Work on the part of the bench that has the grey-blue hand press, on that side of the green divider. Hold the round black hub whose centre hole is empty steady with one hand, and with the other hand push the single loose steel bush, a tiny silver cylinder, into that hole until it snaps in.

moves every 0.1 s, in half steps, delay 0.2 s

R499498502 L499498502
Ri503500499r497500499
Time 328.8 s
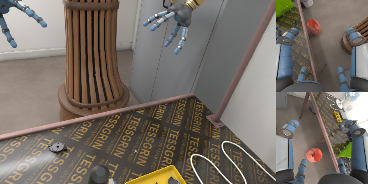C537 R393599457568562461452498413195t500390679i609500679m500609679r391500679e396563575 L540601495443577471432475569195t500610679i610500679m500390679r390500679e529560606

Ri513500494r487500494
Ri523500489r477500489
Ri526500486r474500486
Ri521500486r479500486
Ri513500489r487500489
Ri505500496r495500496 L501500503
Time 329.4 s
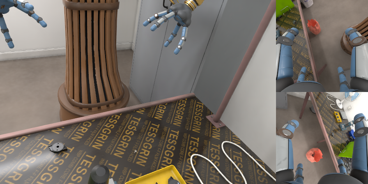C537 R393599457568562461452498413195t500390679i639500664m500609679r361500664e396563575 L539601495443577471432475569195t500610679i610500679m500390679r390500679e529560606

Ri507500494r493500494
R501498503 Lt500499500i499500500m500501500r501500500
R516498494498498504500t500506500m500494500 L500496496496500498500t500494500i494500500m500506500r506500500
R538496480495494506500t500512500m500489500 L501492487494498495500t500488500i488500500m500512500r512500500
R560494466492490512500t500511500m500489500 L503490479488498492500t500489500i488500500m500512500r512500500
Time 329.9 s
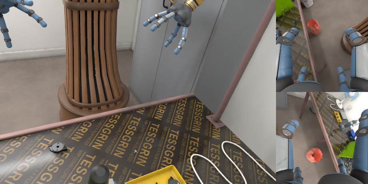C537 R393599457568562461452498413195t500391679i645500658m500609679r355500658e396563575 L540601495443577471432475569195t500609679i609500679m500391679r391500679e529560606

R576490456491486515500t500509500m500489500 L503490470485498491500t500492500i489500500m500511500r511500500
R586488450489484519500t500506500m500489500 L504490464483498490500t500495500i489500500m500511500r511500500
R588490449489486519500t500505500m500489500 L504488464484496488500t500495500i489500500m500511500r511500500
R590490449489486519500t500505500m500489500 L505488467484496488500t500494500i489500500m500511500r511500500
R589490451490486517500t500507500m500489500 L505488467483496490500t500492500i489500500m500511500r511500500
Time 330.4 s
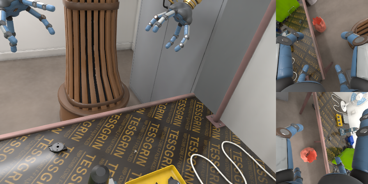C537 R412597446563568464464485408164t500407679i646500658m500590679r354500658e396563571 L541599487450577461429489570164t500594679i590500679m500410679r410500679e528560605

R587488450490486517500t500508500m500489500 L505488467481496489500t500492500i489500500m500511500r511500500
R587488450489484519500t500508500m500489500 L503488466481496489500t500491500i488500500m500512500r512500500
R587488450487484518500t500508500m500489500 L503488466483496490500t500491500i488500500m500512500r512500500
R588490449488486516500t500508500m500489500 L505488465484496488500t500491500i488500500m500512500r512500500
R588490449490486517500t500508500m500488500 L505488465482498487500t500491500i488500500m500512500r512500500
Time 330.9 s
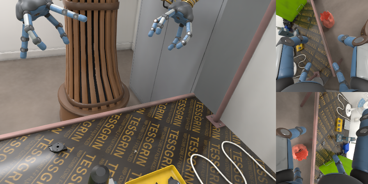C537 R439595430555576466483470406133t500419679i646500658m500572679r354500658e399563556 L542595475460575447427509567131t500580679i571500679m500429679r429500679e526561605

R587488450489486519500t500508500m500488500 L504488464481498489500t500491500i488500500m500512500r512500500
R587488450489486519500t500508500m500488500 L505488467481496489500t500489500i488500500m500512500r512500500
R589488451490486517500t500511500m500487500 L505488467483496490500t500488500i487500500m500513500r513500500
R589488451488486516500t500512499m500487498 L503488466483496490500t500488500i487500500m500513500r513500500
R587488450487486518500t500512500m500487493 L504488464481496489500t500487500i487500500m500513500r513500500
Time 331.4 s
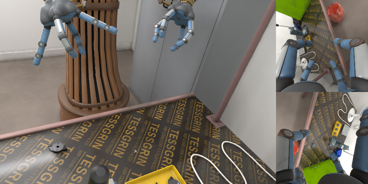C537 R461593416548581465501460408105t500431679i646500658m500556679r354500658e405561542 L544593465468570435427526563100t500565679i554500679m500446679r446500679e525561605

R587490450489486519500t500512500m500488489 L505488467482496487500t500487500i487500500m500513500r513500500
R587490450489484519500t500512500m500489487 L505490467484496488500t500487500i493500500m500507500r507500500
R587488450488484516500t500513495m500488490 L503490466483496490500t500487500i494500500m500506500r506500500
R586488452488486516500t500512490m500489495 L505488467481496489500t500487500i496500500m500504500r504500500
R586490452489486519500t500510488m500490498 L505488467481496489500t500497498i492500497m500508497r508500497
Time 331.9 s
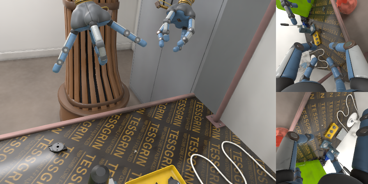C537 R485591402538585463522453414065t500451679i646500658m500535666r354500658e415554523 L546590454477562425429543556062t500544679i537500679m500463679r463500679e524561604

R587490450489486519500t500511489m500494499 L503488466481496489500t500491496i483500493m500517493r517500493
R579488453489486515500t500511494m500495500 L502490468483498490500t500497499i497500499m500503499r503500499
R569490462490488513500t500508497m500495500 L504492473486498491500t500492498i494500498m500506498r506500498
R553492472493492510500t500505499 L503492479490498493500t500490497i491500496m500509496r509500496
R538494480495494506500t500504500 L500494487492498494500t500502502i508500503m500492503r492500503
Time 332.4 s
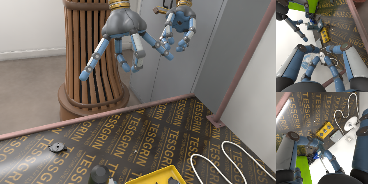C537 R510589387529587459542450424032t500472663i646500658m500523663r354500658e432538503 L548587443485550415433559546038t500531677i526500676m500474676r474500676e525560603

R520496490496496505500t500504500 L498494495493498497500
R505496498t500506500 L496496500
Rt500502498i499500501m500497498r501500501 L497498501
Rt500502500i499500500m500500501r500501500
Rt500501500m500501500r500500499
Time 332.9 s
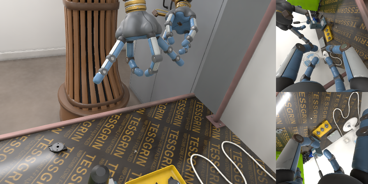C537 R516588384526587457547450427023t500478663i646500658m500520663r354500658e436533499 L548586441488547412434562542046t500533679i533500679m500467679r467500679e525560603

Ri502500498
Ri503500497
R497498505i503500497r495500496 L498498504
Ri505500496r495500496 L497496505
Ri503500497
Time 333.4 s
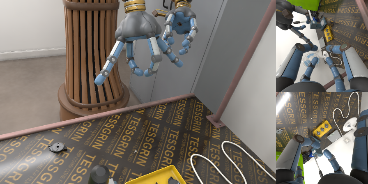C537 R516589384527586458547450427022t500479663i642500661m500521662r359500662e436534499 L548586441488547412434562542047t500533679i534500679m500466679r466500679e525560602

Rr498500498 L499498502
Ri505500496
Ri503500497
R499496502
Ri505500496 L498496504
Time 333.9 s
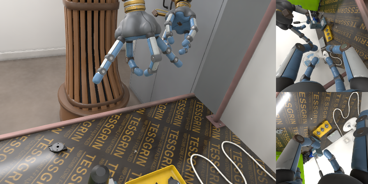C537 R516589384527586458547450427022t500479663i642500661m500521662r354500658e436534499 L548586441488547412434562542047t500533679i534500679m500466679r466500679e525560603

Ri503500497e501498489 Le515504496
hold
Ri505500496e504504491 Le512510493
Ri505500496e506506492 Le511512492
Re506510492 Le511516492
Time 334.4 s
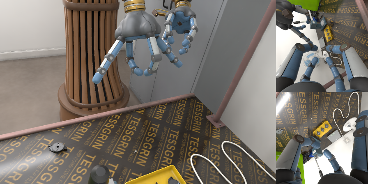C537 R516588384527587458547450427022t500479663i640500663m500521662r354500658e435535499 L548586441488547412434562542047t500533679i534500679m500466679r466500679e525561603

Ri503500497e504510491 Le511516492
Re504512491 Le511518492
R497496501e506512492 Le513518491
Re507514490 Le513520491
Re505516489 Le513524491
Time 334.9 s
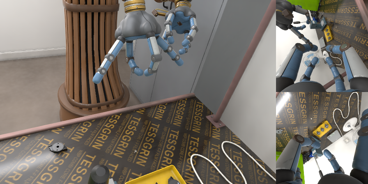C537 R516588384527586457547450427022t500479663i646500658m500521662r354500658e435539498 L548586441488547412434562542047t500533679i534500679m500466679r466500679e526566602

Re505518489 Le514526489
R499496502e505518489 L500496500e514526489
Re508520488 Le517528488
Re508522488 Le517530488
Re506522487 Le516532490
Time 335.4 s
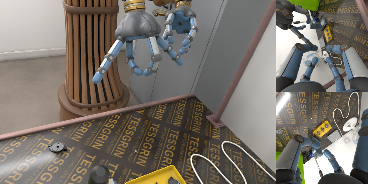C537 R516588384527586457547450427022t500479663i646500657m500521662r354500658e436546497 L548585441488547412434562542047t500533679i534500679m500466679r466500679e527573601

Re506522487 Le517532488
Re509524486 Le519532487
Re509524486 Le519534487
Re507524486 Le520534485
Re507524486 Le520534485
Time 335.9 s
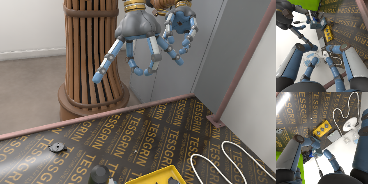C537 R516588384527586457547450427022t500479663i646500657m500521662r354500658e436554495 L548585441488547412434562542047t500533679i534500679m500466679r466500679e530582600

Re509524485 Le522532486
Re509522485 Le523532484
Re509522485 Le523532484
Re509522485 Le521532483
Re509522485 Le524530482
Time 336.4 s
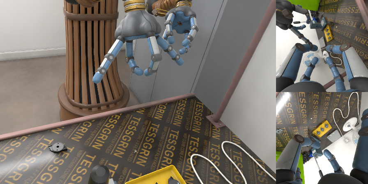C537 R516588384527586457547450427022t500479663i646500657m500521662r354500658e438562493 L548586441488547412434562542047t500533679i534500679m500466679r466500679e534592597

Re508520484 Le524530482
Re508520484 Le524530482
Re509520485 Le525528481
Re509520485 Le523528480
Re509520485 Le523528480
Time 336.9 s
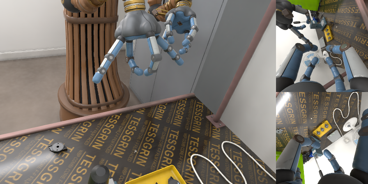C537 R516588384527586457546450427022t500479663i646500657m500521662r354500658e439570490 L548585441488547412434562542047t500533679i534500679m500466679r466500679e539601594

Re509518485 Le525526481
Re509516485 Le525526481
Re509518485 Le525524481
Re509518485 Le523524480
Re509516485 Le524524478
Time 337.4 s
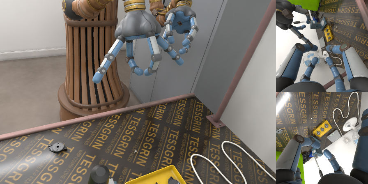C537 R516588384527586457547450427022t500479663i646500657m500521662r354500658e441577487 L548585441488547412434562542047t500533679i534500679m500466679r466500679e545610589

Re509516485 Le524524478
Re509516485 Le524522478
Re509514485 Le524522478
Re509516486 Le524522478
Re509514486 Le524522478
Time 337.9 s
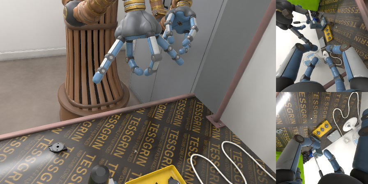C537 R516588384527586457547450427022t500479663i646500657m500521662r354500658e443583484 L548586441488547412434562542047t500533679i534500679m500466679r466500679e550617585

Re509514486 Le524520478
Re509514486 Le522520477
Re510514487 Le522520477
Re510514487 Le522518477
R499498502e508512488 L499500502e521516479
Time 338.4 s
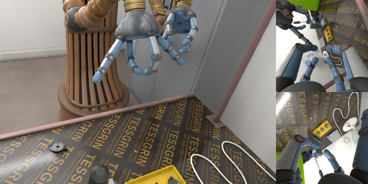C537 R516588384527586457546450427022t500479663i646500657m500521662r354500658e444588480 L548585441488547412434562542047t500533679i534500679m500466679r466500679e556623579

Re507508490 Le517514482
Re507506490 Le515510483
Re506506492 Le512510484
Re505506494 Le511508485
Re503504493 Le510508487
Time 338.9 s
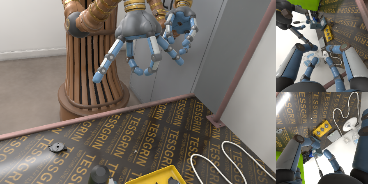C537 R516588384527586457547450427022t500479663i646500657m500521662r354500658e446592478 L548586441488547412434562542047t500533679i534500679m500466679r466500679e561628574

Re503504493 Le510506489
Re504504495 Le508506488
R499500502
Re503502495 Le506504492
hold
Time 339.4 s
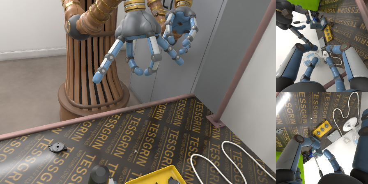C537 R516588384527587458547450427022t500479663i646500657m500521662r354500658e447595476 L548586441488547412434562542047t500533679i534500679m500466679r466500679e564631571

R496500503
Re504498497 Le503502495
hold
hold
hold
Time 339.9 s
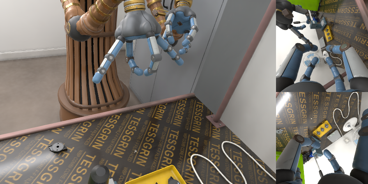C537 R516588384527587458547450427022t500479663i646500657m500521662r354500658e447596475 L548586441488547412434562542047t500533679i534500679m500466679r466500679e565631570

hold
hold
R499504502 L496504503
R499514502e501512498 L496516503e501514498
R497528501e501526498 L499528502e502528496
R497540501e501538498 L500540500e499538497
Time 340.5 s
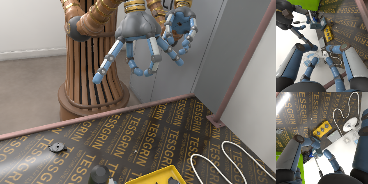C537 R516589384527587457547450427022t500479663i646500657m500521662r354500658e448596475 L548587441488547412434562542047t500533679i534500679m500466679r466500679e565632570

R499548502e499544502 L499548502e495544502
R498548504e499544502 L499548502e496546503
R497540501e503538499 L499540502e499540497
R497540501e503538499 L496540503e499540497
R499540502e501538498 L496540503e499540497
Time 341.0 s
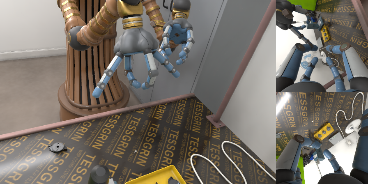C537 R516602384527587457547450427022t500479663i646500657m500521662r354500658e447609476 L548600441488547412434562542047t500533679i534500679m500466679r466500679e564645571

R499540502e501538498 L497540501e501540498
R499538502e501538498 L499538502e501540498
R498538504e503538499 L499538502e502540496
R496540503e503540499 L497542501e499542497
R499540502e501538498 L497542501e499540497
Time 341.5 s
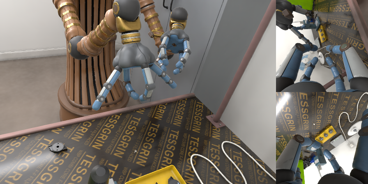C537 R516613384527587458547450427022t500479663i646500657m500521662r354500658e447618476 L548610441488547412434562542047t500533679i534500679m500466679r466500679e564654571

R499538502e501536498 L499538502e501538498
R497536501e501536498 L499536502e501538498
R497532501e504534497 L499532502e503536495
R499522502e504524495 L499520502e506526492
L499508502
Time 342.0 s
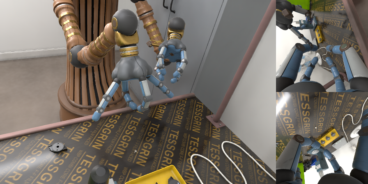C537 R516624384527587457547450427022t500479663i646500657m500521662r354500658e447630476 L548621441488547412434562542047t500533679i534500679m500466679r466500679e564666571

hold
L496498503
hold
hold
R501518494509500504500
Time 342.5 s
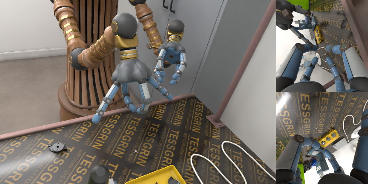C537 R516626384527586457547450427022t500479663i646500657m500521662r354500658e448633475 L548623441488546412434562542047t500533679i534500679m500466679r466500679e565669570

R503536488517500510500
R507552481522500515500
R508558477525500516500
R508556479526500515500
R506548483523500513500
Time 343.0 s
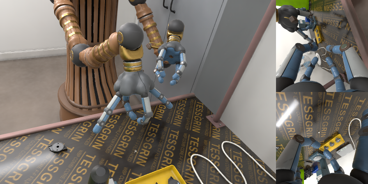C537 R517635381519593470550464421022t500479663i646500657m500521662r354500657e450627473 L548623441488547412434562542047t500533679i534500679m500466679r466500679e565669570

R503536488517500510500
R501524494512500508500 L499498502
R499512497
hold
hold
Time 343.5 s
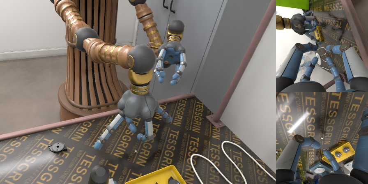C537 R518647377508599488553485417022t500479663i646500657m500521662r354500657e455605470 L548623441488547412434562542047t500533679i534500679m500466679r466500679e565669570

hold
hold
R500516500
R501538498
R502556496
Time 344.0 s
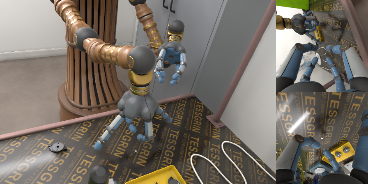C537 R518648377509599487553484417022t500479663i646500657m500521662r354500657e455605470 L548623441488547412434562542047t500533679i534500679m500466679r466500679e565669570

R503562495
R504552497
R503538499
R500524500498502499500
R497518501
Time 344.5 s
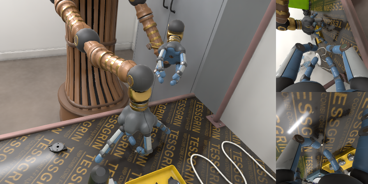C537 R520663375508599487553485417022t500479663i646500657m500521662r354500657e456606471 L548623441488547412434562542047t500533679i534500679m500466679r466500679e565669570

R496512503
R498508504
hold
hold
hold
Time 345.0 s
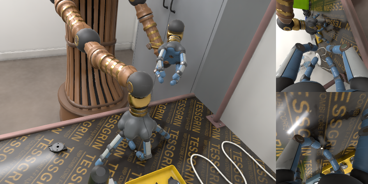C537 R520666374508599487552484416022t500479662i646500657m500521662r354500657e456606471 L548623441488547412434562542047t500533679i534500679m500466679r466500679e565669570

hold
hold
R495498506
R494496508
hold
hold
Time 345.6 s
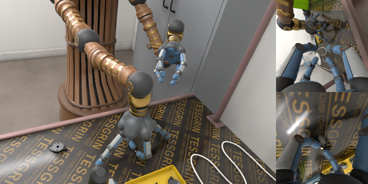C537 R520666375509599487552484416022t500479662i646500657m500521662r354500657e456607471 L548623441488547412434562542047t500533679i534500679m500466679r466500679e565669570

R496498505
hold
hold
R496500503
hold
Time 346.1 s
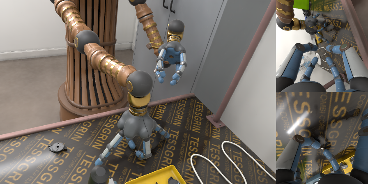C537 R520666375509599487552484416022t500479662i646500657m500521662r354500657e456608471 L548623441488547412434562542047t500533679i534500679m500466679r466500679e565669570

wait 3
R497498505
Rt500502500m500498500
Rt500504500m500496500
R497498505t500504500m500496500
Rt500504500m500495500
Rt500504500m500495500
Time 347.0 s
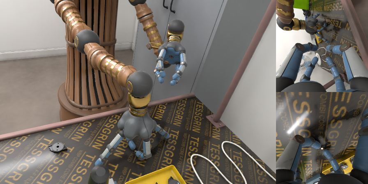C537 R520666375508599487552484416018t500481662i646500657m500519663r354500657e456608471 L548623441488547412434562542047t500533679i534500679m500466679r466500679e565669570

Rt500504500m500495500
Rt500504500m500495500
Rt500504500m500495500
Rt500499500m500500499
Rt500502498i498500502m500496496r502500502
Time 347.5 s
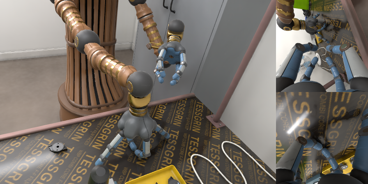C537 R520666375509599487552484416005t500488662i646500657m500512663r354500657e456608471 L548623441488547412434562542047t500533679i534500679m500466679r466500679e565669570

Rt500505496i493500506m500491493r507500506
Rt500507494i493500506m500489492
Rt500505496i492500506m500494496r508500506
Rt500506496i492500506m500493496r508500506
Ri492500506m500493495r508500506
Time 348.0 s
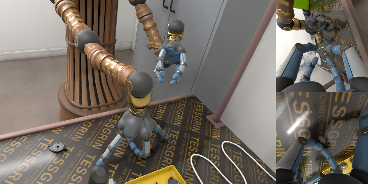C537 R520666375509599487552484416001t500489662i641500662m500509661r359500662e456608471 L548623441488547412434562542047t500533679i534500679m500466679r466500679e565669570

R496494503i492500505r508500505
R496490503t500507494i492500505m500492494r508500505
R497482505t500505496i492500505m501495497r508500505
R497476505i492500505r508500505
R496468505t500503498i492500504m500498499r508500504
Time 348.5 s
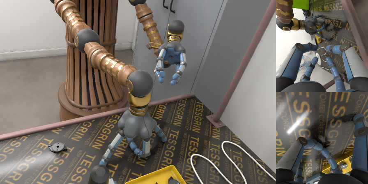C537 R520665375508599487552484416001t500489662i628500671m500510661r372500671e456607471 L548623441488547412434562542047t500533679i534500679m500466679r466500679e565669570

R496468505t500503497i495500502m500497498r504500502
R497480505i497500501r503500501
Ri499500501m500496498r502500501
hold
hold
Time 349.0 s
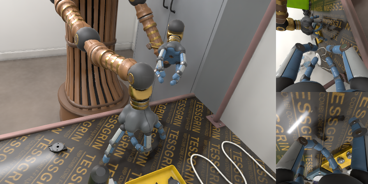C537 R520659375509599487552484416001t500489662i619500675m500510662r380500675e456605471 L548623441488546412434562542047t500533679i534500679m500466679r466500679e565669570

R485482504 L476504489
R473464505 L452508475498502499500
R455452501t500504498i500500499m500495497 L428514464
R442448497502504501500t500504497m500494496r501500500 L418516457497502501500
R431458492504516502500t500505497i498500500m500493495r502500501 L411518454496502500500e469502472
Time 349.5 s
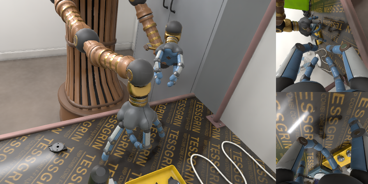C537 R518655375509599486552484416001t500490662i619500676m500510663r382500676e455607470 L543624438487546412435563543047t500533679i534500679m500466679r466500679e563669568

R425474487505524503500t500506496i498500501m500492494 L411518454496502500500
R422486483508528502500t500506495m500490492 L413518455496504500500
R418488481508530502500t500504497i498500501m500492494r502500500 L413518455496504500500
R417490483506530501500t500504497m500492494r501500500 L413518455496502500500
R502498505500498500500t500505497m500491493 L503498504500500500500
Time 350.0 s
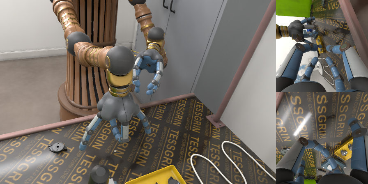C537 R499646372506599489539487409000t500492660i617500676m500507661r383500677e447609466 L520630425485544412436563543048t500533679i534500679m500466679r466500679e554669560

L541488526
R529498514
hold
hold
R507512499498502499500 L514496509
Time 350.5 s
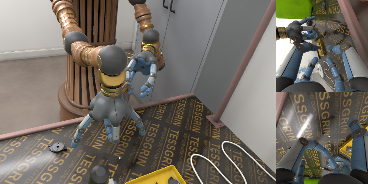C537 R496646371505599490534489407000t500493660i615500677m500507660r384500677e445609466 L516631423484544411436564543048t500533679i534500679m500466679r466500679e551670558

R521524497496504500500t500502498i505500498m500494495r496500498 L531492519500498500500e519498511
R532536493494506499500t500495500i518500491m500503499r485500492 L546488528502498501500e524498516
R537542491492508498500t500489502i519500489m500511502r477500487 L554486532503498499500e523498517
R533548491492506498500t500489503i519500488m500513503r480500487 L555486533
R528550491494504499500i514500489r485500488 L555486533503498499500
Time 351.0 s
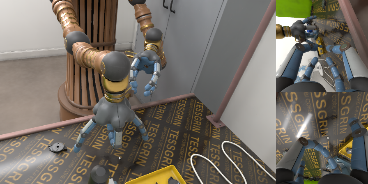C537 R499651369505599488531487406000t500491660i622500674m500508660r379500674e447609466 L521629426485544412435563543048t500533679i534500679m500466679r466500679e554670561

R516542494496504500500i511500491r494500495 L554484532
R506530496t500499500i505500496r496500497 L554484530502498501500
R500522500i503500497r495500496 L546488528502498501500
R499514502i503500497r496500496 L539490525503498499500
R498510504 L531492519
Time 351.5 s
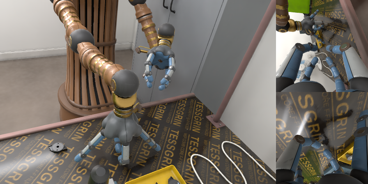C537 R506664366504599484527483405021t500480663i644500660m500520663r358500661e451606468 L538626435487546412435563542048t500533679i534500679m500466679r466500679e560670567

R499504502r496500497 L521492512
R498500504 L508496506
Rr497500497 L503498504
L499498502500498500500
hold
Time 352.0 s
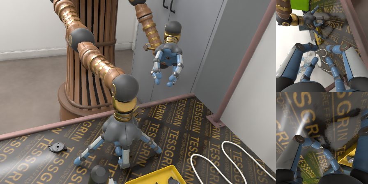C537 R506666365505598483527483405021t500480663i645500658m500520663r355500659e451606468 L544624439487547412435563543048t500533679i534500679m500466679r466500679e562670568

hold
Rt500499500
L499498502
R497500507
R496500509t500502501m500497500
Rt500504501m500495500
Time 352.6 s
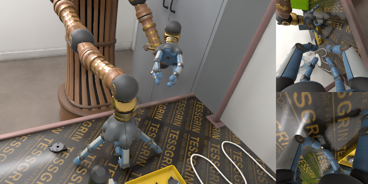C537 R506666365505598483527483405021t500480663i645500658m500520663r354500658e451606468 L544624439488547412434563542048t500533679i534500679m500466679r466500679e562670568

Rt500504501m500494500
Rt500505500m500494499
Rt500505500m500494499
Rt500505500m500495499
Rt500505500m500495500
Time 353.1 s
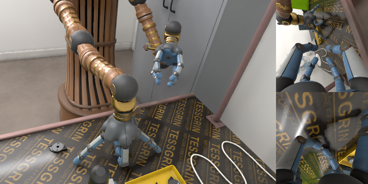C537 R506666366505598483527483405010t500485663i645500658m500515663r354500658e451608468 L544624439488547412434563542048t500533679i534500679m500466679r466500679e562670568

Rt500501499m500498498
Rt500502497i494500505m500495495r506500505
Ri492500506r508500506
Rt500504497i492500506m500495497r508500506
Ri492500506r508500506
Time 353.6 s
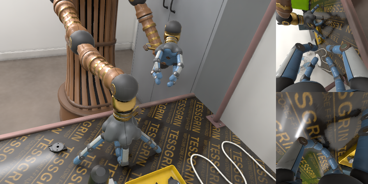C537 R506666366505598483527483405003t500488663i644500659m500511662r356500659e451608468 L544624439488547412434563542048t500533679i534500679m500466679r466500679e562670568

Ri492500505r508500506
R497496505i492500505r508500505
R497494507i492500505r508500505
R491496515504500500500r508500505
R482498529510500502500i494500504r507500504
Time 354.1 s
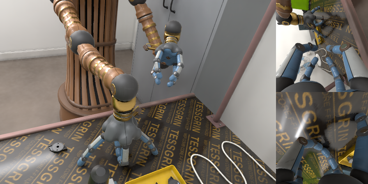C537 R506666366505598483527483405002t500489663i631500668m500511663r369500668e451609468 L544624439488547412434563542048t500533679i534500679m500466679r466500679e562670568

R468498554518498504500i494500504r507499504
R458498571523498507500i494500504
R458502566520500505500
R465502556
R467502551506502501500e470554503
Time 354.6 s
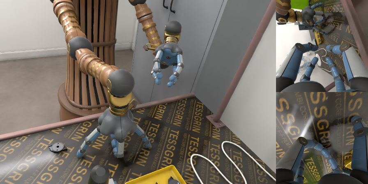C537 R499665378501600496528495404002t500489662i624501673m500511663r376500673e447621470 L544624439488547412434563542048t500533679i534500679m500466679r466500679e562670568

R476496537e443528489
R483496523502500501500e428500471
R484504521504500500500e427488468
R484506524e447492477
R485504522e467502491
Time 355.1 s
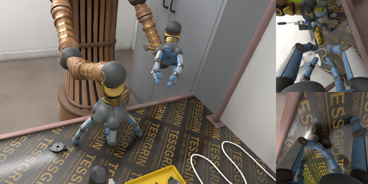C537 R493664388500600497528497404002t500489662i623501674m500511663r378500674e435631469 L544624439488547412434563542048t500533679i534500679m500466679r466500679e562670568

R488504521e477504493
R489504519e475500493
R487504518e471498491
R484504524e462500491
R481506531e457504493
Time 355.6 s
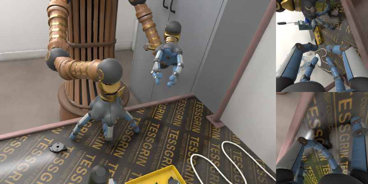C537 R490665393500600499528499404002t500489662i624501673m500511663r377500673e424632466 L544624439488547412434563542048t500533679i534500679m500466679r466500679e562670568

R482508529e464506496 Le508496502
R487510523e478506499
R494512513e492502498
hold
hold
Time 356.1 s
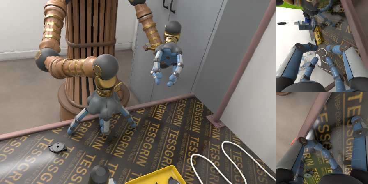C537 R486665399501600499528498404002t500489662i625502673m500511663r375501672e413634464 L544624439488547412434563542048t500533679i534500679m500466679r466500679e563669569

R498508504
R498504504i498498501r502499501
Rt500501499i499499500m500498499r501500500
Rt500499500i500501500m500501500r499500500
Rt500498500i500500501m500502500r500500501
R499504502t500497500i499500501m500503500r501500501
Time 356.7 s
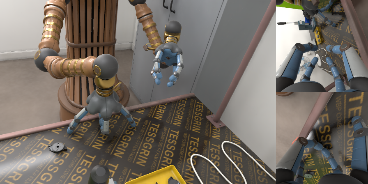C537 R486665399500600499528499404002t500489662i626502672m500511663r375502672e413633464 L544624439488547412434563542048t500533679i534500679m500466679r466500679e563669569

Rt500497500m500503500r502500501
Rt500495500i502499499m500506500r499499499
Rt500494500i506498496m500507500r493498496
Ri509498494r488498492
Ri516498487r487498490
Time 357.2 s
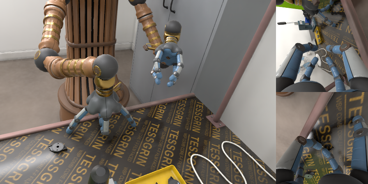C537 R486665400500600500528499404011t500485662i628502671m500515663r372502671e413633464 L544624439488547412434563542048t500533679i534500679m500466679r466500679e563669569

R499498502500500500500t500499500i516499487r485499487
R499490502i509500492r492500493
R499484502i502500498r497501497e499484493
R499482502e496480489
R499480502500506500500r500500501e498480490
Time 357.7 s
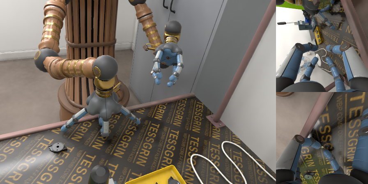C537 R486666400500600500528500404021t500480662i647500657m500520663r354499657e413633464 L544624439488547412434563542048t500533679i534500679m500466679r466500679e563669569

R499486502500534500500e503486495
R500492500500566500500e503492499
R499498502501584498500e504498500
R499500502501590498500e503498499
R499500502500592500500e504498500
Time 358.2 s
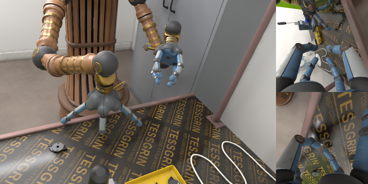C537 R486662399500600500502500400021t500480662i646500657m500520663r354500657e412630462 L544624439488547412434563542048t500533679i534500679m500466679r466500679e563669568

R499498502500594500500e504498500
R501498503500590500500e504498500
R499498502500582500500e504498500
R499498502500568500500e502498501
R499498502500548500500
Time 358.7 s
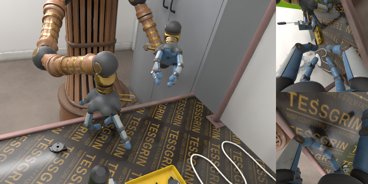C537 R486662399500600500424500434021t500480662i646500657m500520663r354500657e412630463 L544624439488547412434563542048t500533679i534500679m500466679r466500679e563669569

R499498502500526500500
R501498503500510500500e500496500
hold
hold
R499498502
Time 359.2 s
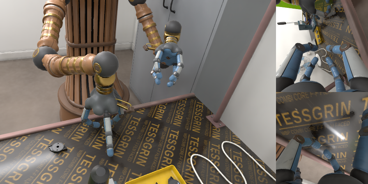C537 R486662399500600500405500469021t500480662i646500657m500520663r354500657e412630463 L544624439488547412434563542048t500533679i534500679m500466679r466500679e563669568

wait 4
R502498501
hold
R502498501
hold
hold
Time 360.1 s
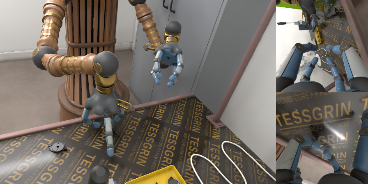C537 R486662399500600500405500469021t500480662i646500657m500520663r354500657e412629462 L544624439488547412434563542048t500533679i534500679m500466679r466500679e563669569

R498508504498504499500
R500516504498508499500e495504502
R500518504e493496497
R499512502e494492495
R499510502e495492496
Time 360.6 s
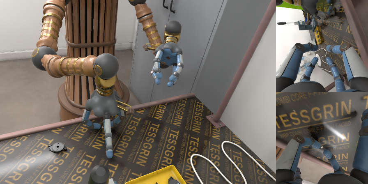C537 R486665399500600499404500472021t500480662i646500657m500520663r354500657e411631463 L544624439488547412434563542048t500533679i534500679m500466679r466500679e563669569

R499506502e495490496
hold
hold
hold
R501500503
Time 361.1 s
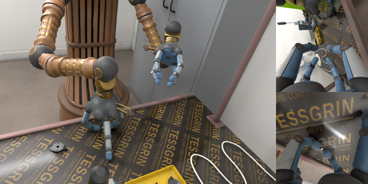C537 R486667399500600499404500472021t500480662i646500657m500520662r354500657e408629462 L544624439488547412434563542048t500533679i534500679m500466679r466500679e563669569

Rt500502500m500498500e500490496
Rt500504501m500496501
Rt500504501
Rt500504500m500496500
R499500502t500505500m500495500
R499494502t500505500m500495500e503488495
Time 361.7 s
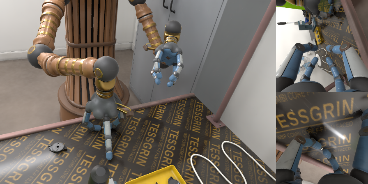C537 R486667399500600499404500472013t500484663i646500657m500516663r354500657e408628461 L544624439488547412434563542048t500533679i534500679m500466679r466500679e563669569

R498486504t500504501m500496501e499484493
R497484505495498497500t500505500m500495500e491494496
R497486507486496496500t500505500m500495500e477510502
R496490509477496493500t500501499m500498499
R496496509471494491500t500503497i496500503m500495496r503500503
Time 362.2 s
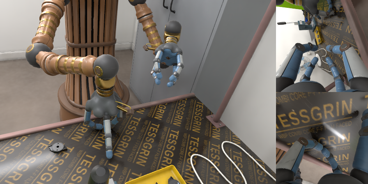C537 R486665400501600498404500471000t500491663i646500657m500510663r354500657e406626461 L544624439488547412434563542048t500533679i534500679m500466679r466500679e563669569

R495500511469492490500t500505496i492500506m500492494r507500506
R495502511468490489500i492500506r507500506
R495502511467490487500t500504498i492500506r508500506e445546527
R496500509467492487500i492500506m500494496r508500506e446546530
R497502507467492487500i492500505r508500506e451548534
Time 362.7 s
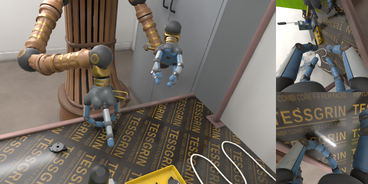C537 R485665401510595472406500465000t500493662i639500662m500508662r359500662e393637465 L544624439488547412434563542048t500533679i534500679m500466679r466500679e563669569

R499504506467490485500i492500505r508500505e453552540
R497502505467490485500i492500505r508500505
R497502505466492484500i493500504r507500504
R498502504466494484500i493500504r508500504e461558555
R498504504468496483500i493500504
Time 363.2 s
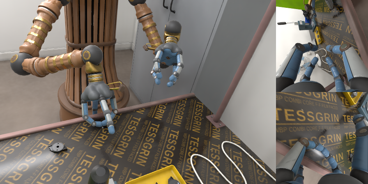C537 R485665402526580445410500457000t500493663i627500670m500508663r372500671e378651475 L544624439488547412434563542048t500533679i534500679m500466679r466500679e563669569

R498504504470500484500i494500503r506500503e475556559
R498502504469500486500i494500503r506500503
R498500504473500487500r505500502
R500502504477500487500e491540547
R500502504483500490500
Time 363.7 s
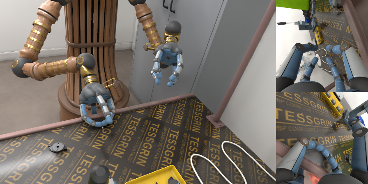C537 R485665401539553425411500454000t500493663i617500676m500508663r383500676e369668494 L544624439488547412434563542048t500533679i534500679m500466679r466500679e563669569

R499500502487500494500
R499498502493500497500
hold
hold
hold
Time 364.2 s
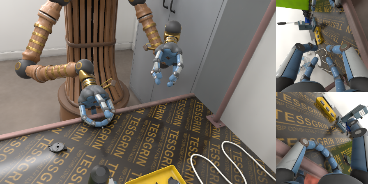C537 R485665402542541419411500454000t500493663i615500677m500508663r385500677e368673500 L544624439488547412434563542048t500533679i534500679m500466679r466500679e563669568

R500498500505500504500t500502497i503500499m500495496r497500499
R501498498512502508500t500496499i514500493m500502498r486500493
R501496498523502513500t500489500i519500489m500509500r477500486
R502494501530500516500t500489501i521500487m500512501r478500486e515442430
R502492501533500515500t500491501i518500487r484500489
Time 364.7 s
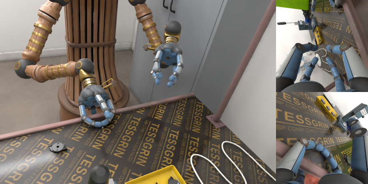C537 R485665401540546420411500455000t500492662i620500675m500508662r380500675e369671497 L544624439488547412434563542048t500533679i534500679m500466679r466500679e563669568

R503492499534500516500i512500491r490500492
R503490499534502516500e535434435
R503490499534506516500e540434439
R503492499534508516500e548440445
R503492499533508515500e552444451
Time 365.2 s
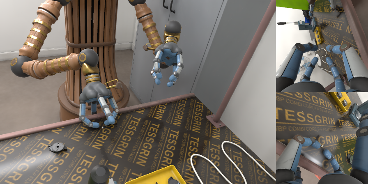C537 R485665401531572438410500456021t500480663i645500658m500520663r355500659e375656480 L544624439488547412434563542048t500533679i534500679m500466679r466500679e563669568

R504492497533510515500i502500498e553446457
R504494497535510514500e558446461
R504496495535508514500
R503496493533508513500
R503496493532508513500
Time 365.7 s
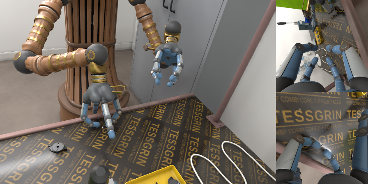C537 R485664401515592463407500463021t500480663i644500659m500520663r354500657e388641467 L544624439488547412434563542048t500533679i534500679m500466679r466500679e563669568

R503496493529508509500e548444474
R504496495525508507500e534436474
R502496496521506508500e528440478
R501498498515504505500e522456486
R501498498510502502500
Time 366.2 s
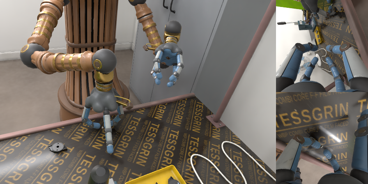C537 R486664400503600491405500470021t500480663i644500660m500520663r354500657e401626460 L544624439488547412434563542048t500533679i534500679m500466679r466500679e563669569

R500498500504502500500e509484495
R499498502e504492497
hold
hold
hold
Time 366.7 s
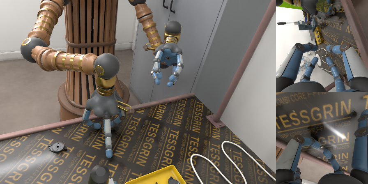C537 R486664399500600500404500473021t500480663i644500660m500520663r354500657e403619458 L544624439488547412434563542048t500533679i534500679m500466679r466500679e563669569

R499506502500498500500
R499514502
R499514502
R499508502
R499504502500500500500
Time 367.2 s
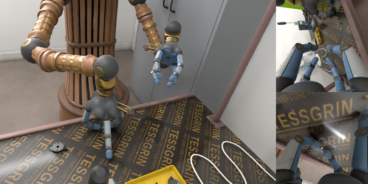C537 R486666399500600500404500472021t500480663i644500660m500520663r354500657e403620458 L544624439488547412434563542048t500533679i534500679m500466679r466500679e563669569

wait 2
Rt500503500i502500498m500497500
Rt500505500m500495500
hold
Rt500505500m500495500
Rt500504500m500496500
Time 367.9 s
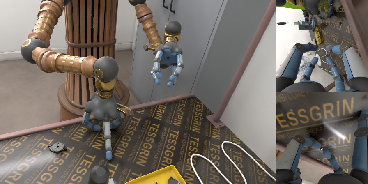C537 R486667399500600500404500472016t500483662i643500660m500518663r354500657e403621459 L544624439488547412434563542048t500533679i534500679m500466679r466500679e563669569

Rt500504501m500496501
Rt500504501m500496501
Rt500504501m500496501
Rt500500499m500498498r501500501
Rt500502496i499500500m500495495r506500505
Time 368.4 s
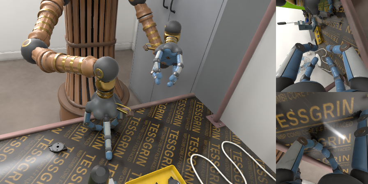C537 R486667399500600500404500472003t500489663i643500660m500512663r354500657e403621459 L544624439488547412434563542048t500533679i534500679m500466679r466500679e563669569

Ri496500503r508500506
Rt500504498i495500504m500495497r508500506
Ri497500503r508500506
Ri497500502r507500505
Ri496500503m500495497r508500505
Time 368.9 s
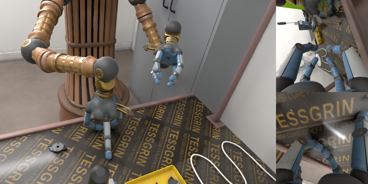C537 R486667399500600499404500472001t500490662i637500665m500510662r362500663e403621459 L544624439488547412434563542048t500533679i534500679m500466679r466500679e563669569

Ri494500504r508500505
R501494503504500502500i492500506r508500505e510488498
R501488503r508500505e504478495
R497486505496498498500i492500505r508500504e486480493
R496486509486496496500i495500503r508500504e468494498
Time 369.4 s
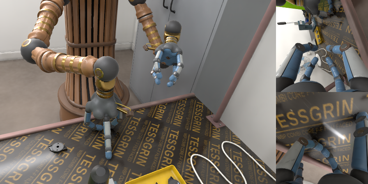C537 R486667399500600499404500472000t500491662i636500666m500510662r373500671e403620458 L544624439488547412434563542048t500533679i534500679m500466679r466500679e563669569

R496490509479496492500
R495494511474494490500i495500503r504500502
R495500511468492487500
R495500511466490488500
R495502511466490488500e444536520
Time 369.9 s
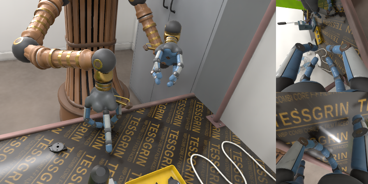C537 R486665401505599485405500468000t500491662i628500672m500510662r383500676e393621459 L544624439488547412434563542048t500533679i534500679m500466679r466500679e563669569

R496502509467492487500e450548527
R497502507467492485500e455558534
R499502506467492485500e454556536
R497502505467490485500
R497502505467492485500
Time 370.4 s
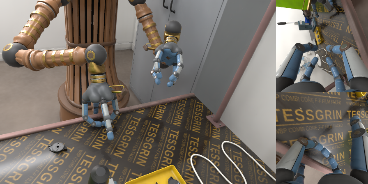C537 R485665402521586453408500460000t500491662i623500674m500510662r384500677e375636468 L544624439488547412434563542048t500533679i534500679m500466679r466500679e563669569

R498502504466494484500e459552545
R498502504466496484500
R498502504467498485500
R500502504472500485500e478552547
R498502504475500486500
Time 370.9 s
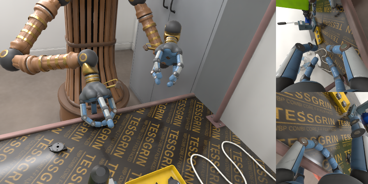C537 R485665401534566433411500455000t500491662i623500674m500510662r384500677e365648477 L544624439488547412434563542048t500533679i534500679m500466679r466500679e563669569

R498502504476500489500
R500502504482500492500
R501500503486500493500e496524522
hold
hold
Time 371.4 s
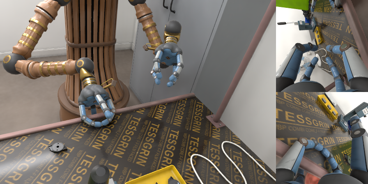C537 R485665402541545421411500454000t500491662i623500674m500510662r384500677e361660489 L544624439488547412434563542048t500533679i534500679m500466679r466500679e563669569

hold
R500500504496500498500
R500502504
R499502502
R500500500498500499500
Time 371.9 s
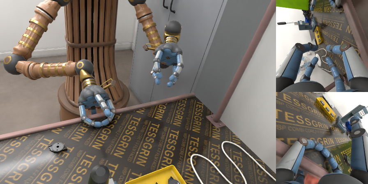C537 R485665402542541419411500454000t500491662i623500674m500510662r384500677e360662491 L544624439488547412434563542048t500533679i534500679m500466679r466500679e563669568

R500500500
hold
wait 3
R499500502t500506495i501500499m500490492r496500498
Rt500511491i502500498m500483486r495500498
Rt500513489i500500499m500480483r497500499
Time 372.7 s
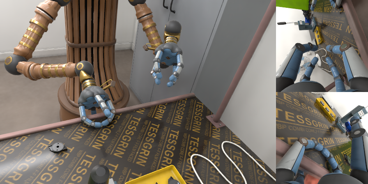C537 R485666401542540418411500454000t500491662i623500674m500510662r384500677e360663492 L544624439488547412434563542048t500533679i534500679m500466679r466500679e563669568

Rt500510492i499500501m500485487r501500500
Rt500503497i499500501m500495496
Rt500499500m500501500
Rt500498500m500502500
Rt500497500m500503500
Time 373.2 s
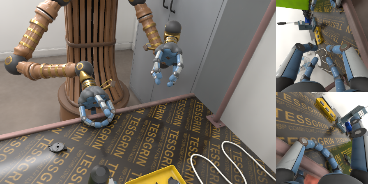C537 R485666402542539418411500454000t500491662i623500674m500510662r383500676e360663493 L544624439488547412434563542048t500533679i534500679m500466679r466500679e563669568

Rt500497500m500503500
R501498503t500494500i505500497m500506500r495500498
Rt500490501i513500491m500510501r483500491
Rt500490501i515500490m500507501r480500488
Rt500492501i515500489r482500488
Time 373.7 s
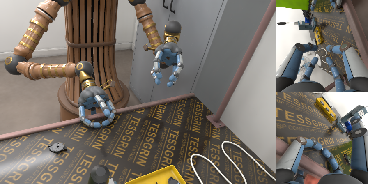C537 R485666402542540418411500454010t500485662i625500673m500515662r379500675e360664493 L544624439488547412434563542048t500533679i534500679m500466679r466500679e563669568

Ri511500492r488500491
Rt500498500i508500493m500499500r491500493
Rt500503499i501500499m500496498r498500498
Rt500504499i494500505r505500504
Rt500504499i492500506r508500506
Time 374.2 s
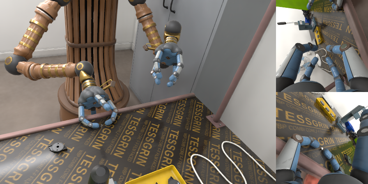C537 R485666402542540418411500454024t500476663i644500659m500520663r355500659e360664493 L544624439488547412434563542048t500533679i534500679m500466679r466500679e563669568

Rt500502501i503500497m500503502r496500497
Rm500504502
hold
Rt500500501
hold
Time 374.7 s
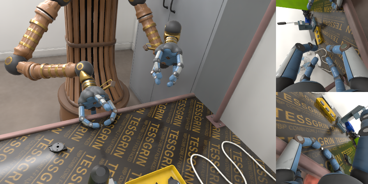C537 R485666402542540418411500454020t500480663i644500659m500519663r355500658e360664493 L544624439488547412434563542048t500533679i534500679m500466679r466500679e563669568

R500496500507502503500
R500494500514502507500
R502492501521500512500t500499500i501500500e512452450
R502492501528500515500e515438439
R502492501532500517500e524434439
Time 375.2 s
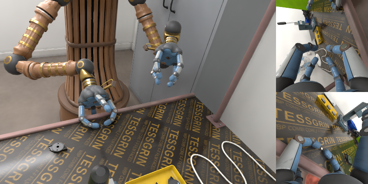C537 R485666402540547421411500455021t500480663i645500658m500520663r355500658e361661490 L544624439488547412434563542048t500533679i534500679m500466679r466500679e563669568

R500494500534500516500e529438443
R500494500534500516500
R500494500534500518500
R502494501534500518500e542442453
R503494499534500516500
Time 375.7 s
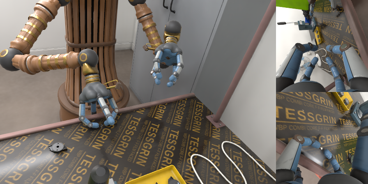C537 R485666402531574440411500455022t500479663i646500657m500520663r355500658e367645475 L544624439488547412434563542048t500533679i534500679m500466679r466500679e563669568

R501494498533500515500
R500496500532500517500
R500498500534500518500e555450468
R503498499534500516500
R503498499531500514500
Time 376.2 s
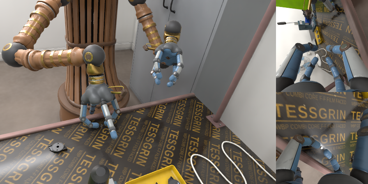C537 R485666402517592466411500455022t500479663i646500658m500520663r355500658e379632465 L544624439488547412434563542048t500533679i534500679m500466679r466500679e563669568

R503498499528500515500
R500498500525500514500
R500498500519500511500
R499500502515500509500
R500500500513500506500
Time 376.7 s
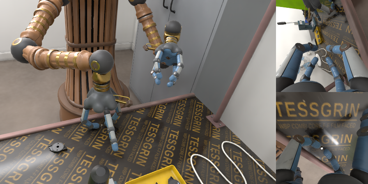C537 R484666403503600494411500454022t500479663i646500658m500520663r355500658e395620459 L544624439488547412434563542048t500533679i534500679m500466679r466500679e563669568

R499500502
hold
hold
R501500503
hold
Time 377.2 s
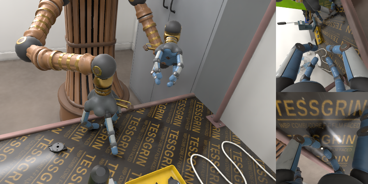C537 R484667403501600500411501454022t500479663i646500658m500520663r355500658e398619458 L544624439488547412434563542048t500533679i534500679m500466679r466500679e563669569

hold
hold
R499496502501500503500
Rt500503500m500497500
R501496503t500506500m500495500
Rm500495500e504492497
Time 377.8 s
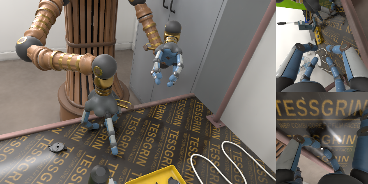C537 R484667403500600500411500454022t500479663i646500658m500520663r355500658e399619458 L544624439488547412434563542048t500533679i534500679m500466679r466500679e563669569

Rt500506500m500495500
Rt500506500m500495500
Rt500506500m500495500
Rt500506499m500494499
R499498502t500502498m500497497
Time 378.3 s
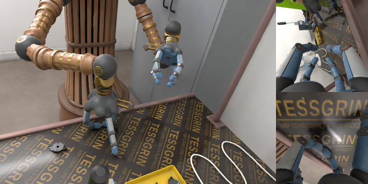C537 R484667403499600500411500455005t500489664i646500658m500513664r355500658e399617457 L544624439488547412434563542048t500533679i534500679m500466679r466500679e563669568

Rt500504495i497500503m500492493r502500502
Rt500507493i493500506m500488490r507500506
Ri492500507r510500508
Ri492500506r510500507
Ri492500506r508500506
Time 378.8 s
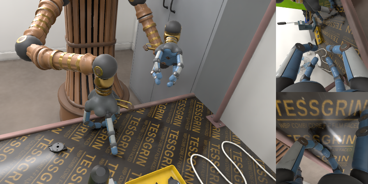C537 R484667403499600501411500454001t500490662i642500661m500511662r359500662e399617458 L544624439488547412434563542048t500533679i534500679m500466679r466500679e563669568

Ri492500506r508500505
Ri492500505r508500505
R499494502i492500505r507500504
R499488502i494500504r507500504e503478495
R501480503i492500505r506500503e501470494
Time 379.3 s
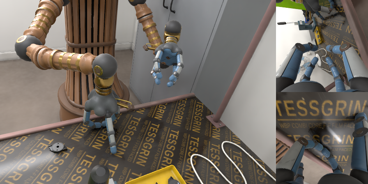C537 R484666403500600500411500455001t500490662i633500668m500511662r373500672e398617458 L544624439488547412434563542048t500533679i534500679m500466679r466500679e563669568

R499474502i492500504r505500503e503470493
R499482502i495500503r504500502
Ri496500502r503500501
Ri495500502
Ri497500501r502500501
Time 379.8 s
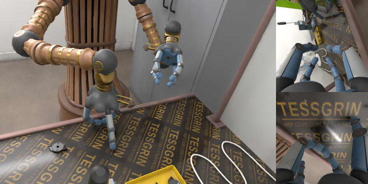C537 R484662403499600500411500454001t500490662i623500674m500511662r381500676e397612456 L544624439488547412434563542048t500533679i534500679m500466679r466500679e563669568

Ri497500501r502500501
Ri497500501
Rt500509493m500487490
R499508502498500499500t500512490i499500500m500481485r500500499
R499518502t500513489m500481484
R499520502
R501514503i499500501m500480484r500500501
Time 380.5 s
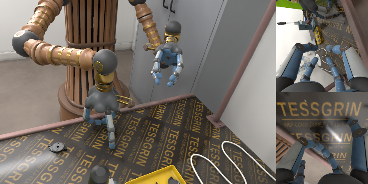C537 R484664403500600500411500454001t500491662i616500676m500511662r384500677e397613456 L544624439488547412434563542048t500533679i534500679m500466679r466500679e563669568

hold
R499510502t500510492i498500501m500485488r501500501
Rt500504497i499500500m500495496r501500500
Rt500499500m500501500r500500499
hold
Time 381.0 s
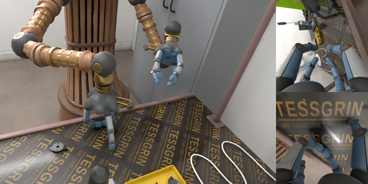C537 R484665403501600497411500455001t500491663i618500675m500511662r384500677e395615457 L544624439488547412434563542048t500533679i534500679m500466679r466500679e563669568

Rt500498500m500502500
Rt500497500i499500501m500503500
Rt500493500i504500498m500506500r493500497
Rt500492500i514500493m500507500r482500490
Ri523500485r480500488
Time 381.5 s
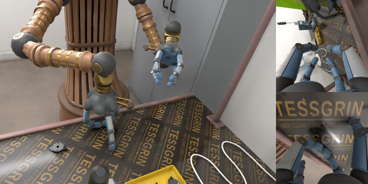C537 R484666403501600497411500455005t500488663i619500675m500513662r384500676e395615457 L544624439488547412434563542048t500533679i534500679m500466679r466500679e563669568

Rt500497500r481500488
Ri516500487r487500491
Rt500499500i507500495r492500494
Ri502500499r497500497
Rr497500497
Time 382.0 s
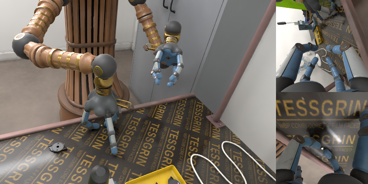C537 R484667403500600500411500454020t500480663i644500659m500520662r358500661e397615457 L544624439488547412434563542048t500533679i534500679m500466679r466500679e563669568

hold
R499496502r496500496
R499494502
Ri502500498
Rr497500497
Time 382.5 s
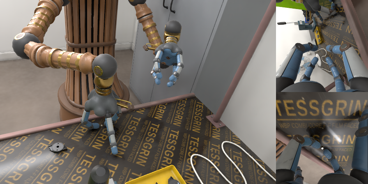C537 R484666403500600500411500454021t500480663i645500659m500520662r357500660e397615457 L544624439488547412434563542048t500533679i534500679m500466679r466500679e563669568

R501498503
hold
Rr497500497
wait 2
R500498500r497500497
R500500500
Rr497500497
Rr497500497
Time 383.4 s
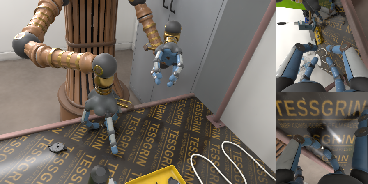C537 R484666402500600500411500454021t500480663i644500659m500520662r360500663e397614457 L544624439488547412434563542048t500533679i534500679m500466679r466500679e563669568

Rr494500494
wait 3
Rt500503500i502500498m500498500
Rt500505500m500496500
Rm500496500
Rt500505500m500495500
Rt500505500m500495500
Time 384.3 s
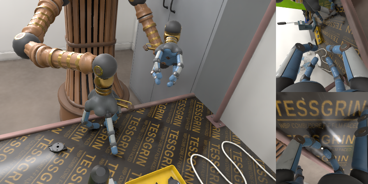C537 R484666402500600500411500454016t500482663i643500660m500518663r360500663e397614457 L544624439488547412434563542048t500533679i534500679m500466679r466500679e563669568

Rt500505500m500495500
Rt500505500m500495500
Rt500502500m500498500
Rt500502498i502500498m500496497r495500496
Rt500504495i498500501m500492493r499500499
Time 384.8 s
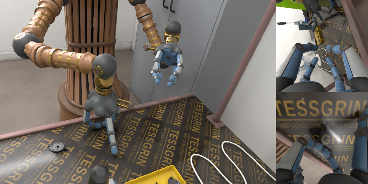C537 R484666402500600500411500454002t500490663i643500660m500512664r360500663e397614457 L544624439488547412434563542048t500533679i534500679m500466679r466500679e563669568

Rt500506494i494500505m500489491r504500503
Rt500504497i494500505m500493495r506500505
Rt500505497i496500503m500492495r504500503
Rt500506496i497500502m500491494r502500501
R501498503i497500502m500491493r502500501
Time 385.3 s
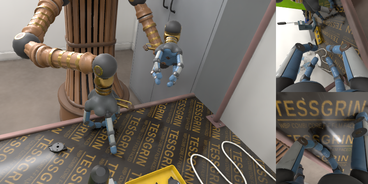C537 R484666402500600500411500454001t500490662i636500666m500510662r366500667e397614457 L544624439488547412434563542048t500533679i534500679m500466679r466500679e563669568

R499492502t500507495i496500503m500489492r504500503
R499486502i494500504r507500505
R499480502
R501476503i498500501r501500500
R501482503i498500501
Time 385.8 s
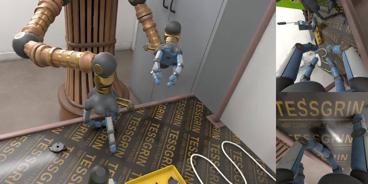C537 R484665402500600500411500454001t500490662i629500671m500510662r371500671e397614457 L544624439488547412434563542048t500533679i534500679m500466679r466500679e563669568

Ri497500502r499500499
Ri496500502r505500502
hold
Rr506500503
Ri497500501r507500503
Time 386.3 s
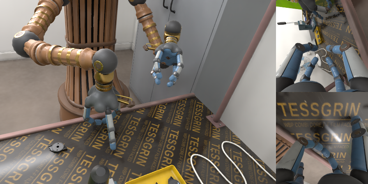C537 R485662402500600500411500454001t500490662i624500674m500510662r377500673e397612456 L544624439488547412434563542048t500533679i534500679m500466679r466500679e563669568

R499496502i496500502 L496500500
R498482499e504484497 L476504489
R497464496i496500502r502500501e499460493 L453508478498502499500
R488444488500498500500e498444490 L430510465497504501500
R480436477500492500500e496448494 L414514457497504501500
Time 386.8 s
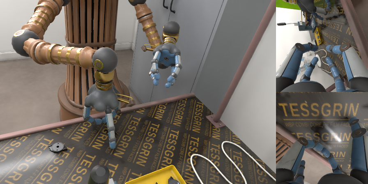C537 R484660402500600500411500454001t500490662i620500675m500510662r383500676e397611456 L541625437488547412435563542048t500533679i534500679m500466679r466500679e562669568

R470450466501482498500e498460495 L407516454496502500500
R464472459501474498500i498500500e497472496 L407516454495502502500
R459484452500472500500 L407516454495504502500
R459486452499470502500 L408516455496504500500
R459486452498470499500 L408516457496502500500
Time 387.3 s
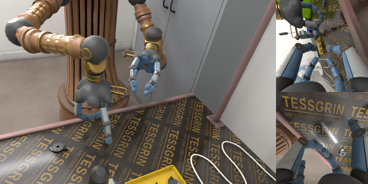C537 R477648393500600500419500441001t500490662i616500677m500510662r384500677e395599454 L517629424484544412435563543048t500533679i534500679m500466679r466500679e554669560

R457486451498470499500 L408516457495502502500e463492470
R455488450497470501500 L408516455495504502500
R459488452497470501500 L411514454494504499500
R459488452499470502500 L410516456494504499500
R457486451499470502500 L409516458495504502500
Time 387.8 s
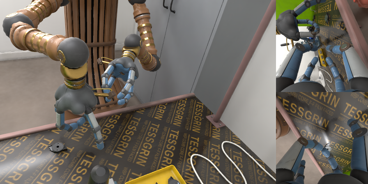C537 R465645379501600500439501420001t500490662i616500677m500510662r384500677e394594454 L492634411481541411436564543048t500533679i534500679m500466679r466500679e544667550

R457486451497470501500 L410514456495502502500e458480463
R458486454498472499500 L412514457495502502500e460476463
R462488458498474499500 L421512461
R470490466497478501500 L433510469496504500500
R477492474496484503500 L451508477
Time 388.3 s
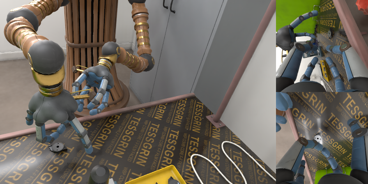C537 R453642364501600501464502407001t500490662i616500677m500510662r384500677e399588454 L467639398479538410437565542048t500533679i534500679m500466679r466500679e532662540

R485492484497488501500 L467504485
R494496495 L483498494
L496498500
hold
R499496506499500502500
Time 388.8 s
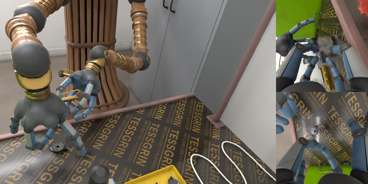C537 R448641358501600500475501403001t500490662i616500677m500510662r384500677e406584454 L457641392478537410438566542048t500533679i534500679m500466679r466500679e524659536

hold
hold
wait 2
R501498507 L501496503
R503498508 L503496504
hold
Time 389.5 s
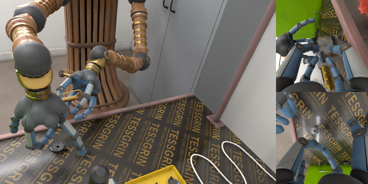C537 R448641358500600500475500403001t500490662i616500677m500510662r384500677e406584454 L457641392478537410438566542048t500533679i534500679m500466679r466500679e524659536

hold
hold
R499496506 L493506481
L485518457499498502500
L480528435
L477532427497498501500
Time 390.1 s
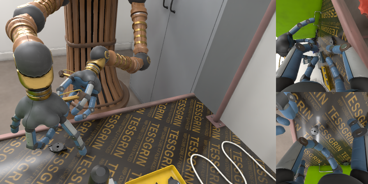C537 R449641359500600500475500403001t500490662i616500677m500510662r384500677e405584454 L456642389478536410438566542048t500533679i534500679m500466679r466500679e522657533

L481532436e467458467
L486528454498498499500
L494522471
L494522484
L500516491
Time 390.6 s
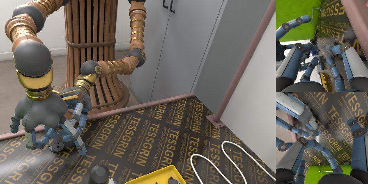C537 R449641359500600500475500403001t500490662i616500677m500510662r384500677e405584454 L451650373479536409437566540048t500533679i534500679m500466679r466500679e515649527

L500512496
L500510500
L499506502
hold
L501500503
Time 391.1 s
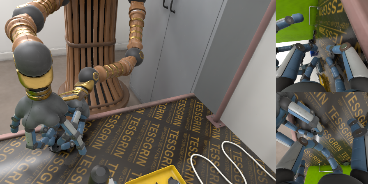C537 R449641359500600500475500403001t500490662i616500677m500510662r384500677e405584454 L450655370479535409437566540048t500533679i534500679m500466679r466500679e512648526

hold
L501500503t500501500
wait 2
R502514514500498500500 Lr499502501
R502530523503498499500
R502546529505498498500e480530500 Lt500502501
R504552533507498499500
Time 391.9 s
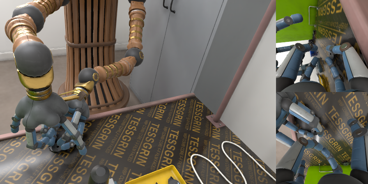C537 R449642360500600500476500403001t500490662i616500677m500510662r384500677e404585454 L450656370479535409437566540047t500533678i534500679m500466679r467499679e512648526

R504552533510498498500 Lr498502500
R506546529515498496500
R504534524515500496500 Lt500502501r498502500
R504524520512500497500
R502516514510500498500
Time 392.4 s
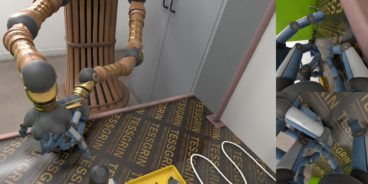C537 R450656367502600509478509403001t500490662i616500677m500510662r384500677e399594454 L450656370479535409437566540047t500533679i534500679m500466679r467500679e512648526

R503510512507500499500 Lr498502501
R502506510
R499504506
R499502506500500500500 Lt500502501
Lr497502501
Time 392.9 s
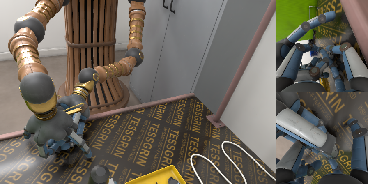C537 R451661370504599517478517404001t500490662i616500677m500510662r384500677e404596454 L450656370479535409437566540048t500533679i534500679m500466679r467500679e512648526

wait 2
R500498504
R499500502
R500502504 Lt500503501r497503501
R500504504
hold
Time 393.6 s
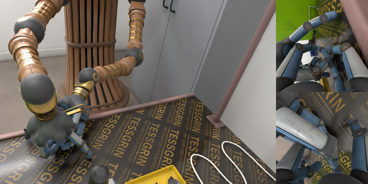C537 R451662370504598517478517404001t500490662i616500677m500510662r384500677e404596454 L450656370479535409437566540048t500533679i534500679m500466679r467500679e512648526

R501500503 Lr497502501
R501500503
R501500503
R499500502
Lr497502501
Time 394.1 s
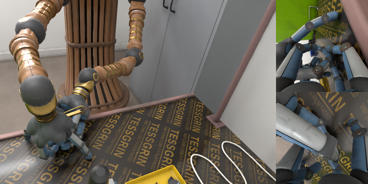C537 R451663370504598517478517404000t500490662i616500677m500510662r384500677e405596454 L451655370479535409437566540048t500534679i534500679m500466679r467500679e512648526

R499498502496500500500
R501498503493500501500 Lt500501500
R500498504488500503500
R501496507482500505500 Lr497502501
R500496509480500504500
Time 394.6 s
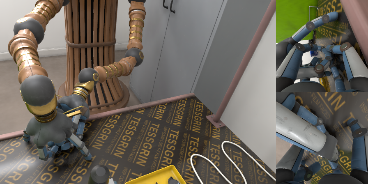C537 R450663369503599514478515404000t500490662i616500677m500510662r384500677e403597454 L450656370479535409437566540049t500535679i534500679m500466679r466500679e512648526

R501498512483500503500e459512503
Re484502501
hold
Lt500500501
hold
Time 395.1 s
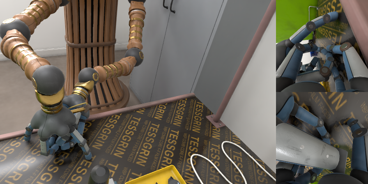C537 R450663370500600500478500403000t500490662i616500677m500511663r384500677e389600455 L450656370479535409437566540049t500534679i534500679m500466679r466500679e512648526

hold
hold
R501500503 Lt500501500
hold
R501500503
hold
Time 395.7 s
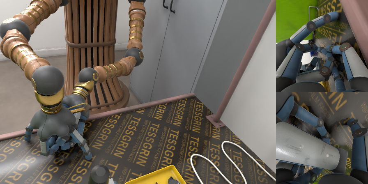C537 R450664370500600500478500403000t500490662i616500677m500511663r384500677e389600455 L450656370479535409437566540048t500534679i534500679m500466679r466500679e512648526

Lt500500499
hold
hold
hold
Lt500500501
hold
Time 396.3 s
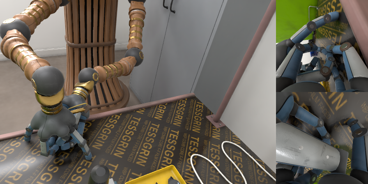C537 R450664370500600500478500403000t500490662i616500677m500510663r384500677e389600455 L450656370479535409437566540048t500534678i534500679m500466679r467500679e512648526

hold
R500498500 Lt500501500
Lr496502502
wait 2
R500498504498500499500t500511491i501500500m500484487r499500500
Rt500509492m500485488
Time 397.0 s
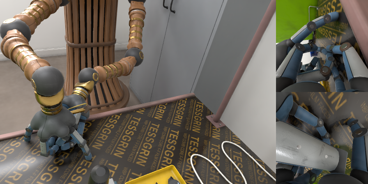C537 R450664370500600500478500403000t500490663i616500676m500510663r384500677e390600455 L450656370479535409437566540048t500534679i534500679m500466679r466500679e512648526

Rt500503497m500495496r501500500
Rt500499500i499500500m500501500r501500500 Lt500499500
Rt500498500 Lr497502501
Rt500497500m500503500
Rt500497500m500503500
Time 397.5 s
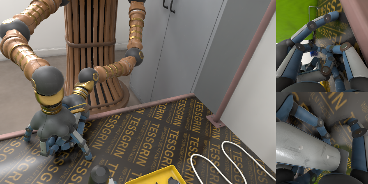C537 R450664370500600500478500403001t500490662i617500676m500511663r384500677e389600455 L450656370479535409437566540048t500534679i534500679m500466679r466500679e512648526

Rt500496500i502500499m500504500r498500499
Lt500501500
R501496503
R501492503 Lr496502500
R501488503i509500496r492500496
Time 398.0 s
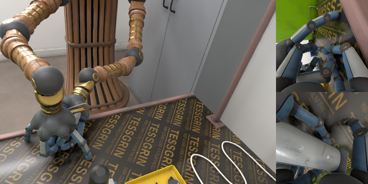C537 R450664370500600500478500403010t500485662i617500676m500515662r382500676e389600455 L450656370479535409437566540047t500533679i534500679m500466679r466500679e512648526

R499488497i518500490r482500490
R496490489i520500488r480500488
R496496485i517500488r483500488 Lr497503502
R497500488i511500492r489500492
R499504493i507500494r493500494
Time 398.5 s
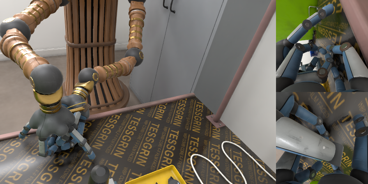C537 R450662369500600500478500403011t500485662i633500667m500515662r366500667e390599455 L450656370479535409437566540048t500534679i534500679m500466679r466500678e512648526

R500508500497500501500i504500497
R501508503
R501506503i501500499r499500499
R501504503
R500504504
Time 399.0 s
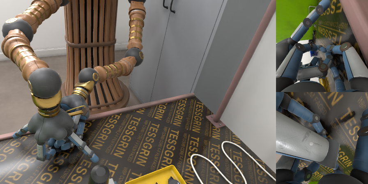C537 R450664366500600499478499403011t500485662i646500658m500515662r355500658e392599454 L450656370479535409437566540048t500534679i534500679m500466679r466500679e512648526

Rt500499501i504500497
R499504502t500499502
Ri503500497
Rt500498503
hold
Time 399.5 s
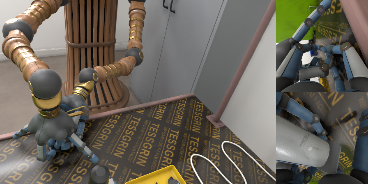C537 R450664366500600499478499402010t500486661i646500658m500515662r354500658e392600454 L450656370479535409437566540048t500534679i534500679m500466679r466500679e512648526

Rt500497503
hold
Rt500497504
R499502502
R499494502t500497504
R498478499t500497504
R498444490 Lr497503501
R496412480498500499500t500501499 L501498503
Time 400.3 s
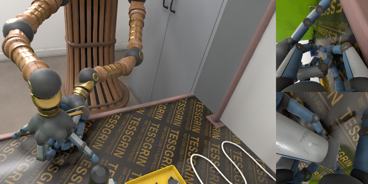C537 R450663366500600499478499403012t500484664i646500657m500515662r354500658e393599454 L450656370479535409437566540048t500534679i534500679m500466679r466500679e512648526

R491398472494500499500t500502497e532436497 L501492503
R488406468487500499500e519444498 L500484504t500503500i503500500m500497500r494503500
R484420473478500494500e471470500 L502478514t500504500i504500500m500496500r492502500
R479440479470500493500e430490503 L506474529r497499499
R476446484467500491500e414504508 L512466550r500497500
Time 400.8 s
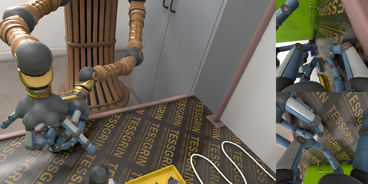C537 R448641358502600493478493403012t500484663i646500657m500515662r354500658e396587454 L450654370479535409437566540051t500536679i535500679m500465679r463503679e512648526

R477452487467500491500t500497500m500503500e419512513 L518456566
R483460490473500492500t500491500m500509500e439512511 L519452573r502499500
R488470492480500495500t500487500m500514500e461508508 L517450572t500503500i503500500m500497500r498500500
R495484497488500497500t500485502m500517503e481506502 L517450572t500509500i509500500m500491500r492500500
Rt500487504m500514505 L516452574
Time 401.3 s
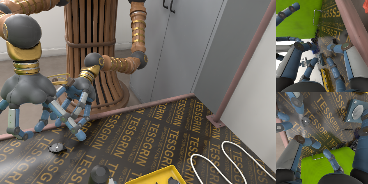C537 R442628352509593465476467409028t500476663i646500657m500523662r354500658e372586457 L455642388479535409437566540057t500538679i538500679m500462679r461500679e521657534

Rt500493503 L518452575e525518518
R501498503 L518452570e524514516
Rt500499501 L515460558
L509470542
L505484522
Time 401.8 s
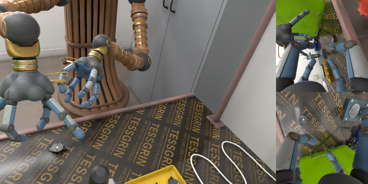C537 R442627352509592463476466409053t500464667i646500657m500537667r354500658e371587457 L459631405479535409437566540073t500547679i546500679m500454679r453500679e526662539

Rt500500499 L503494508
hold
Rt500500501 L501496503
Rt500499501
hold
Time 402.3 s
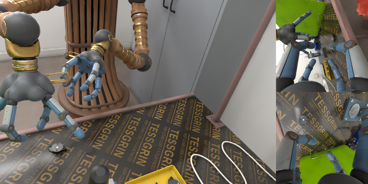C537 R442627352509592463476466409054t500464666i646500657m500537667r354500658e371587457 L459629409479535409437566540074t500547679i547500679m500453679r453500679e527663540

hold
hold
hold
hold
hold
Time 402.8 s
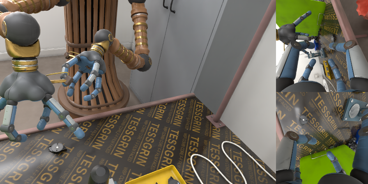C537 R442627352509592463476466409054t500463667i646500657m500537667r354500658e371587457 L459628409479535409437566540074t500547679i547500679m500453679r453500679e527663540

done
